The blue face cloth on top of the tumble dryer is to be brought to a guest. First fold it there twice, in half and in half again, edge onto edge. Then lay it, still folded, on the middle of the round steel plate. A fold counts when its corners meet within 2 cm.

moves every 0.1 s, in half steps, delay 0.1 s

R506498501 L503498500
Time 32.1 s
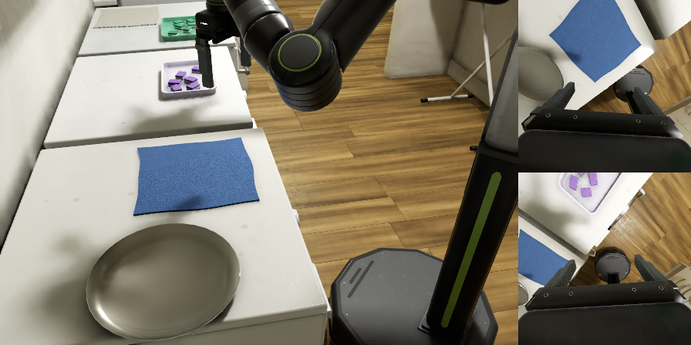C536 R486586566500600500557500582110e554557557 L481593464500600500557500582110e515565406

L501500502500498500500
L489504506501492502500
L469512515504482505500
L451524525504472505500
L437534533504462505500
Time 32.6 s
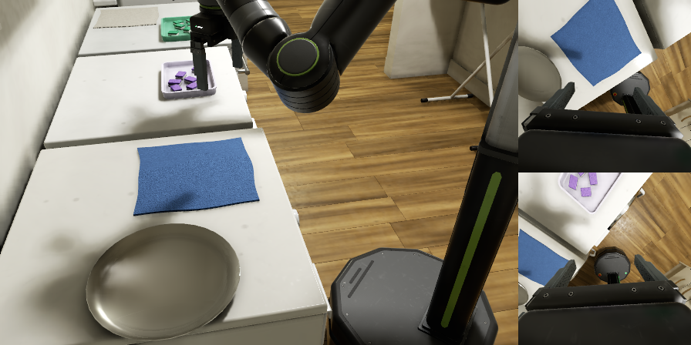C536 R486586566500600500557500582110e554557558 L474596467498600502546499589110e514570411

L429544540504454505500
L429554545503452503500
L438562551498452501500
L452564555494456499500
L467562558492462496500
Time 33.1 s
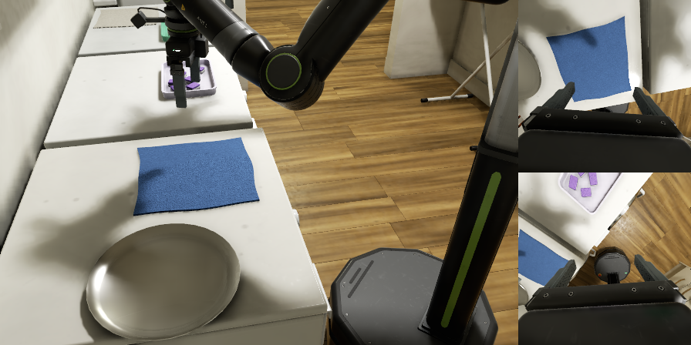C536 R486586566500600500557500582110e554557557 L457610478497600501508499600110e512579430

L481556556489468496500
L493548552490474498500
R504498499 L501536543492482499500
L503522529492490499500
L504510515
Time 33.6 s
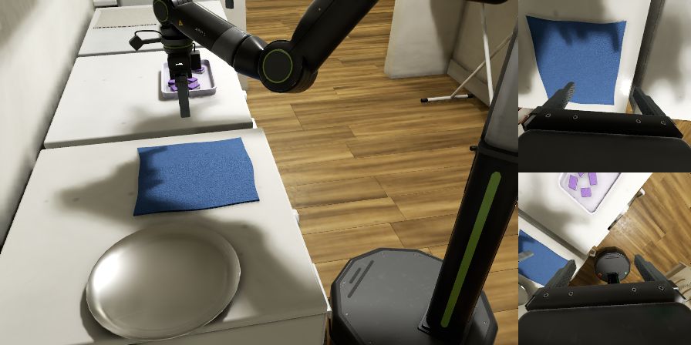C536 R486586566500600500557500582110e554557557 L453624492502600491483509598110e511584456

hold
hold
hold
hold
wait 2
L506496501
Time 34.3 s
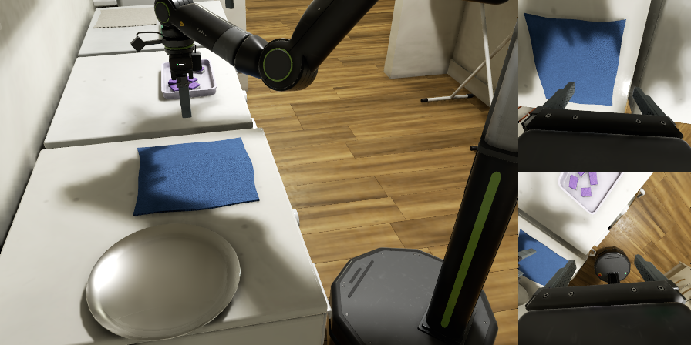C536 R486586566500600500557500582110e554557557 L453625493502600491483509598110e512584456

L506494501
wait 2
L503498500
hold
R504508502e497502505 L503506500e495506504
R504524502e497518505 L503522500e495522504
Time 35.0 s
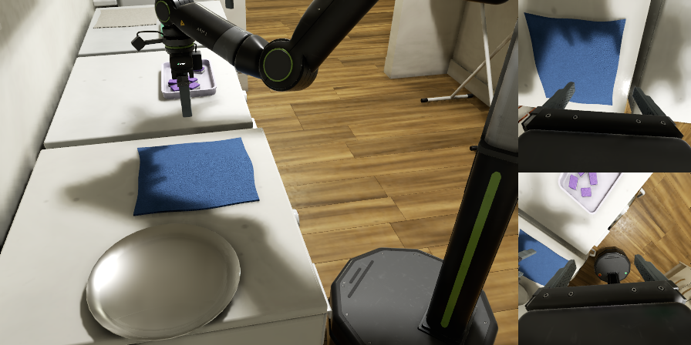C536 R486586566500600500557500582110e554557557 L453624493502600491483509598110e512584456

R504538499e497532505 L503538500e497536505
R504544499e498538504 L503544500e497540505
R503542500e498536504 L503542500e497540505
R504532502e497532505 L504532499e495536504
R506516501e497516505 L504514499e495520504
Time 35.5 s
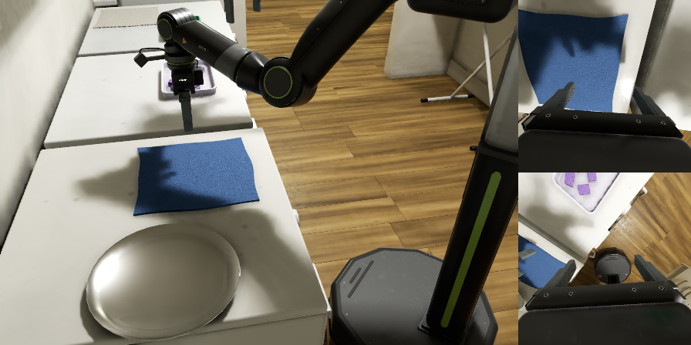C536 R486597566500600500557500582110e554568557 L453636493502600491483509598110e512596456

hold
hold
hold
hold
L501520502500498500460
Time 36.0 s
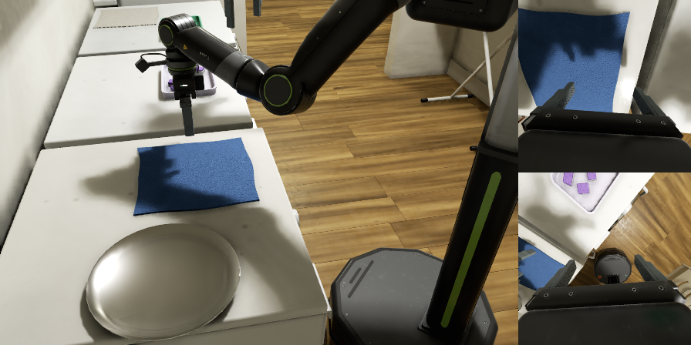C536 R486598566500600500557500582110e554569557 L454637493502600491483509598110e512597456

L498542501
L500558500
L500562500
L500558500
L500544500
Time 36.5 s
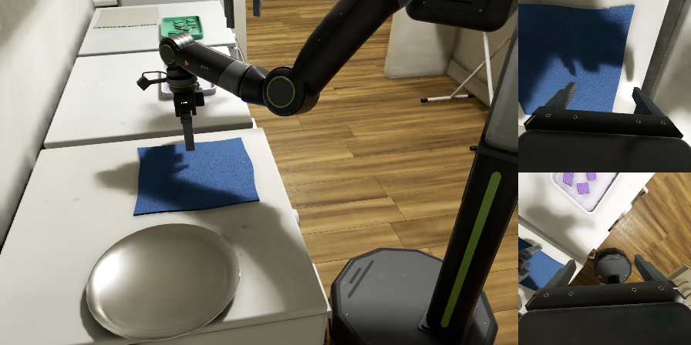C536 R486598566500600500557500582110e554569557 L453650493502600491482509598092e514598459

L503522500
L503508497
hold
hold
L506502485
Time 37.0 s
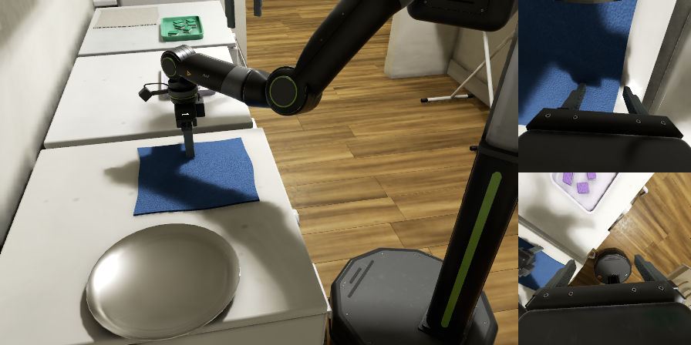C536 R486598566500600500557500582110e554569557 L452654493501600492482508598070e514599459

L508498475
L509492470
L510484471
R506496498 L509478480
L507480484
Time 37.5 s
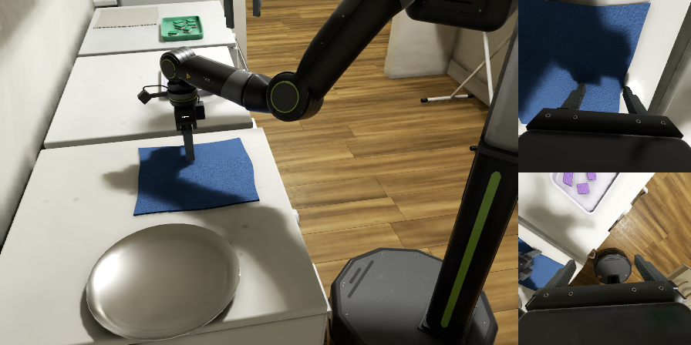C536 R486598565500600500557500582110e554569557 L453652487502600491482509598070e515599453

L505488491
L503494497
hold
L503498500500500500460
L503498500500500500460
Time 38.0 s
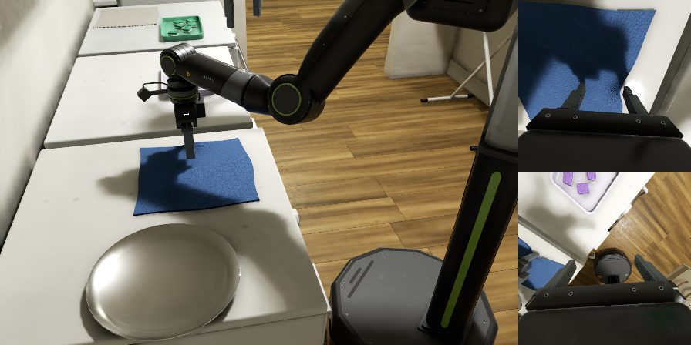C536 R486598566500600500557500582110e554569557 L454650486502600491482509598070e515599452

L503498500500500500460
L503496500500500500460
L503496500500500500460
L503498500501500502464
hold
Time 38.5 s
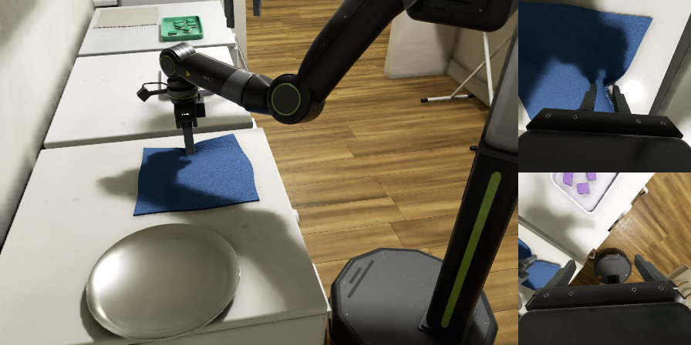C536 R486598566500600500557500582110e554569557 L454650486502600491482509598015e515599451

hold
hold
hold
hold
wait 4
L504474492510500502500
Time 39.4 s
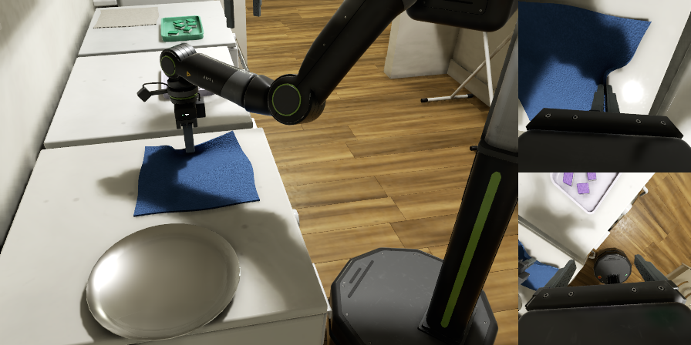C536 R486598566500600500557500582110e554569557 L454650486502600492482508598003e516599451

L505452481519500505500
L508456462527500504500
L512470449529500504500
L514480442528498506500
L514486442527498504500
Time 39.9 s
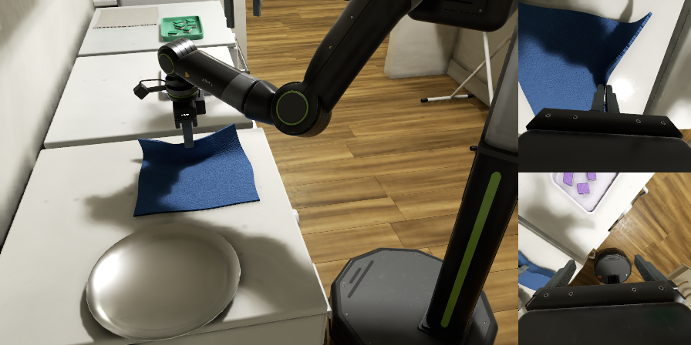C536 R486598566500600500557500582110e554569557 L455642478498600509482491598003e517597433

L513488443525500503500
L512490449521500504500
L509494467513500503500
hold
hold
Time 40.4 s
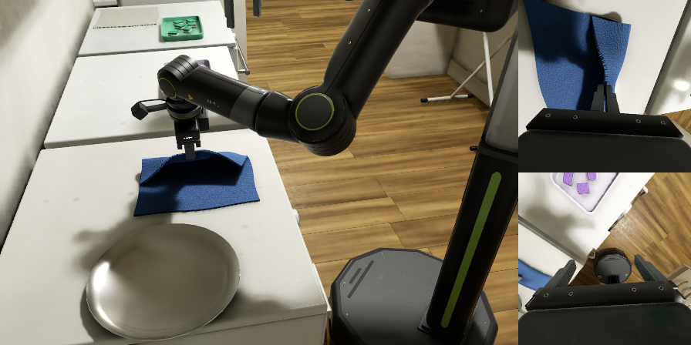C536 R486598566500600500557500582110e554569558 L458640464495596529482471594003e523588409

hold
L503498500501500502500
hold
hold
hold
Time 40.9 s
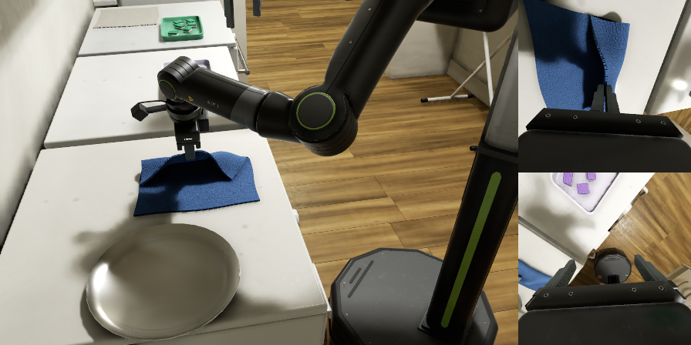C536 R486598566500600500557500582110e554569558 L458640464494595529482470594003e523588409

hold
L503498503
hold
hold
hold
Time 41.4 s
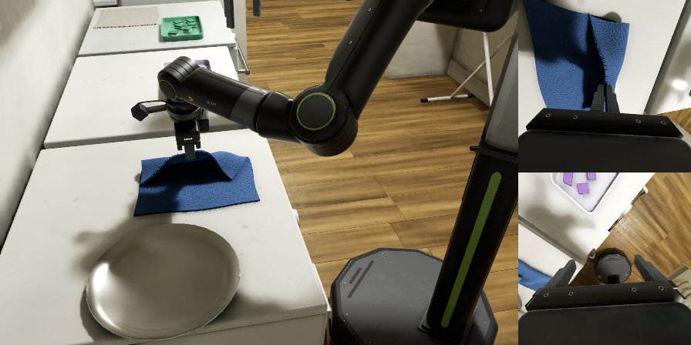C536 R486598566500600500557500582110e554569558 L458640465494596529482470594003e523588409

hold
hold
hold
hold
hold
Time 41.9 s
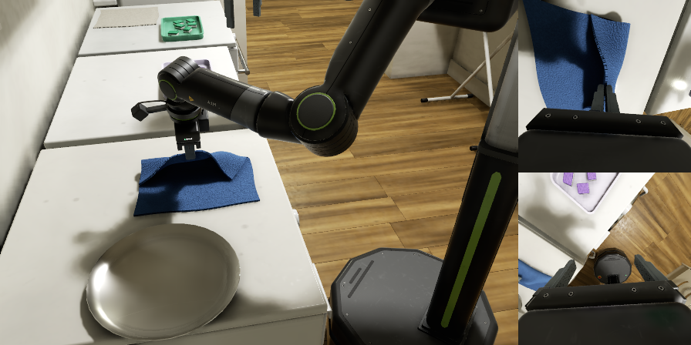C536 R486598566500600500557500582110e554569558 L458640465494595529482470594003e523588409

hold
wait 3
L508482472506502501500
L515468446510504502500
L519474428
L518490424
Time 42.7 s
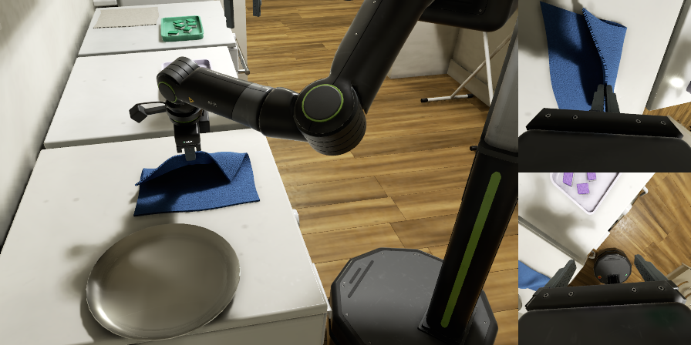C536 R486598566500600500557500582110e554569558 L460636455494594533484466593003e525578397

L514514432496500498500
L511536444490500498500
L510546461487500497500
L507542474489500499500
L506540482489500499500
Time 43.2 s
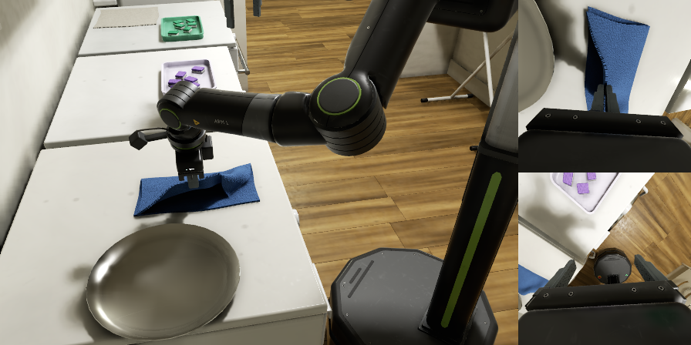C536 R486598566500600500557500582110e554569558 L462644442496596527484473595003e529576393

L508538488492500499500
L505522493494500499500
L503506497
hold
hold
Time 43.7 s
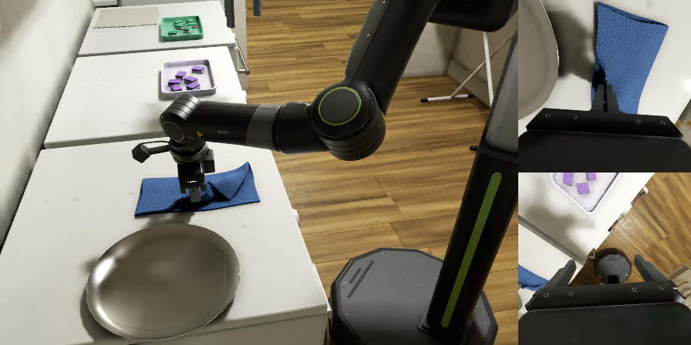C536 R486598566500600500557500582110e554569558 L462650439497597522484477596003e530581397

hold
hold
hold
L504500499498500501537
hold
L503502497
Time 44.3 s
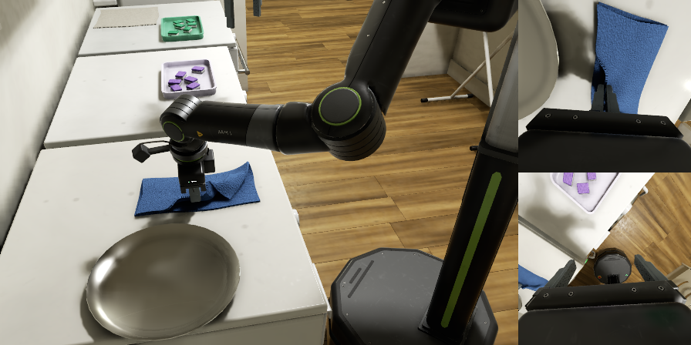C536 R486598566500600500557500582110e554569558 L462650439496597522484477596003e530581397

hold
hold
hold
L503490500
L506466488
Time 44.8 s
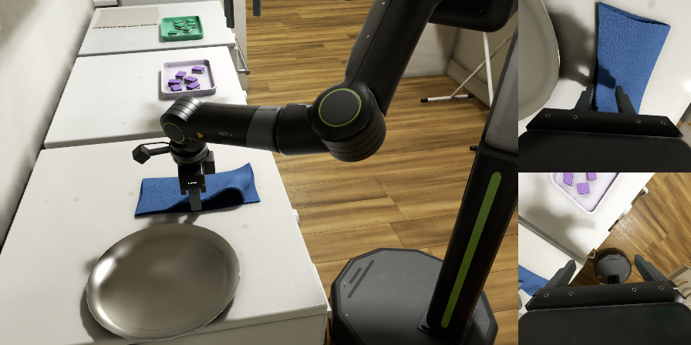C536 R486598566500600500557500582110e554569558 L462650439496598522484478596040e530581397

L507442477498502501500
L507444487494512502500
L505460503491526502497
L506472523490532503500
L507478541488534504500
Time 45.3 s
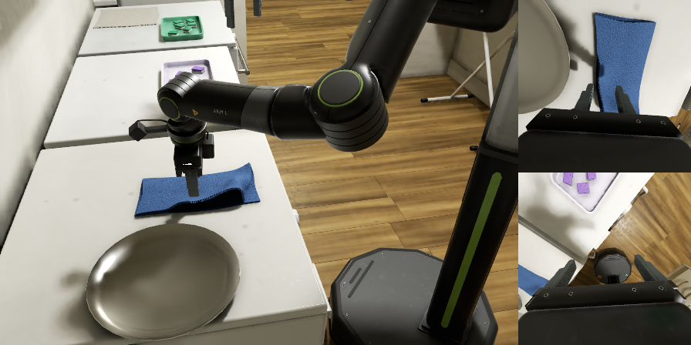C536 R486598566500600500557500582110e554569558 L463638438497599517500483599040e527573392

L508484551487536503500
L509488555487536503500
L509492555488536502500
L508498551487536500500
L506504536487536500500
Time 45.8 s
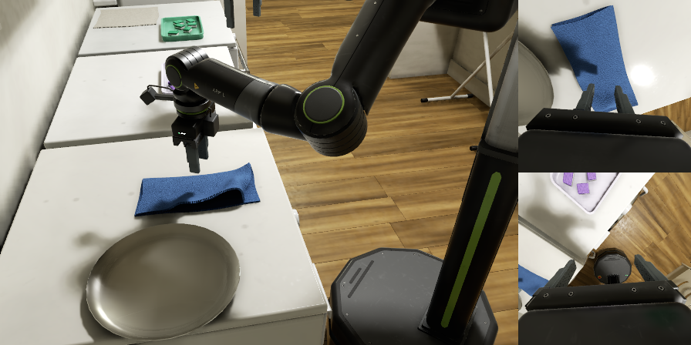C536 R486598566500600500557500582110e554569558 L465636451499600507531494595037e525582402

L506508526489532499497
L503506513494520499500
L503500503
hold
hold
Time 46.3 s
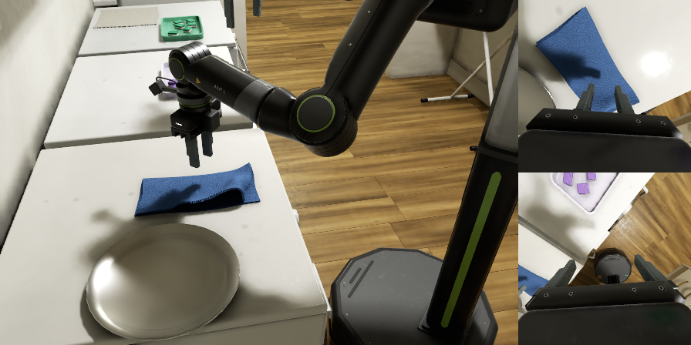C536 R486598566500600500557500582110e554569558 L465637456500600501548500587034e523590411

hold
hold
L506524488497488500500
L508548475497476500500
L518554472500474500497
L527548476500476500500
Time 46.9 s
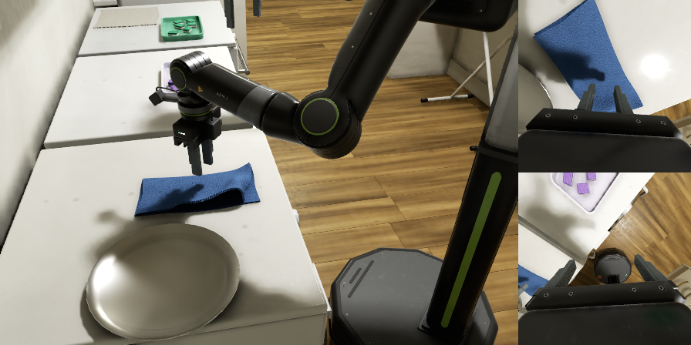C536 R486598566500600500557500582110e554569558 L466643453500600499540500591034e526591411

L534536485500486500500
L539524491
L539512494
L539504494
L538500492
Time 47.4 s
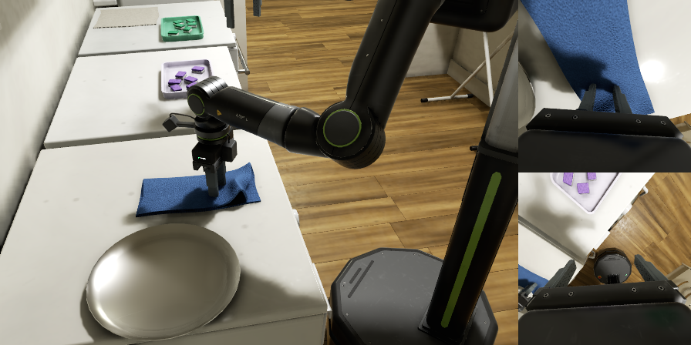C536 R486598566500600500557500582110e554569558 L475652449501600500530500595031e536593406

L538500492
L538500492
L538500492
L538500492
L538496492
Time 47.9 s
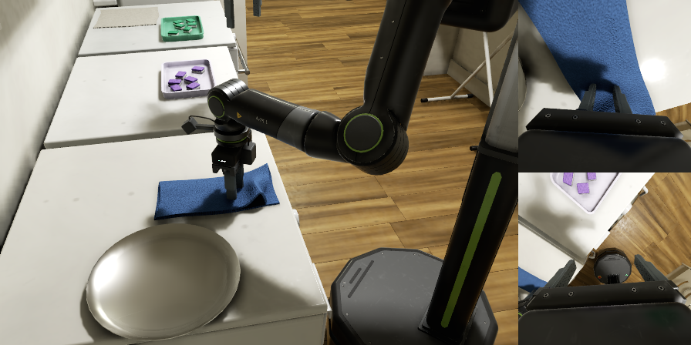C536 R486598566500600500557500582110e554569558 L485652447500600500530500595031e543592401

L532480495500502500500
L522462498500506500500
L501442502500518500500
L485436504500526500500
L487456503500518500500
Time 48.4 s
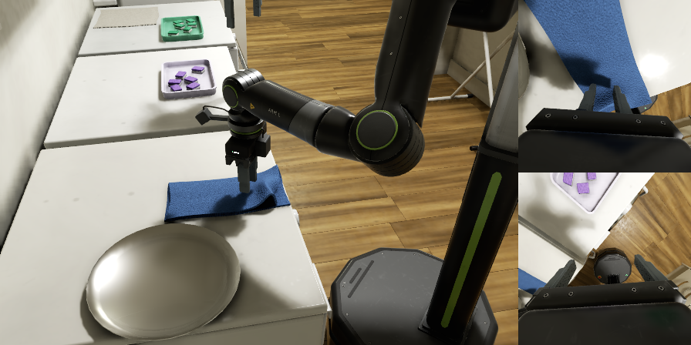C536 R486598566500600500557500582110e554569558 L489645446500600500536500593031e543588396

hold
hold
hold
L506496492511492501506
L509494485524482504511
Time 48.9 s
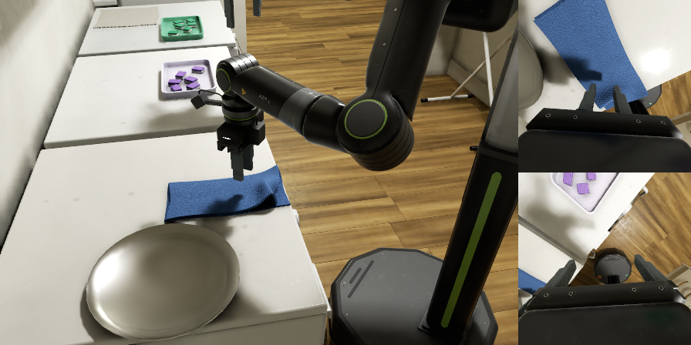C536 R486598566500600500557500582110e554569558 L488640446500600500544500590031e539584394

L512492480528480503500
L516492479528480503516
L519494479530478502500
L520496481530480502507
L522496482528480500500
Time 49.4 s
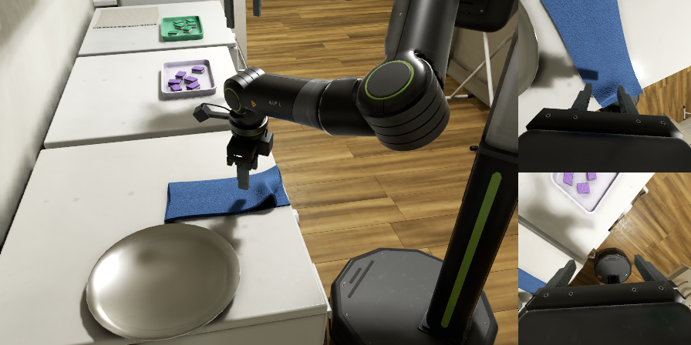C536 R486598566500600500557500582110e554569558 L491638440496596526525476594053e544559377

L523498484529480497505
L521500485529482497500
L520502484529482497500
L520504486530482496500
L518506490529482494500
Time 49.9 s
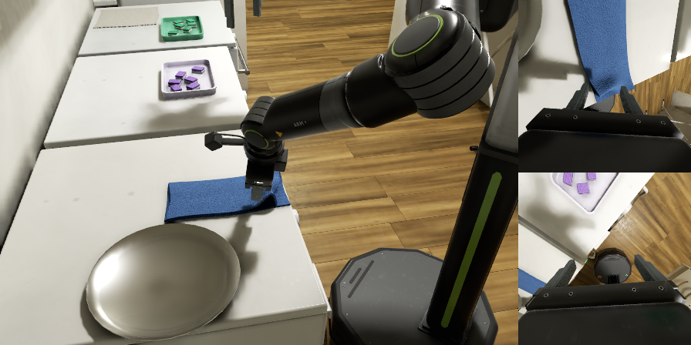C536 R486598566500600500557500582110e554569558 L496639436492587548509453588059e548549372

L516508497531482493500
L513508500531484493500
L511510504529486492500
L506510508528486493500
L504506505519492495500
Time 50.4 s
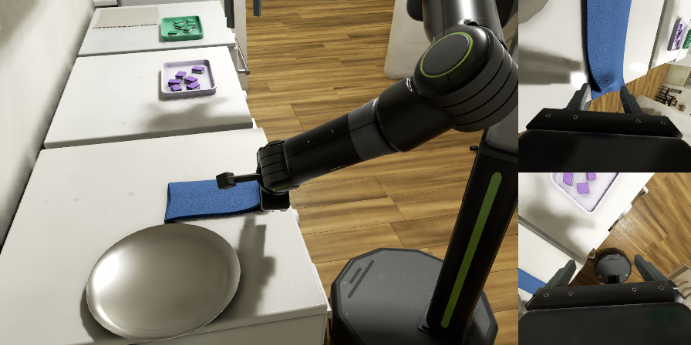C536 R486598566500600500557500582110e554569558 L499642435488572569493430571059e557555372

hold
L501498502500500500500
L503498503
hold
L504500502
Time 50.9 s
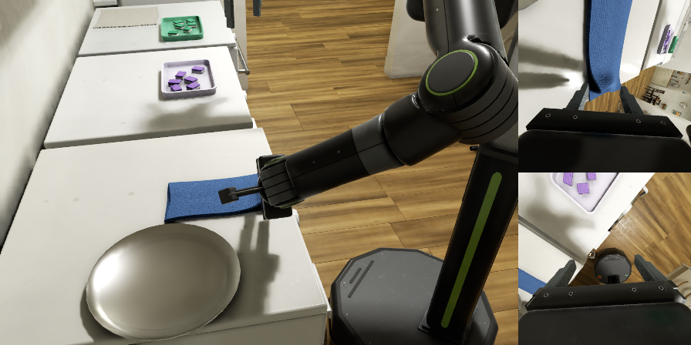C536 R486598566500600500557500582110e554569558 L499643436487566574488425565059e559559374

L506508511
L506516523
L503512529
L500504528
L500500528
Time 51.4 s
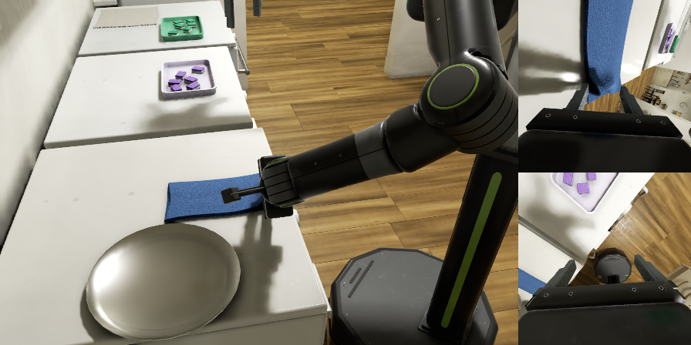C536 R486598566500600500557500582110e554569558 L499645441487566574488425565059e561566376

L506498526
L515494521
L523492515
L528494508
L529498504
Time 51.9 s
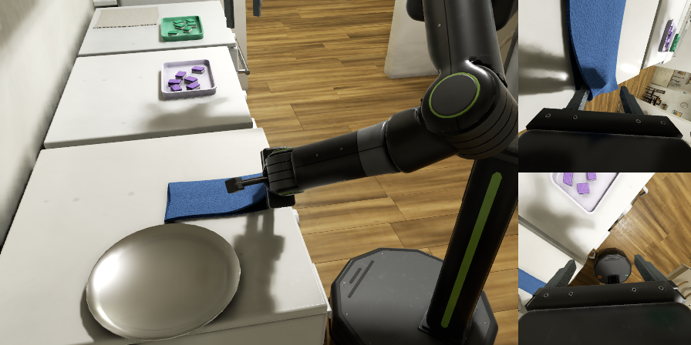C536 R486598566500600500557500582110e554569558 L502645446487566574488425565059e563567376

L528502500
L527502496
L525502490
L521504485
L515502480
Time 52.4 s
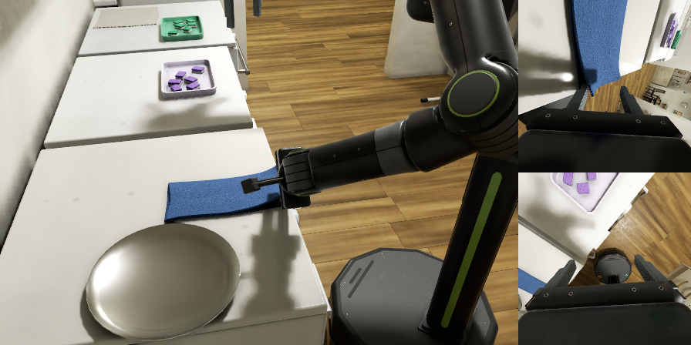C536 R486598566500600500557500582110e554569558 L509646445487566574488425565059e568565375

L508498475
L505490468
L503482466
L501486479
L501494494
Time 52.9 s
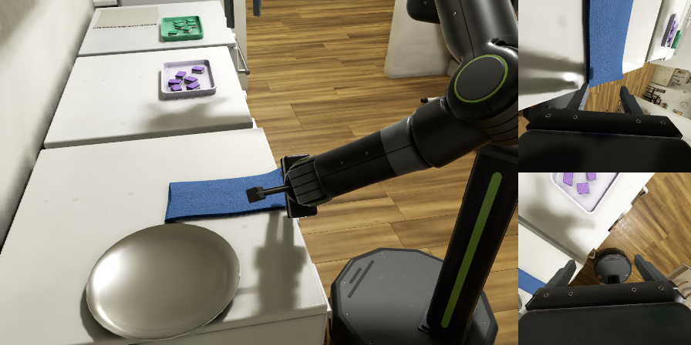C536 R486598566500600500557500582110e554569558 L510644437487566574488425565059e566558372

hold
hold
L500488503491510508504
L496478501483520514506
L487474500480524516500
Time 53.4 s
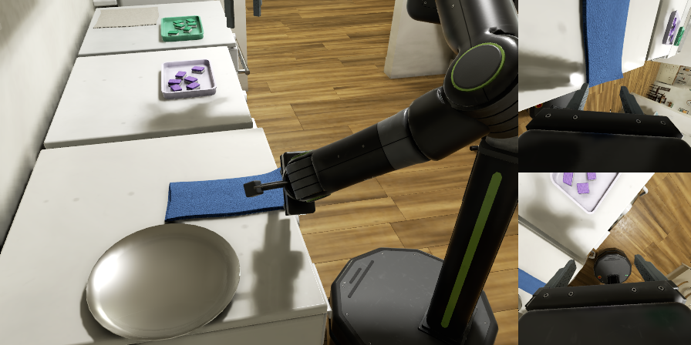C536 R486598566500600500557500582110e554569558 L510642437488569571495428569059e565556372

L481478502480524516507
L474480503480524516500
L468482502481526515500
L464484503481528515500
L460486504480528514504
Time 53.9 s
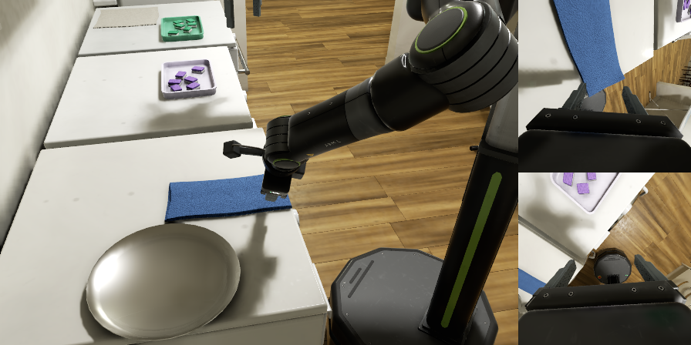C536 R486598566500600500557500582110e554569558 L501637438493581559525445579067e551546371

L455486505482528512500
L451488506483528511500
L448490503483528511500
L447492505482528510505
L447494505482530510500
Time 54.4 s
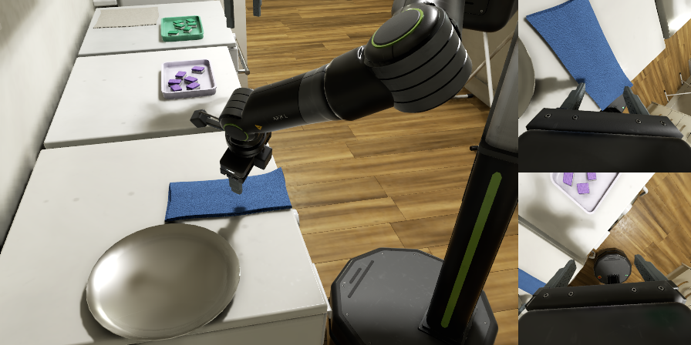C536 R486598566500600500557500582110e554569558 L487634439499589545552462577076e540551375

L445496506484530508500
L445498506485530507500
L448498506484532505504
L450500505484532505500
L450502505484532505500
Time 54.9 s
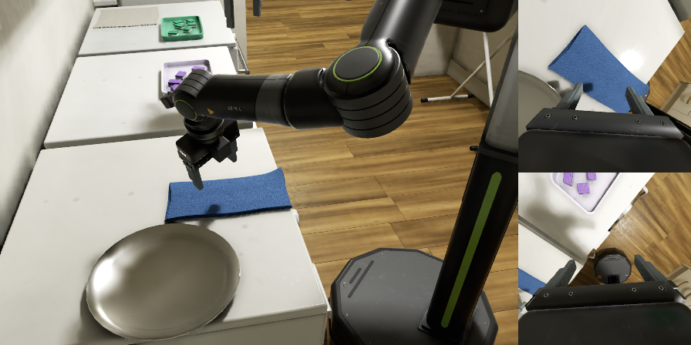C536 R486598566500600500557500582110e554569558 L471634440505595531575476562080e530565386

L455502505485532504500
L458504506485532504500
L463506505486532501500
L467508504486532501500
L471508503487532500500
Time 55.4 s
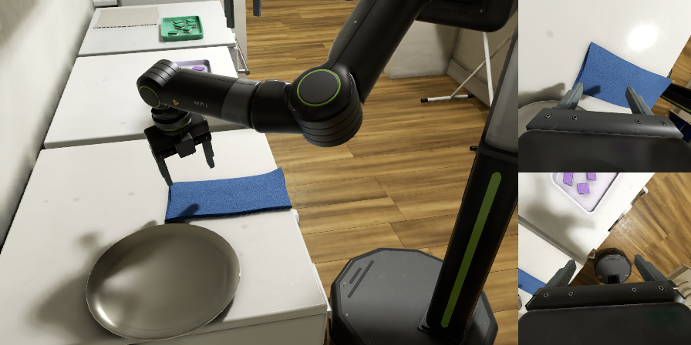C536 R486598566500600500557500582110e554569558 L460636441510598517590484541080e522575397

L478508502486532499500
L487510503487534497500
L494510502487532497500
L498506501492518499500
L502500499497506500500
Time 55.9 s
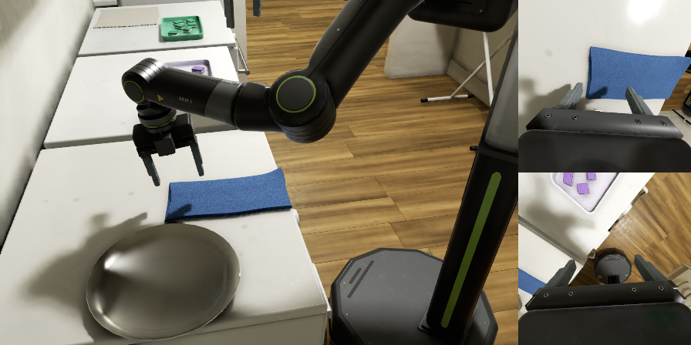C536 R486598566500600500557500582110e554569558 L455639442515599502598485514080e514582411

hold
hold
L504514499
L507530499
L507542499
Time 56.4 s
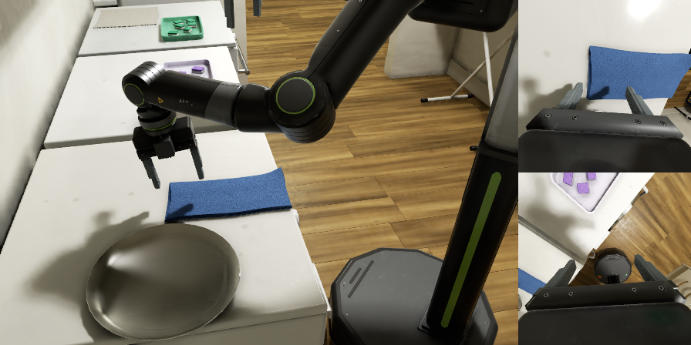C536 R486598566500600500557500582110e554569558 L455643441515599502598485514080e515584412

L509546498500498503500
L507542499
L506532498
L503516500500500500500
L504504502
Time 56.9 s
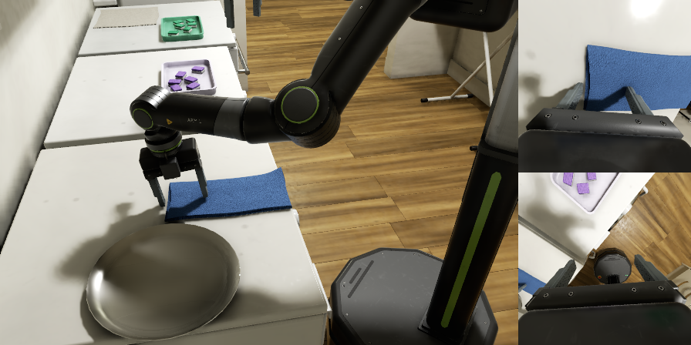C536 R486598566500600500557500582110e554569558 L456653441515599502598485514080e517588415

L515498503
L527496504
L528490503
L525484503
L523480502
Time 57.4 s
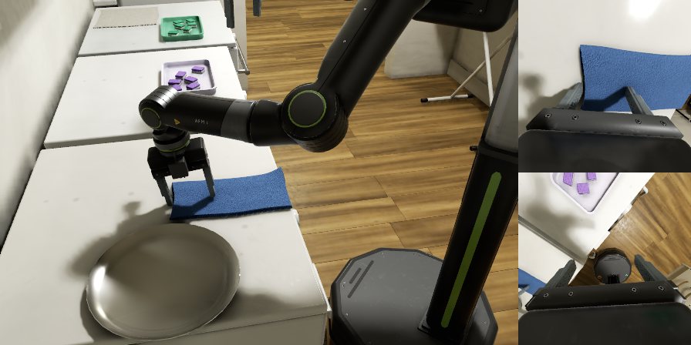C536 R486598566500600500557500582110e554569558 L460652442514599502598486514081e520588413

L521482504
L514488501
hold
L503498500
L503498500500500500460
L504498502500500500460
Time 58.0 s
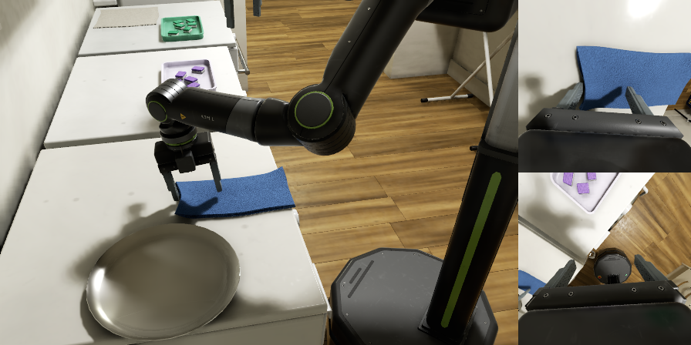C536 R486598566500600500557500582110e554569558 L463649442514599502598485514081e522587409

L503498500500500500460
L503498500
L503498500500500500460
L503498500500500500460
L503496500500500500461
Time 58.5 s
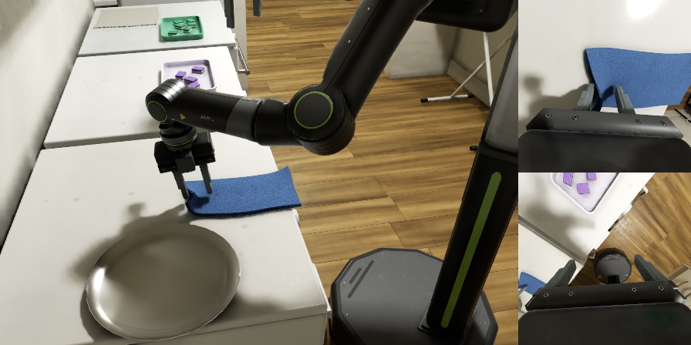C536 R486598566500600500557500582110e554569558 L464649442515599502598485514032e522587410

hold
hold
L503500500
hold
hold
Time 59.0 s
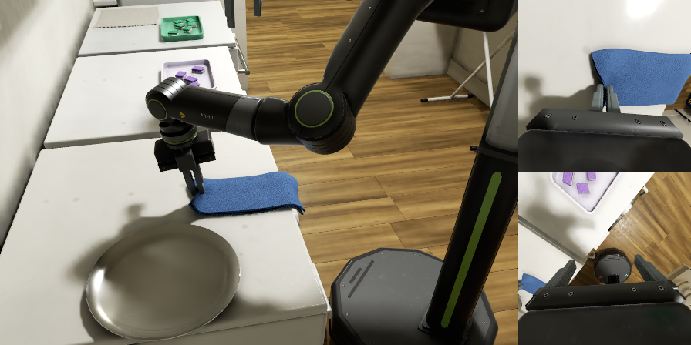C536 R486598566500600500557500582110e554569558 L464648442515599502598485514005e522587409

hold
hold
hold
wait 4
L472500500
L442496498
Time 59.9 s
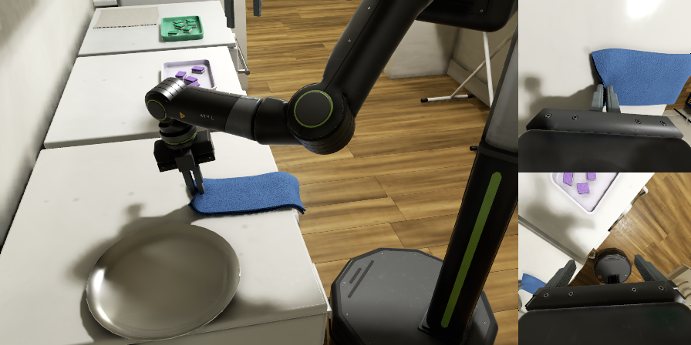C536 R486598566500600500557500582110e554569558 L463649442515599502598485514006e522587409

L440484500499500506500
L460470502498500510500
L497456503497500518500
L532446505496500524500
L552442507496500524500
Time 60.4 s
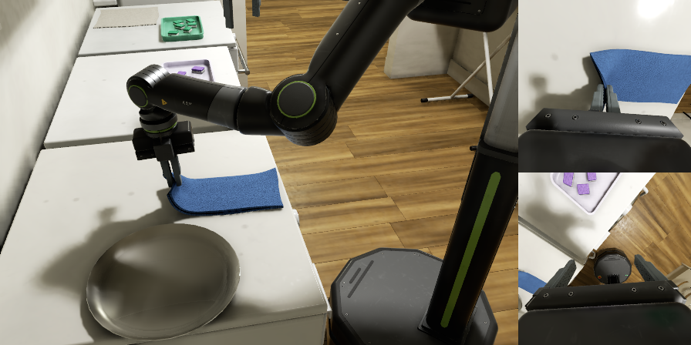C536 R485598566501600500557500582110e554569558 L453642442505600500599495514005e516584412

L558442507496500521500
L559454509498500520500
L563466511499500521500
L566476511498500523500
L564482509498500523500
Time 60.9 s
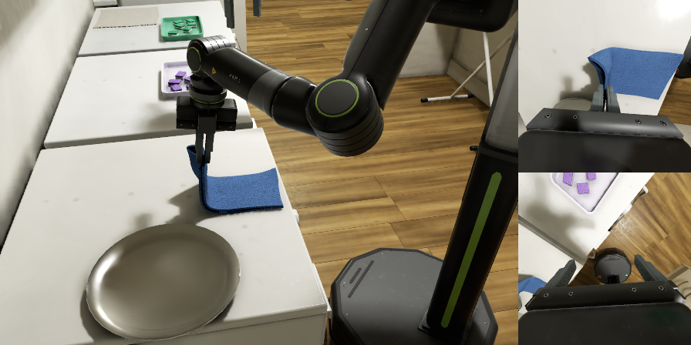C536 R486598566501600500557500582110e554569558 L471629445481598497597519514005e531577392

L541490506499500514500
L515496503499500506500
L501500502
hold
hold
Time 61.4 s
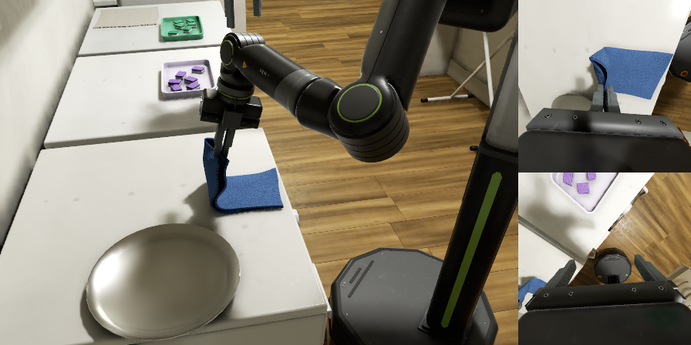C536 R486598566501600500557500582110e554569558 L476628446475597496596525514005e535577390

hold
hold
hold
L533502506499502508500
L564510509498506517500
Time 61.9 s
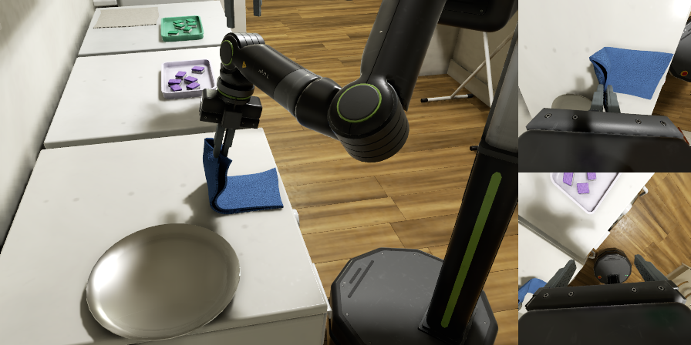C536 R486598566500600500557500582110e554569558 L476628446474597496596526514005e535577390

L577518509497506518500
L574524509497502515500
L564536509499500511500
L553546508498500507500
L542552504
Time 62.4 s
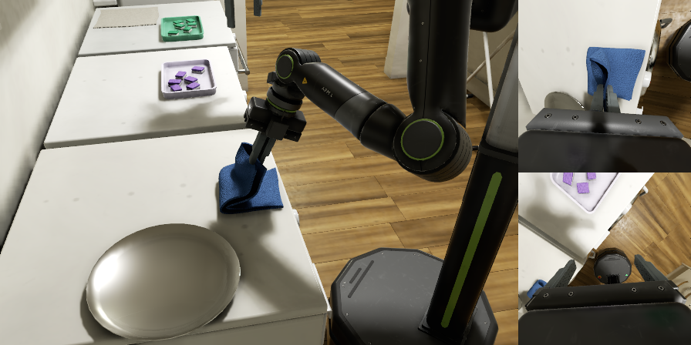C536 R486598566500600500557500582110e554569558 L496637449462592495592539510005e565593396

L534552503502500499500
L525546503501500494500
L520536502501500492500
L511522501
hold
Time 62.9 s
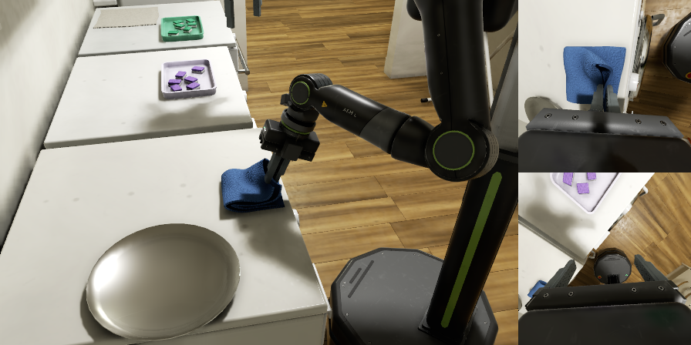C536 R486598566500600500557500582110e554569558 L502648449465594496593535510005e576598403

hold
hold
L504500499500500497535
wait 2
L503502500
hold
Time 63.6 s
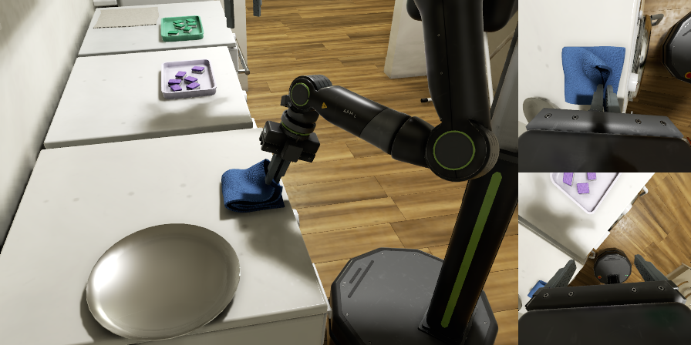C536 R486598566500600500557500582110e554569558 L502648449466594496593535510018e576598403

hold
hold
hold
L510482502
L523454502
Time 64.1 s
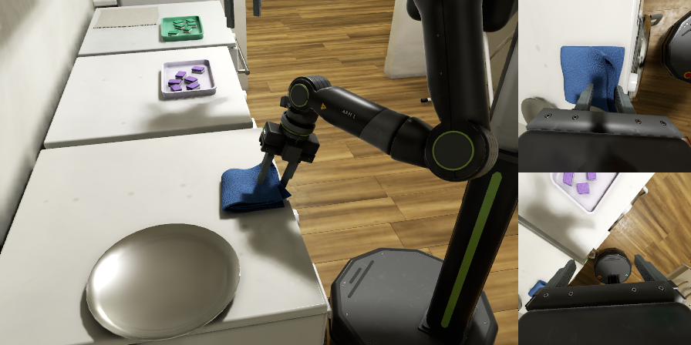C536 R486598566500600500557500582110e554569558 L502648449466594496593534510040e576598403

L513438500502500496483
L483440498503500485500
L447456495502500477470
L420474490501500476500
L406486489501500479479
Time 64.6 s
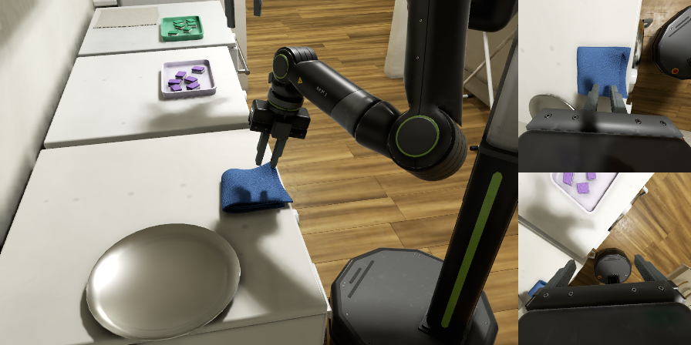C536 R486598566500600500557500582110e554569558 L496635448477597497597523511013e557589393

L405492487503500482500
L413502488502500480500
L423516491502500477500
L445518496503500482500
L476508499502500490500
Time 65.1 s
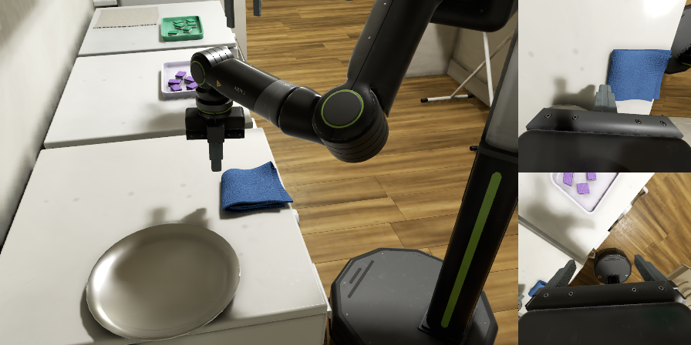C536 R486598566500600500557500582110e554569558 L472637445498600500599502511000e531582397

hold
hold
hold
hold
hold
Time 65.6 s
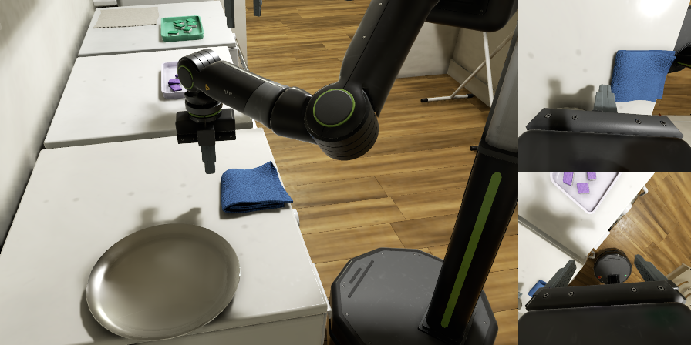C536 R486598566500600500557500582110e554569558 L471637445500600500599500511000e528582399

L500500500
hold
hold
hold
L512498490514498504500
L523498481529496507500
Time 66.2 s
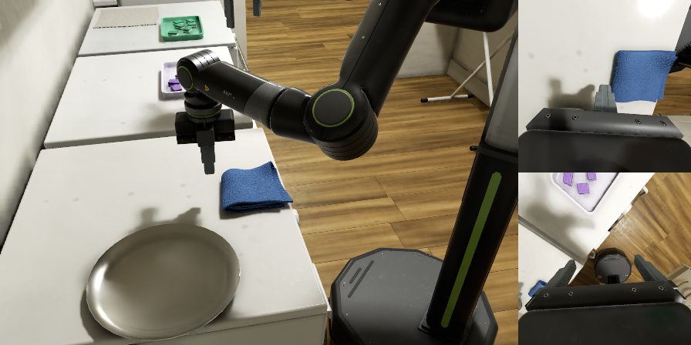C536 R486598566500600500557500582110e554569558 L470637445500600500599500511000e528583399

L537502470536496507500
L548506461538496505500
L553510457538496505500
L550512460538496505500
L539514468535496505500
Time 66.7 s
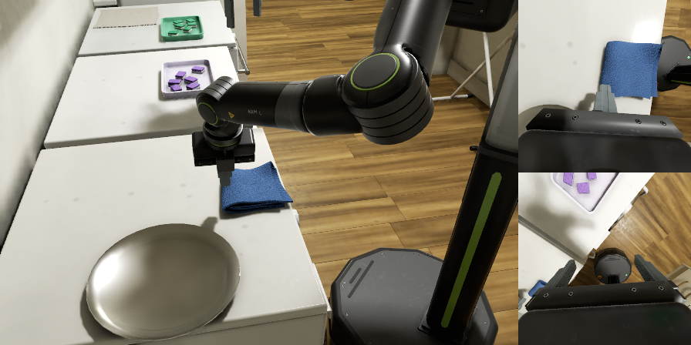C536 R486598565500600500557500582110e554569558 L480639437494595531599501515000e539561379

L527514476532496505500
L514508486521496504500
hold
hold
hold
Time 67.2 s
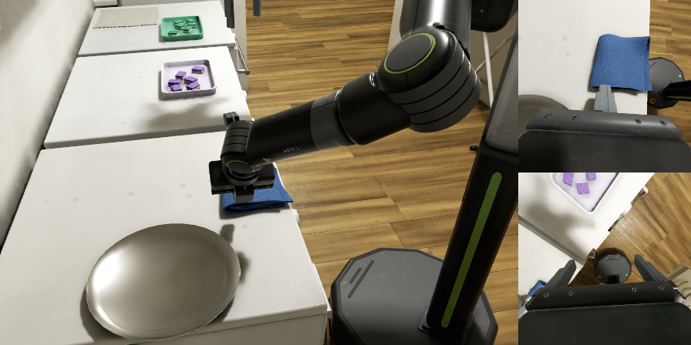C536 R486598566500600500557500582110e554569558 L486642431490585551598501518000e546556375

hold
hold
L506496501
hold
hold
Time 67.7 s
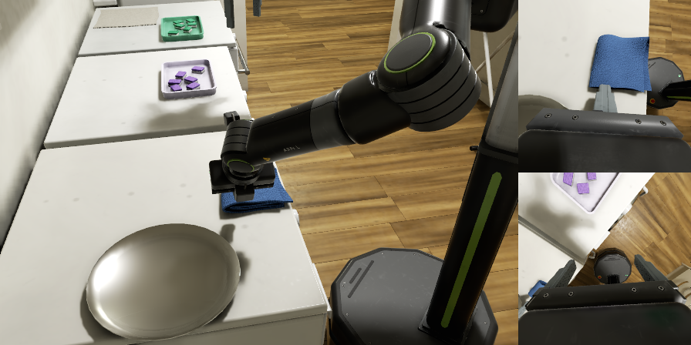C536 R486598566500600500557500582110e554569558 L486642431490585551598501518000e546555375

hold
L513490523487500497500
L525484547476500496500
L536484569473500496500
L541490582475500495500
L542498590475500495500
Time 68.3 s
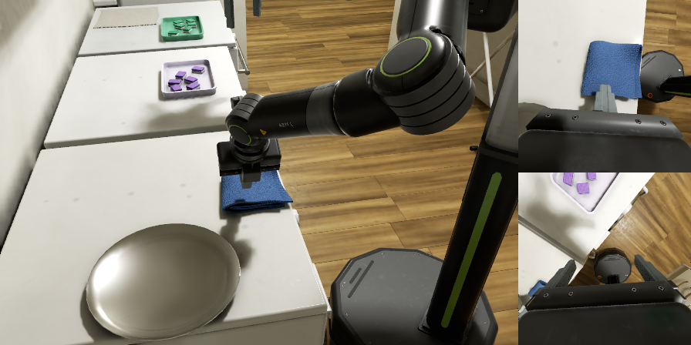C536 R486598566500600500557500582110e554569558 L492640443493593537598500518000e546564378

L541504588475500495500
L536510576476500496500
L530516558476500496500
L522522536481500495500
L515526519487500497500
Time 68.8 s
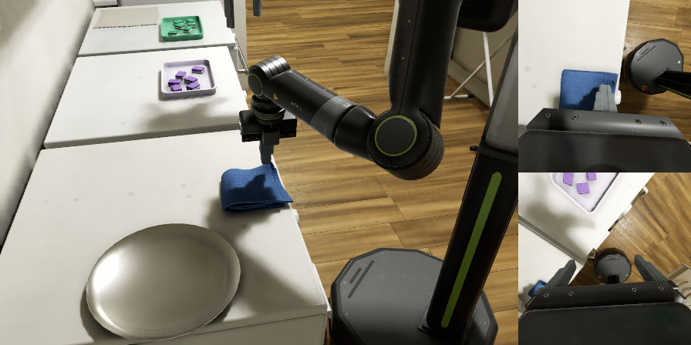C536 R486598566500600500557500582110e554569558 L500642462496598517598500518000e552593399

L511530507
L509528505
L509524505
L508522504
L507512502
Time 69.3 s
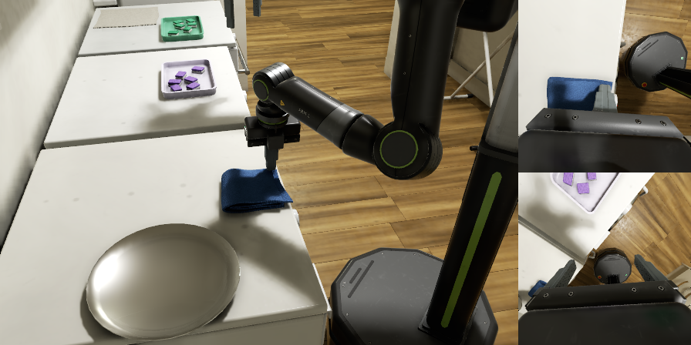C536 R486598566500600500557500582110e554569558 L502650465498599512598500518000e558602409

hold
L504488499
L502474496
L501464489506500501500
L499460483513500503500
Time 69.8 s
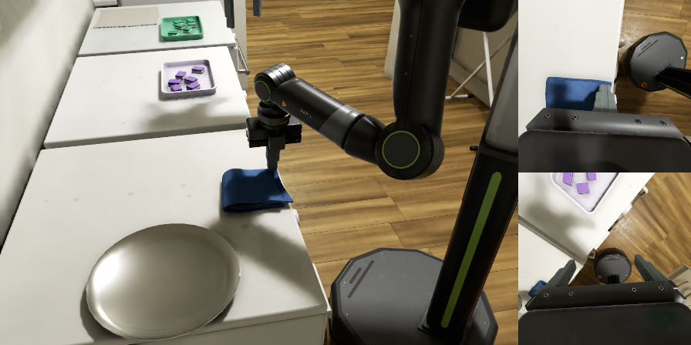C536 R486598566500600500557500582110e554569558 L503648465497599513598500518000e557599406

L501460473517500505500
L502464467518500503500
L504478479
hold
hold
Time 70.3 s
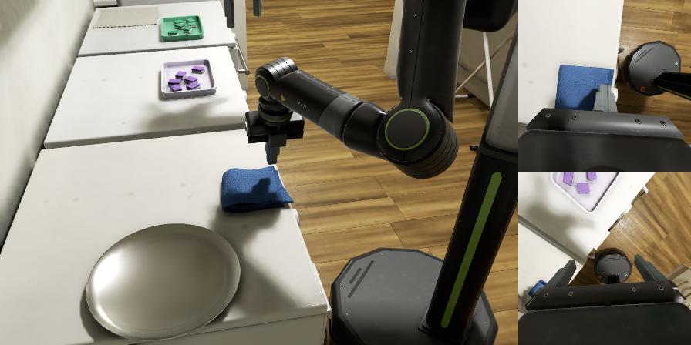C536 R486598565500600500557500582110e554569558 L502640458495597524598500518000e553585390

L501498502
L505500496
L517504476496500498500
L531508456492500499500
L547516444489500499500
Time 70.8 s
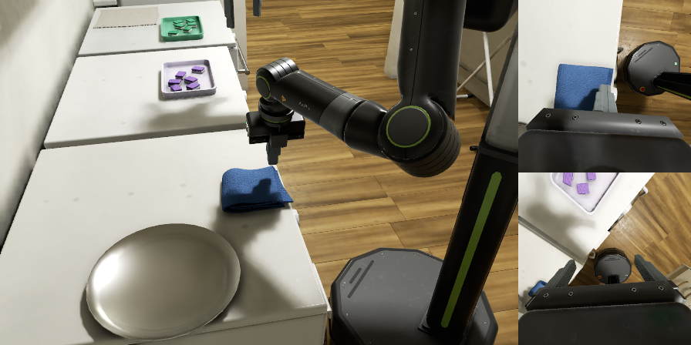C536 R486598566500600500557500582110e554569558 L504641455496597522598500518000e555581387

L557526440487500497500
L556534449489500499500
L546540462489500499500
L528540477492500499500
L510534490494500499500
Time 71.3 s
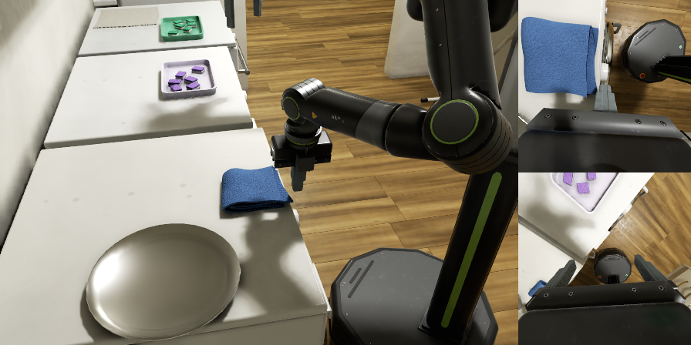C536 R486598566500600500557500582110e554569558 L516648443497599513598500518000e567579384

L493522495
L485510497
L485502497
L486498496
L485498497
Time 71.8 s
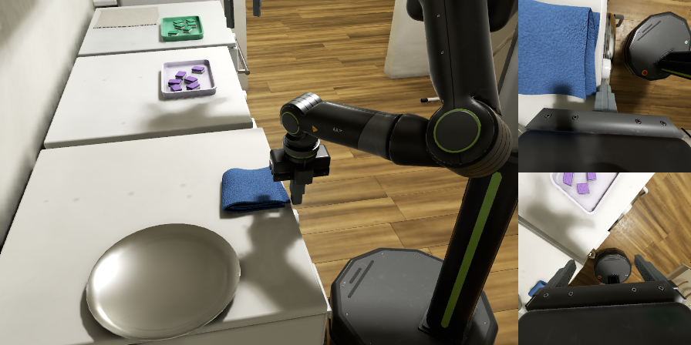C536 R486598566500600500557500582110e554569558 L514654440498599510598500518000e567582386

L486498499
L492498499
L500498500
L514494501
L524486504
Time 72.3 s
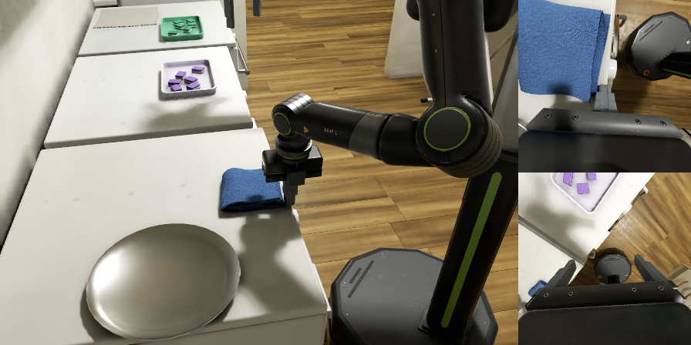C536 R486598566500600500557500582110e554569558 L512654440498599510598500518000e566582386

L521472506506500501500
L512458508510502502500
L500448510511500501500
L492446512511500501500
L492464509508500501500
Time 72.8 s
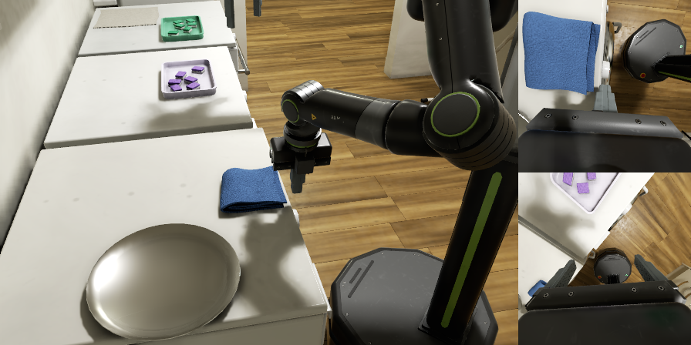C536 R486598566500600500557500582110e554569558 L514644442497599517598500518000e561569378

hold
L504498502
hold
L500498500
L480492498496500501500
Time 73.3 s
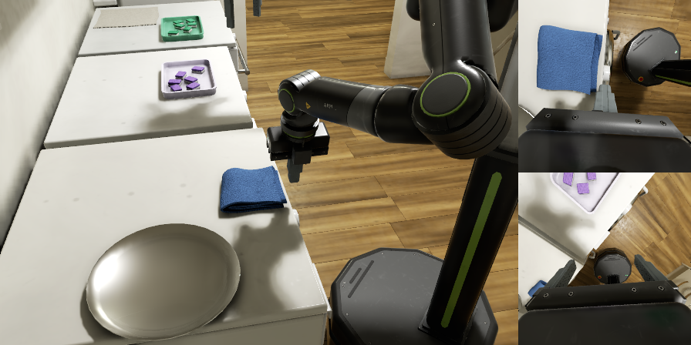C536 R486598566500600500557500582110e554569558 L513641443497598520598500518000e559567377

L456486497490500500500
L436488498487500497500
L420492500486500496500
L410496504486500499500
L407504503486500499500
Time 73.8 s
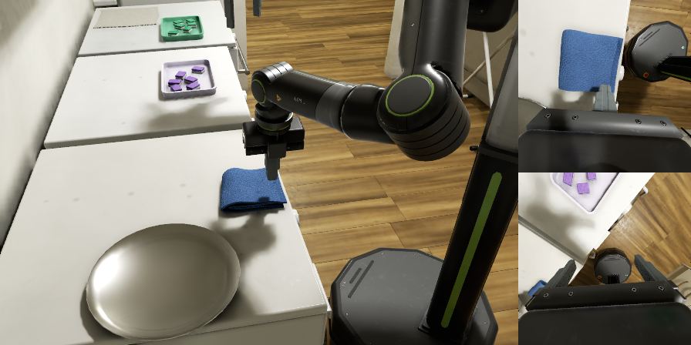C536 R486598566500600500557500582110e554569558 L500639442498599511598500518000e547571382

L409516505486500499500
L411526505487500500500
L429540504
L447550505
L470550501498500501500
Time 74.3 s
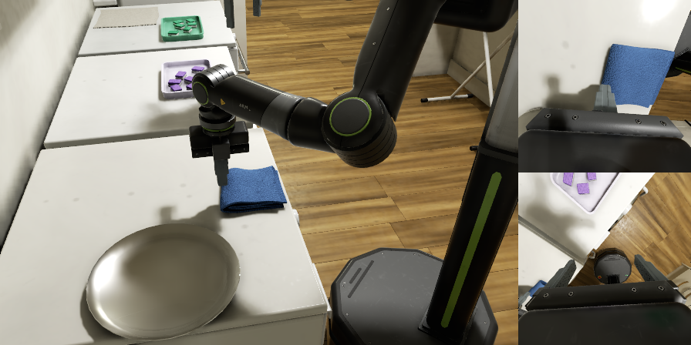C536 R486598566500600500557500582110e554569558 L474647444500600501598500518000e533588402

L490542500
L513524503
L529506504
L538500505
L541500506
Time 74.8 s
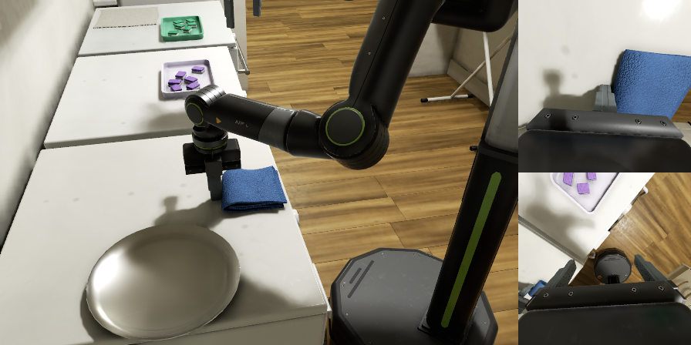C536 R486598566500600500557500582110e554569558 L473654444500600500598500518000e535592405

L539498507
L536498507
L538498508
L536498507
L524498504
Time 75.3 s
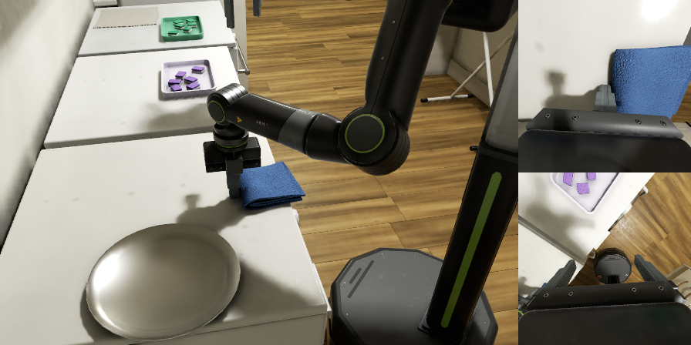C536 R486598566500600500557500582110e554569558 L483654446500600500598500518000e542593403

hold
hold
hold
hold
hold
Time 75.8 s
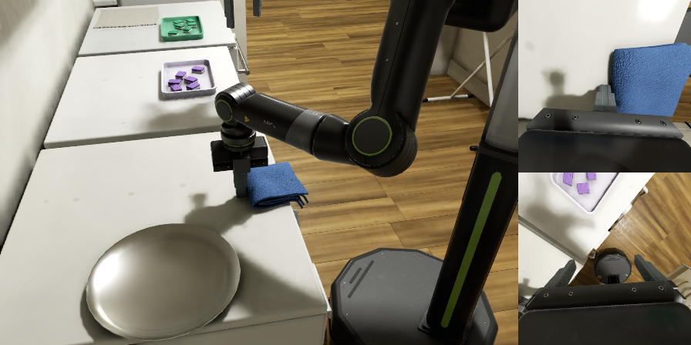C536 R486598566500600500557500582110e554569558 L486654447500600500598500518000e544594402

hold
hold
hold
hold
hold
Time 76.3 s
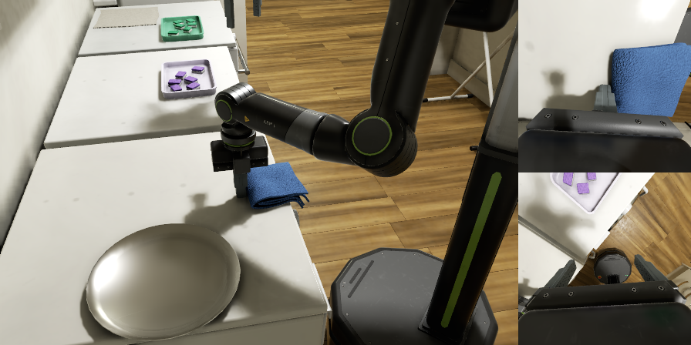C536 R486598566500600500557500582110e554569558 L486654447500600500598500518000e544593402

L499466498
L493434498500500500515
L496432498499500508500
L506446501497500518540
L527460504493500526540
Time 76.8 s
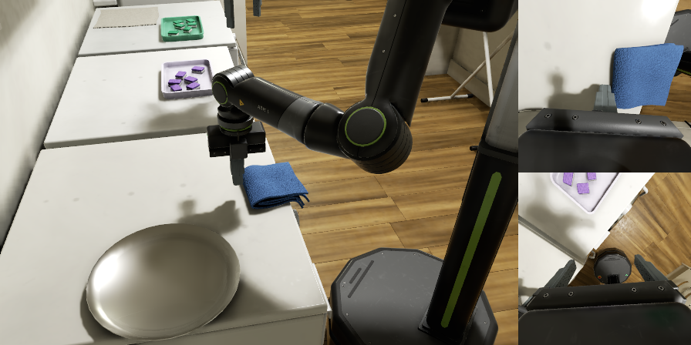C536 R486598566500600500557500582110e554569558 L484643446495600499598505518006e541586395

L549470509494500533540
L567478512493500536540
L578480516495500538540
L584484517495500538540
L584490517493500536529
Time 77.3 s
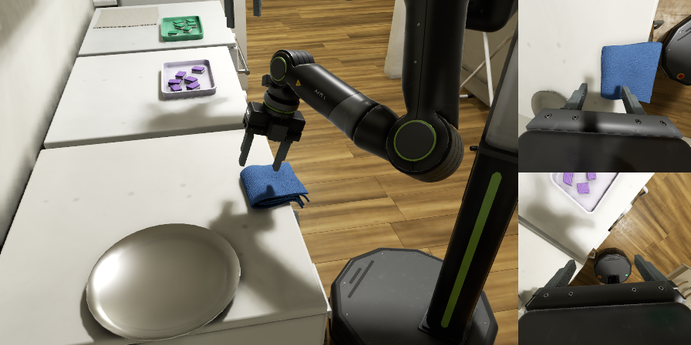C536 R486598566500600500557500582110e554569558 L500636449464593494591537517078e573596400

L579496515492500538500
L570500513492500538500
L553508508492500538500
L532514505492500532500
L515510503495500519500
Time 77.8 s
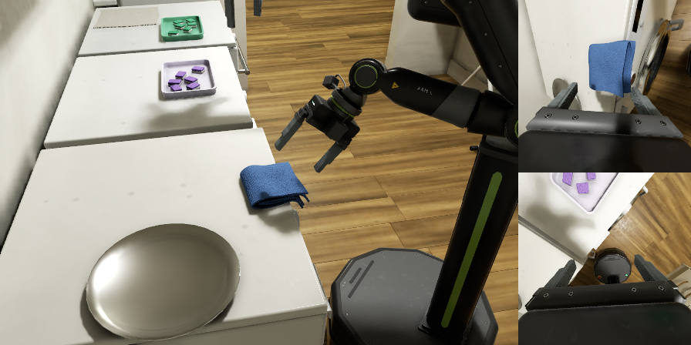C536 R486598566500600500557500582110e554569558 L517635452437577489575564514100e618595428

hold
hold
hold
hold
hold
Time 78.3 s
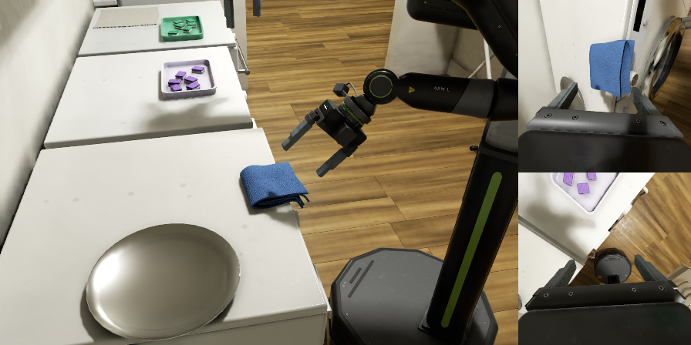C536 R486598566500600500557500582110e554569558 L518637453431571487570571512100e626592436

L500526500
L494552499501500502500
L489558499500500503500
L486552499
L480542498
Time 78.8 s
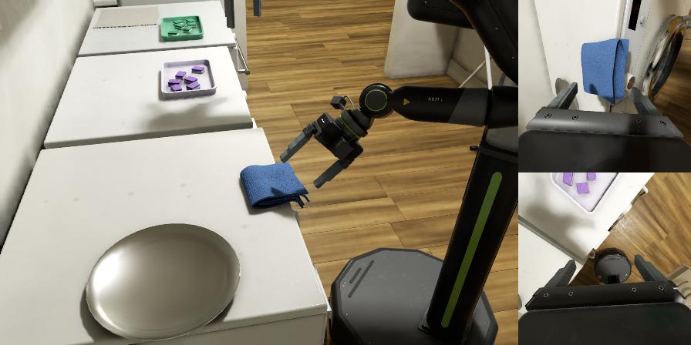C536 R486598566500600500557500582110e554569558 L517646452430570487569571512100e623594434

L478532495
L475520495
L475510495
L475504495
L476498496
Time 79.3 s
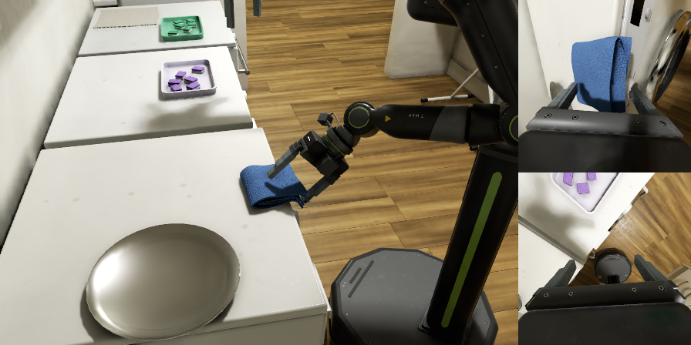C536 R486598566500600500557500582110e554569558 L509654451430570487569571512100e611599427

L483488498
L492480499
L497474500
L497470500
L497468500
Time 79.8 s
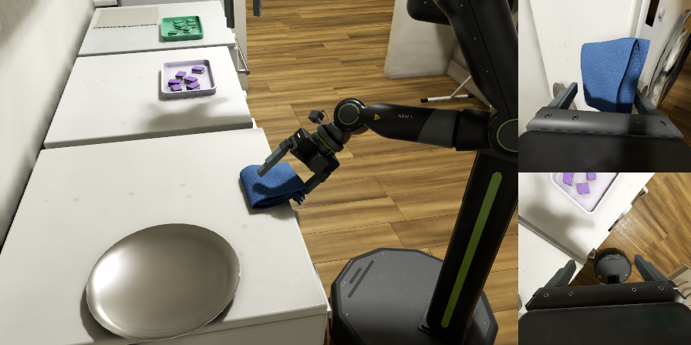C536 R486598566500600500557500582110e554569558 L505651450430570487569571512100e608600424

L497470500
L496470498
L494472499501500502480
L501486502
L510502502500500500460
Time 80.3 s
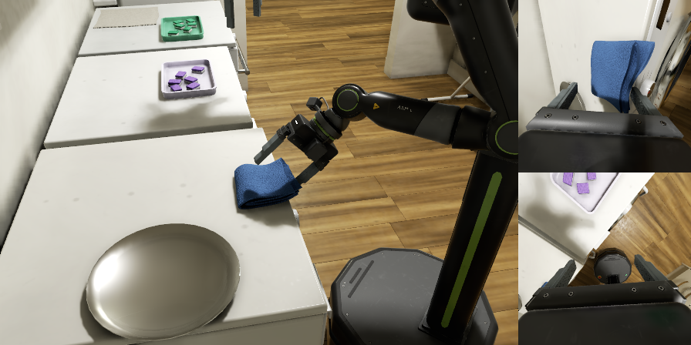C536 R486598566500600500557500582110e554569558 L503642450430570488569571513100e606599421

L517510502
L518514503498500501460
L518514503498500501460
L518514503500500500460
L518516503500500500466
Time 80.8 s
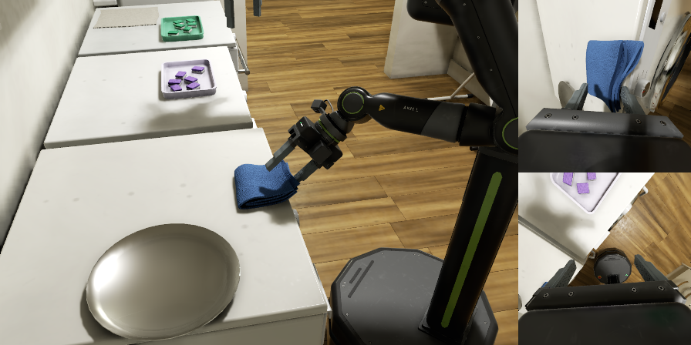C536 R486598566500600500557500582110e554569558 L507645451430570487569572512054e610599425

L518516503500500500460
L515512503
L511508501
hold
hold
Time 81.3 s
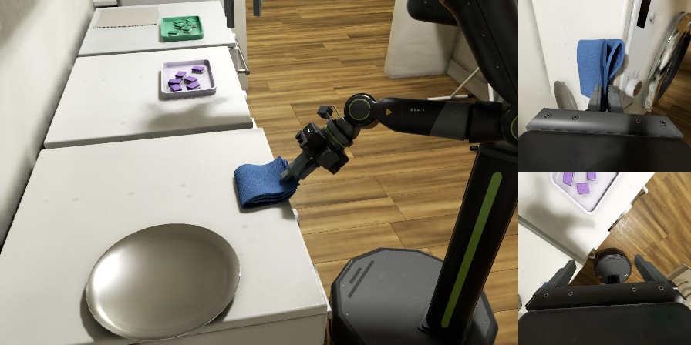C536 R486598566500600500557500582110e554569558 L510649451430570487569572512012e614598428

hold
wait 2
L496468501
L488438502
L485428497500500503500
L484434493499498508500
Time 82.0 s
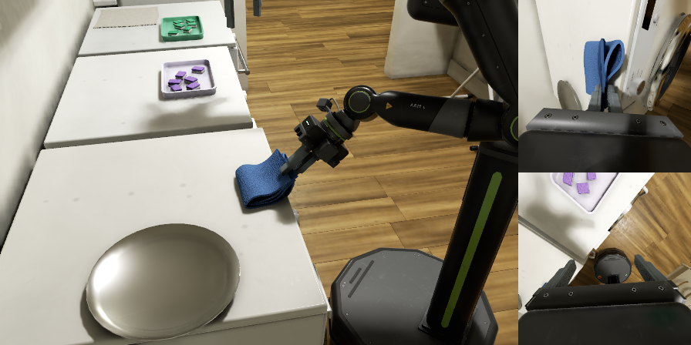C536 R486598566500600500557500582110e554569558 L508641451430570487569571513011e612598425

L488448494495496519500
L492464496490496532500
L496472495488496536500
L498472494489494537500
L495472494489494537500
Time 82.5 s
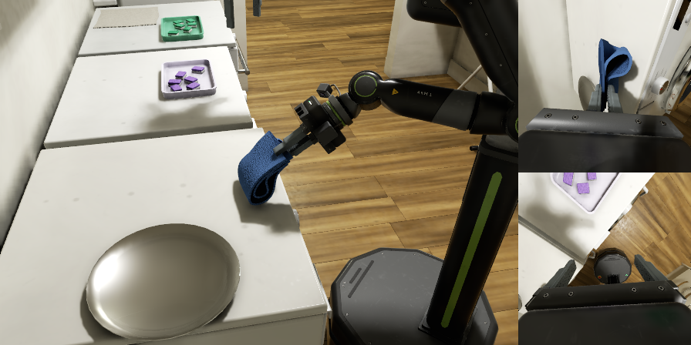C536 R486598566500600500557500582110e554569558 L505631450419555482554583510011e618596431

L494474492488496536500
L492474491489496537500
L492476491491496536500
L494478492491498536500
L494478492489498537500
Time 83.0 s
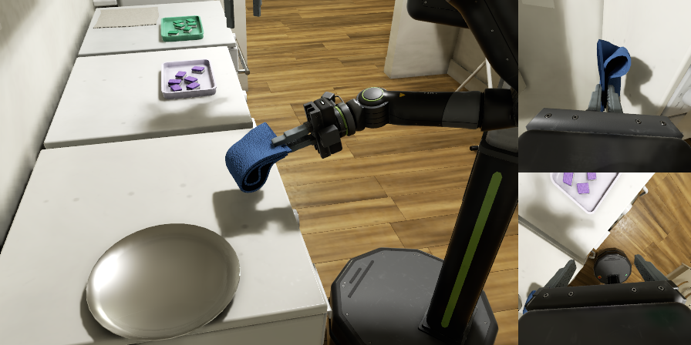C536 R486598566500600500557500582110e554569558 L503624447406520473521598502011e621595437

L494480489489496537500
L493482488491496533500
L489486486495498519500
L485488479503498503500
L482490468510496487500
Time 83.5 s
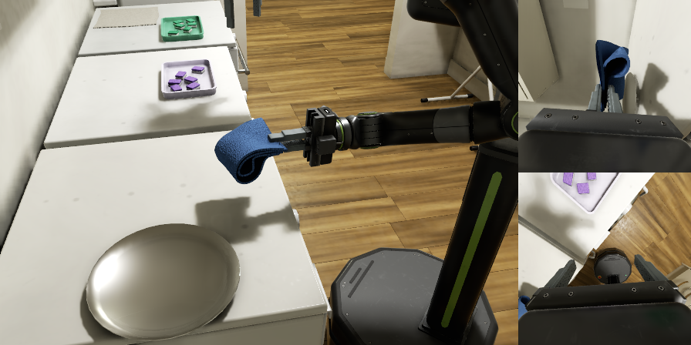C536 R486598566500600500557500582110e554569558 L500620444405495471496600496011e615598432

L478488464513496474500
L476490461516496469500
L471492459517496468500
L470494457516496466500
L470496457516496466500
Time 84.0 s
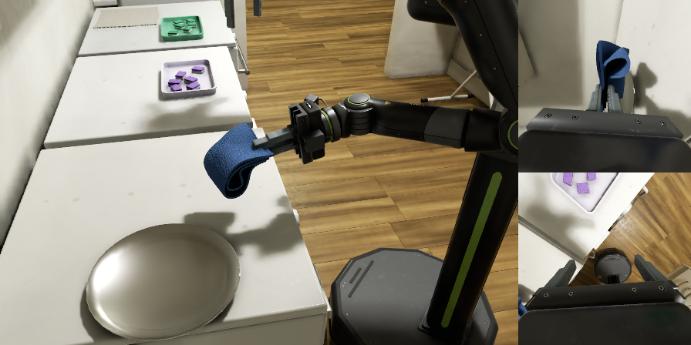C536 R486598566500600500557500582110e554569558 L493618434407520469518598508010e607596415

L469496456516494466500
L469496453515494465500
L468498451513492466500
L468498451513492466500
L468496451513492466500
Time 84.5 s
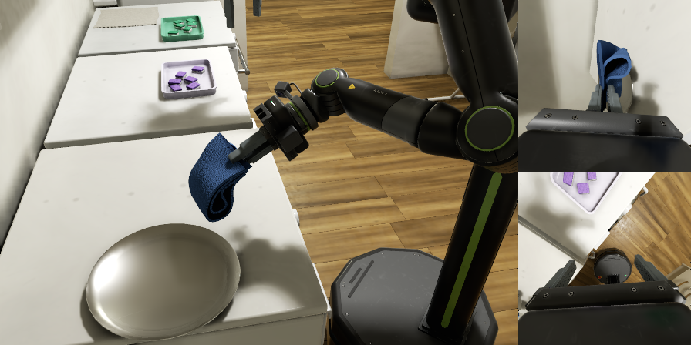C536 R486598566500600500557500582110e554569558 L482617420422554470549584524010e566570378

L468494448512492464500
L470496450512492464500
L468496451513490466500
L465496448511490473500
L460496445508490478500
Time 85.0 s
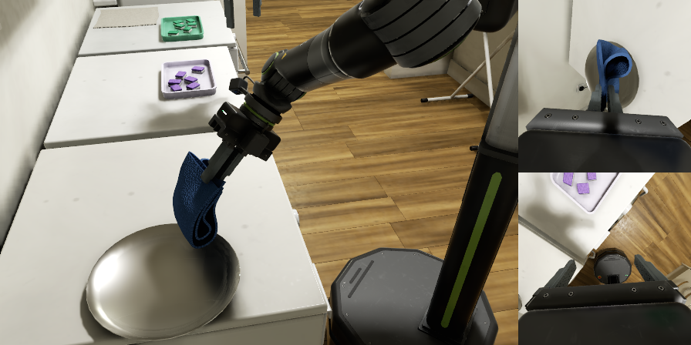C536 R486598566500600500557500582110e554569558 L472617406445578472569562537010e530521376

L456500440506492488500
L453504435503492495500
L452510431502492496500
L452514431503492497500
L453516435503494497500
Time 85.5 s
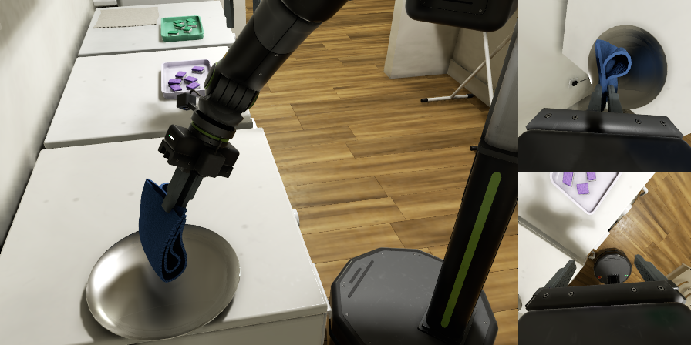C536 R486598566500600500557500582110e554569558 L460619390454584471571554544010e527518378

L454518444500494497500
L475512469500496497500
L496502493
hold
hold
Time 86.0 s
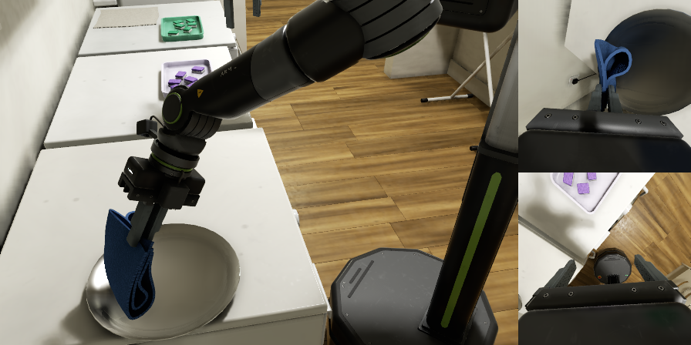C536 R486598566500600500557500582110e554569558 L450623379457585471571552548010e531534376

hold
hold
hold
hold
hold
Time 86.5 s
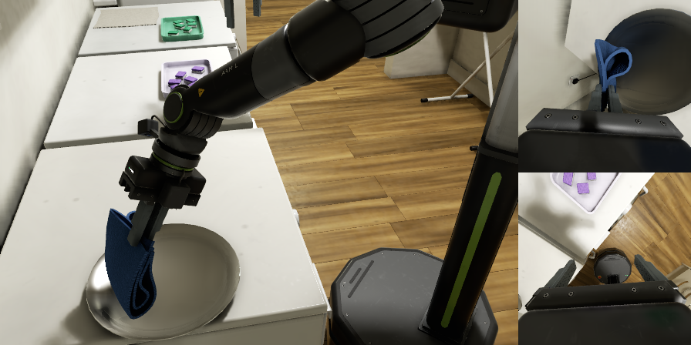C536 R486598566500600500557500582110e554569558 L450623379457585470571552548010e532534376

hold
L486504496498500507500
L471512496493500513500
L480522501490498516500
L498526507489498514500
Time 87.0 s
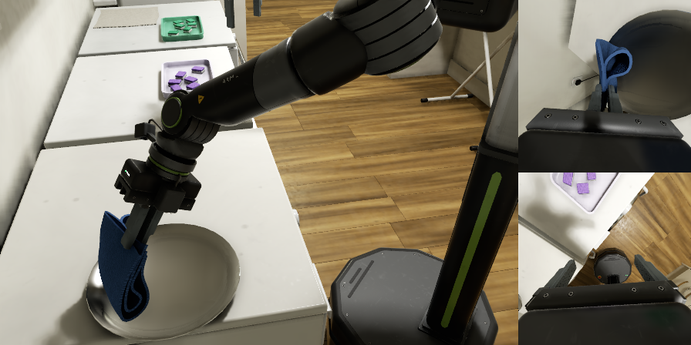C536 R486598566500600500557500582110e554569558 L446625378452582467567558546010e534545376

L518526516493500511500
L532522520
L542522523
L543524524
L542526520
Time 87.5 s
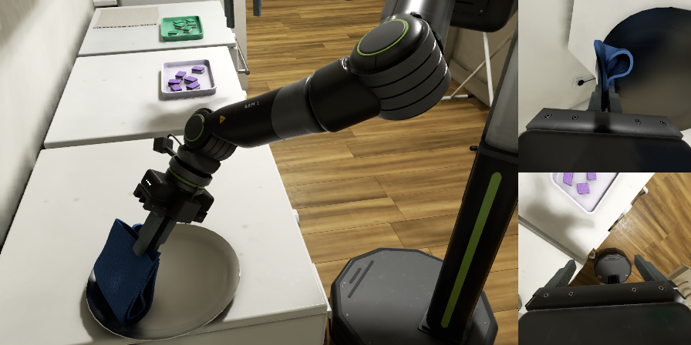C536 R486598566500600500557500582110e554569558 L452633383447577464564564544010e540555376

L540528517
L540530514
L537530511
L535530508
L531530506
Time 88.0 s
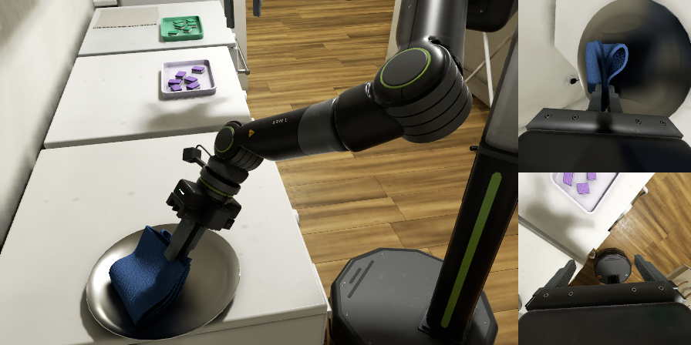C536 R486598566500600500557500582110e554569558 L461640386447577464564564544010e547561377

L528530506
L524526504
L517516502
hold
hold
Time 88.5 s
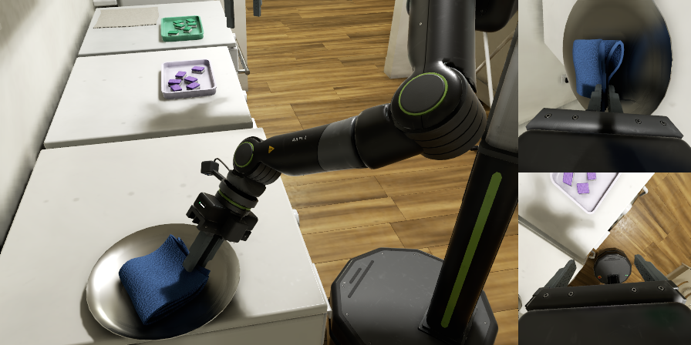C536 R486598566500600500557500582110e554569558 L467647388447576464563565543011e553568379

hold
L504500499502500499525
hold
hold
L503500500
hold
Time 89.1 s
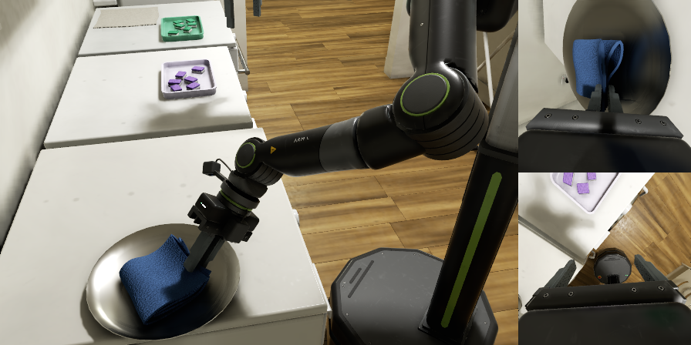C536 R486598566500600500557500582110e554569558 L467647388446576464563565543014e554568379

hold
hold
hold
L509496505
L520496512
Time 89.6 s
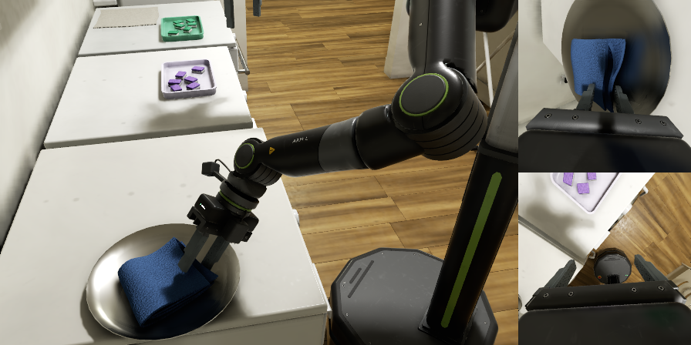C536 R486598566500600500557500582110e554569558 L467648388447577464563564544036e553568379

L531494519
L535492523
L536480522
L537462524
L537446524500500500508
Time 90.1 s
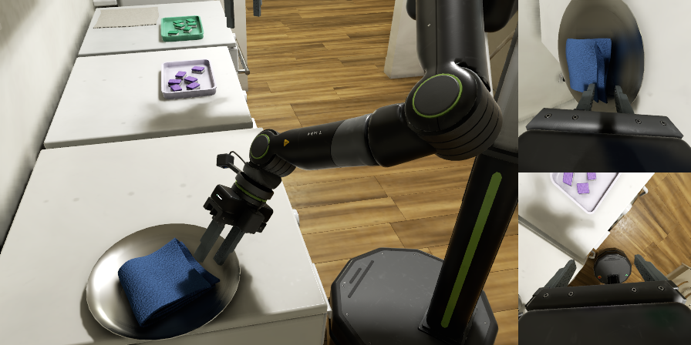C536 R486598566500600500557500582110e554569558 L475645393447577464563564544036e558565376

L537436524
L537426524500500500524
L536420525
L528436518
L515468509
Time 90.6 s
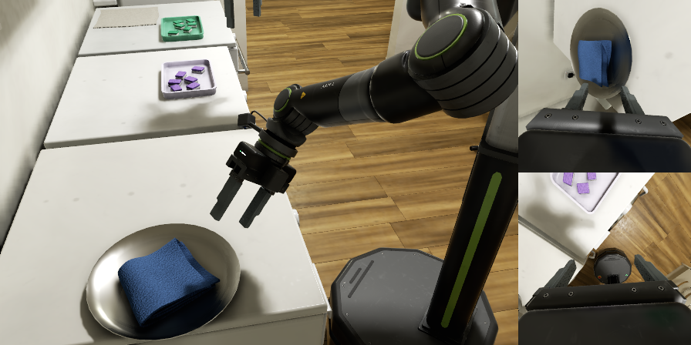C536 R486598566500600500557500582110e554569558 L484628399447577464563564543060e552546371

hold
hold
hold
hold
L503498503
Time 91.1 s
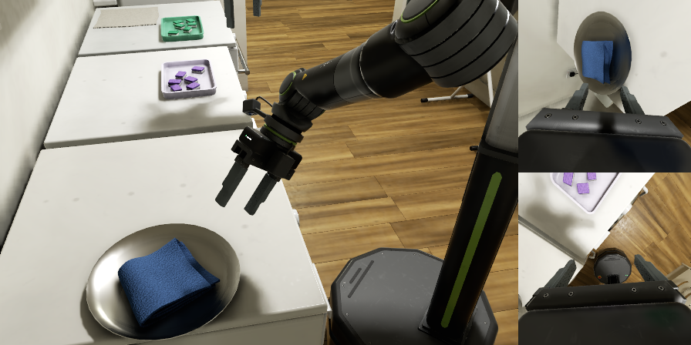C536 R486598566500600500557500582110e554569558 L486624400447577464563564544060e548539370

hold
L501498502
hold
hold
hold
L488506502507500487460
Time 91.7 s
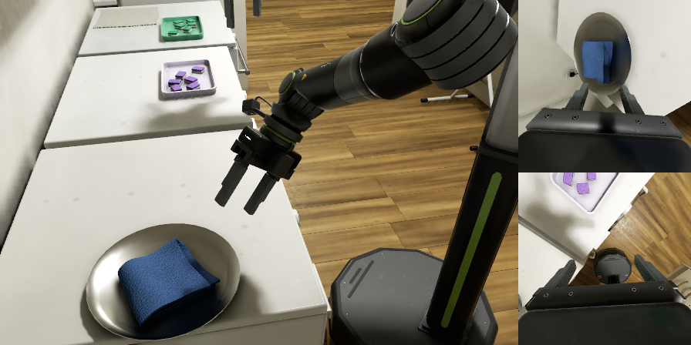C536 R486598566500600500557500582110e554569558 L485624400447577464563564544060e549540370

L471514503515500475460
L448524503520498471460
L433534506522498469500
L423540506520500471500
L425544507521500472460
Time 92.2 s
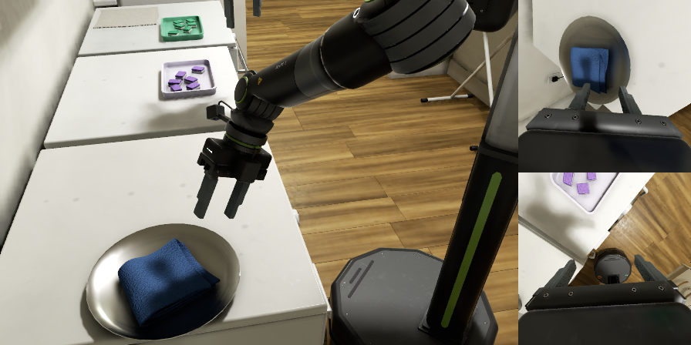C536 R486598566500600500557500582110e554569558 L474630401465590475574543551046e538539373

L437544508521500472468
L451542509518502475500
L472538510511502486500
L492532509503500495500
L505528506
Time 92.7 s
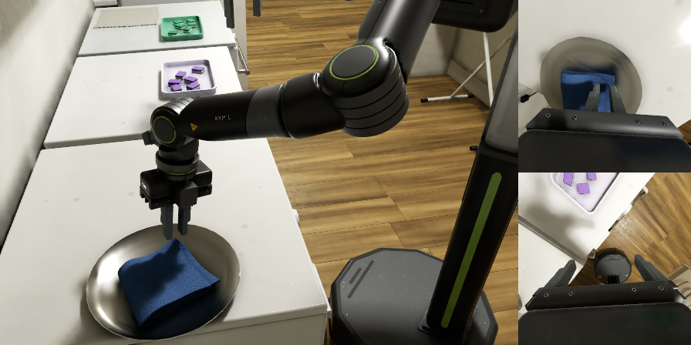C536 R486598566500600500557500582110e554569558 L458642403487599492581515556011e531563384

L508524506500500500500
L508522506
L505518506
L505512506
L504498502
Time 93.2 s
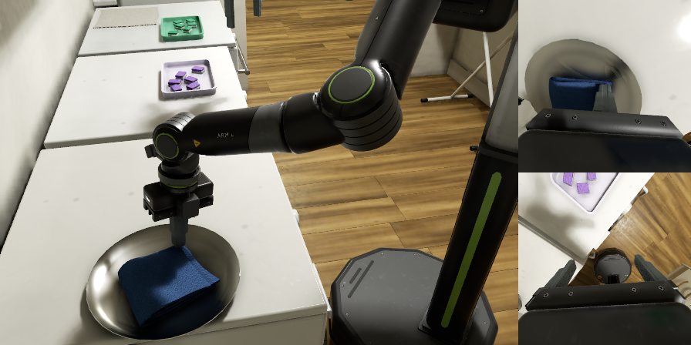C536 R486598566500600500557500582110e554569558 L459650405488599492582514556000e531571388

L503478497
L507462489498500504522
L522456467490500513500
L538460446485500523540
L549474437488500520540
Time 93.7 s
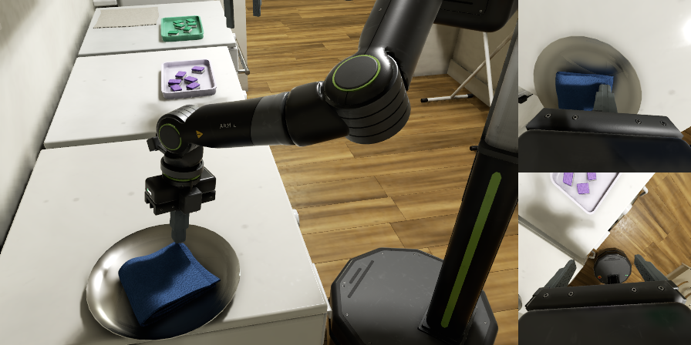C536 R486598566501600500557500582110e554569558 L461643400482597487580523555000e536558379

L552488434492500512540
L551498435495500507540
L546502442498500501532
L528502464500500500500
L511498488
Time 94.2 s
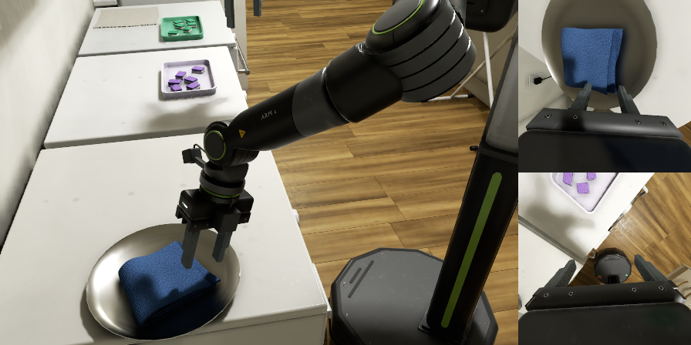C536 R486598566500600500557500582110e554569558 L473641385474595482578532554056e542544373

L504496499
hold
hold
hold
L502518499
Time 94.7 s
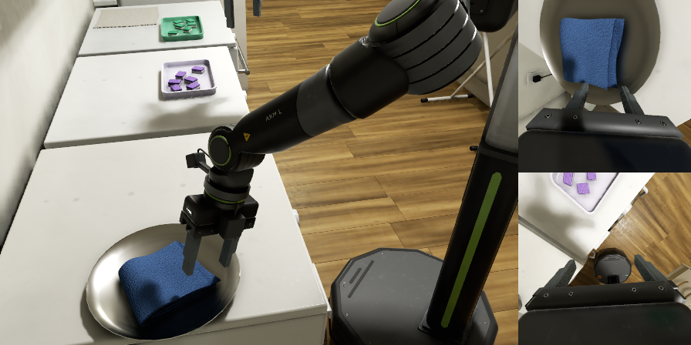C536 R486598566500600500557500582110e554569558 L474641383474595482578532554060e542543373

L500536497
L499534498
L496522495498502501500
L492512494
L491502492
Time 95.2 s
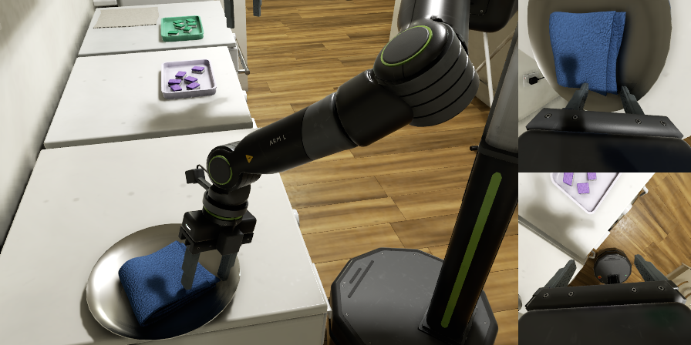C536 R486598566500600500557500582110e554569558 L473649382473595482578532553060e545553374

L487498490
L487498490
hold
L503496500
L511488507
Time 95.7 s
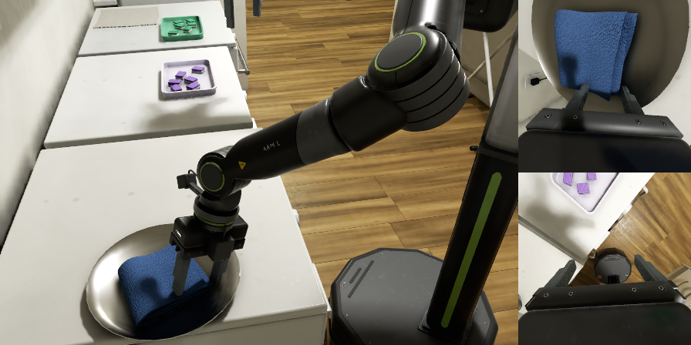C536 R486598566500600500557500582110e554569558 L470649380473595482578532553060e544556376

L517478512
L521460514498500504500
L522444518495500507500
L526430525492500509500
L528426528492500512500
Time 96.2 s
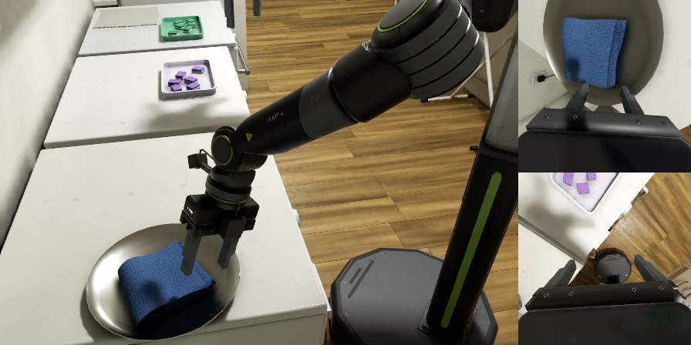C536 R486598566500600500557500582110e554569558 L474640383470593479577537552060e543544372

L526438528493500511500
L523454525495498509500
L521460522496498508500
L518460519495500507500
L515474516e427436557
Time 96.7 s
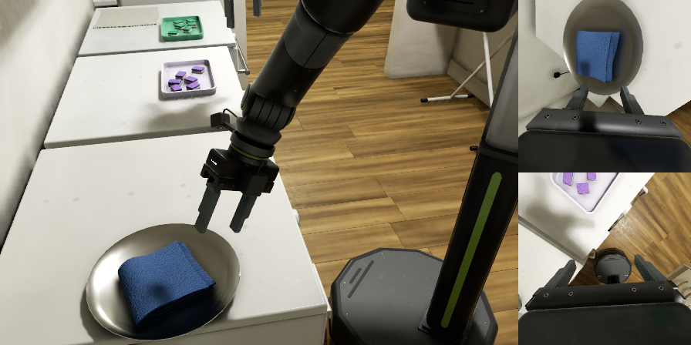C536 R486598566500600500557500582110e554569558 L480626390461588474573547550060e530517377

hold
hold
hold
hold
hold
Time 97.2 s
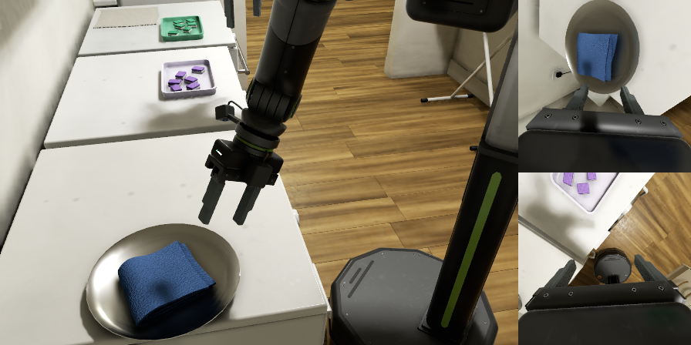C536 R486598566500600500557500582110e554569558 L481624392461588473573548549060e521509383

L491504489500500500540
L481518480502500499540
L477536472510500487540
L471544464517500476540
L464548465521500472540
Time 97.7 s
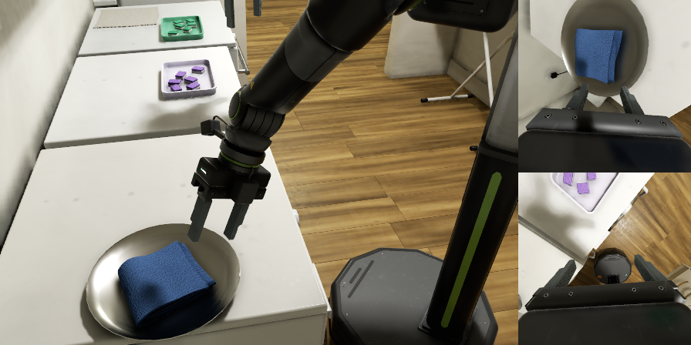C536 R486598565500600500557500582110e554569558 L475632385470593478576537552068e535527374

L465552469520500471540
L473554476518502475528
L482554481516502479500
L490548488508500488500
L495538494503500497492
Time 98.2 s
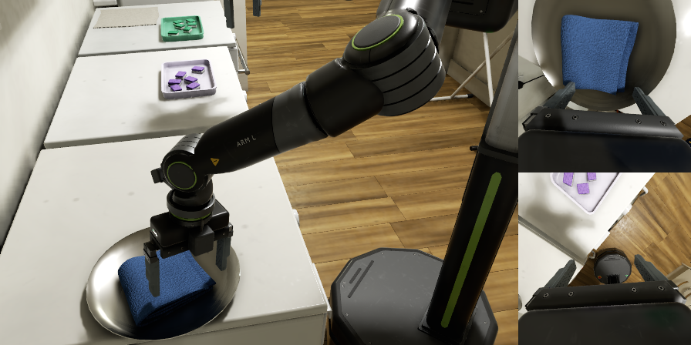C536 R486598566500600500557500582110e554569558 L467645379490599493582512557110e537551377

L502520496
L503504497
L502498499
hold
hold
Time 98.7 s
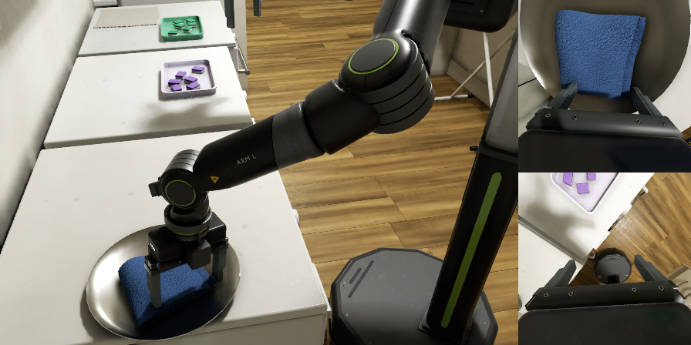C536 R486598566500600500557500582110e554569558 L466650378490599494582512556101e536559379

L503498500500500500490
L503496500500500500490
hold
hold
L503498500500500500493
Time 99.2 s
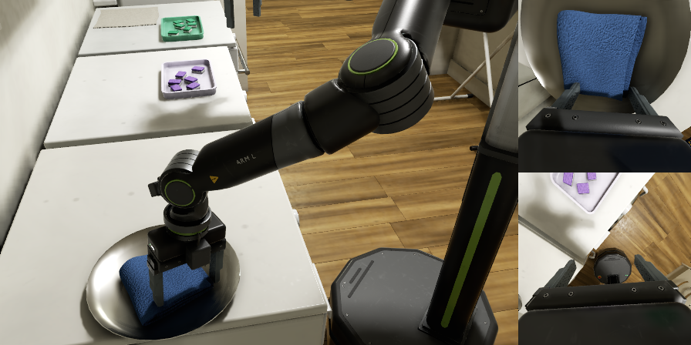C536 R486598566500600500557500582110e554569558 L466650378490599494582512556091e536559379

hold
hold
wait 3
L503498500498500501500
L504494499490500510500
L507488502485500523500
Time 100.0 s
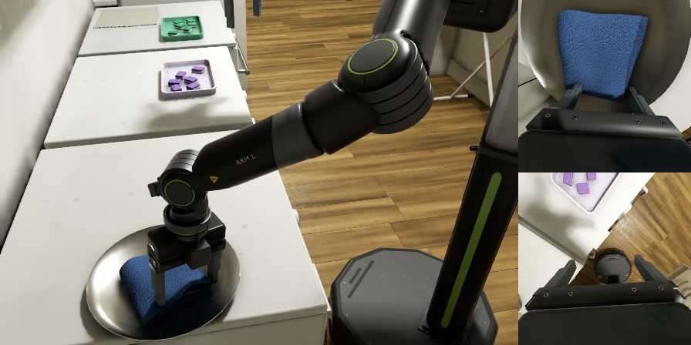C536 R486598566500600500557500582110e554569558 L466650378490599493582512556084e536559379

L515482509485500523500
L521480514490500516500
L525466515490500516500
L528448516487500519500
L533436527484500521500
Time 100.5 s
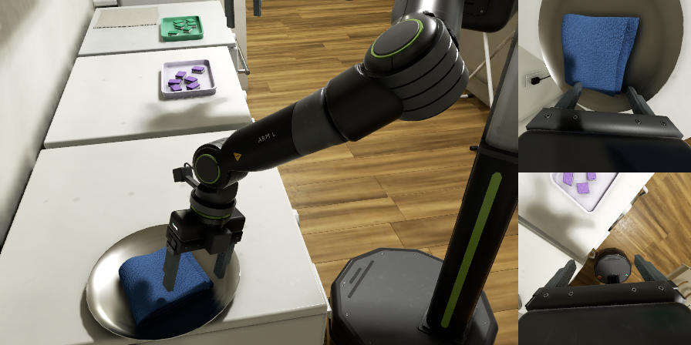C536 R486598566500600500557500582110e554569558 L470643381471594480577535553084e543545373

L536432541483500524500
L540434555483500527500
L541442562483500527500
L525462544490498519500
hold
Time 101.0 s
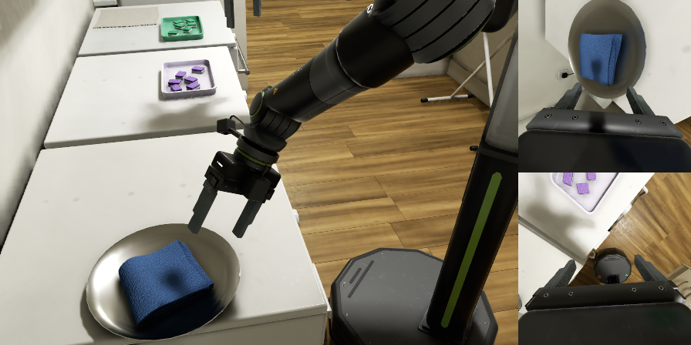C536 R486598566500600500557500582110e554569558 L479628393452582468568558546084e543534371

L502498499
hold
hold
hold
hold
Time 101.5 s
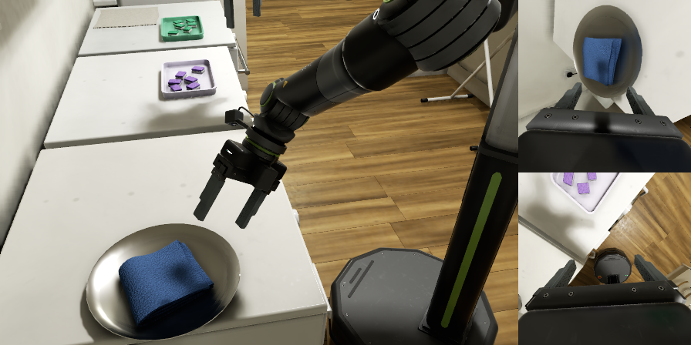C536 R486598566500600500557500582110e554569558 L480627395450580466565560546084e544535371

hold
hold
hold
hold
hold
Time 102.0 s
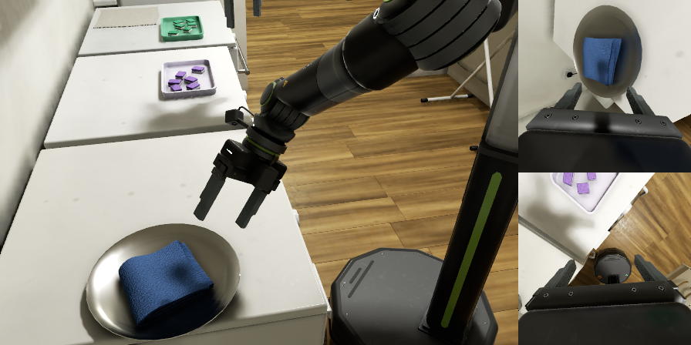C536 R486598566500600500557500582110e554569558 L480627395450580466565560546084e544535371

hold
hold
hold
hold
hold
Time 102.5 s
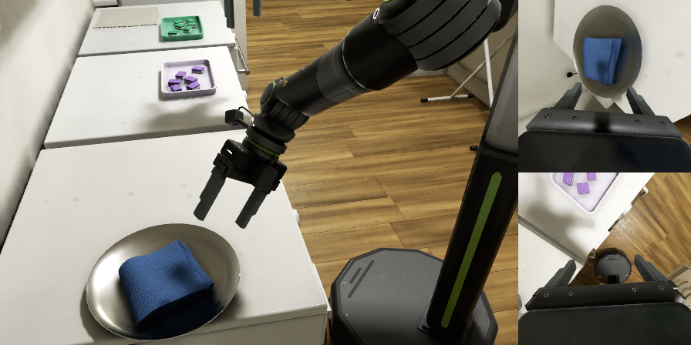C536 R486598566500600500557500582110e554569558 L480627395450580466565560546084e544535371

done
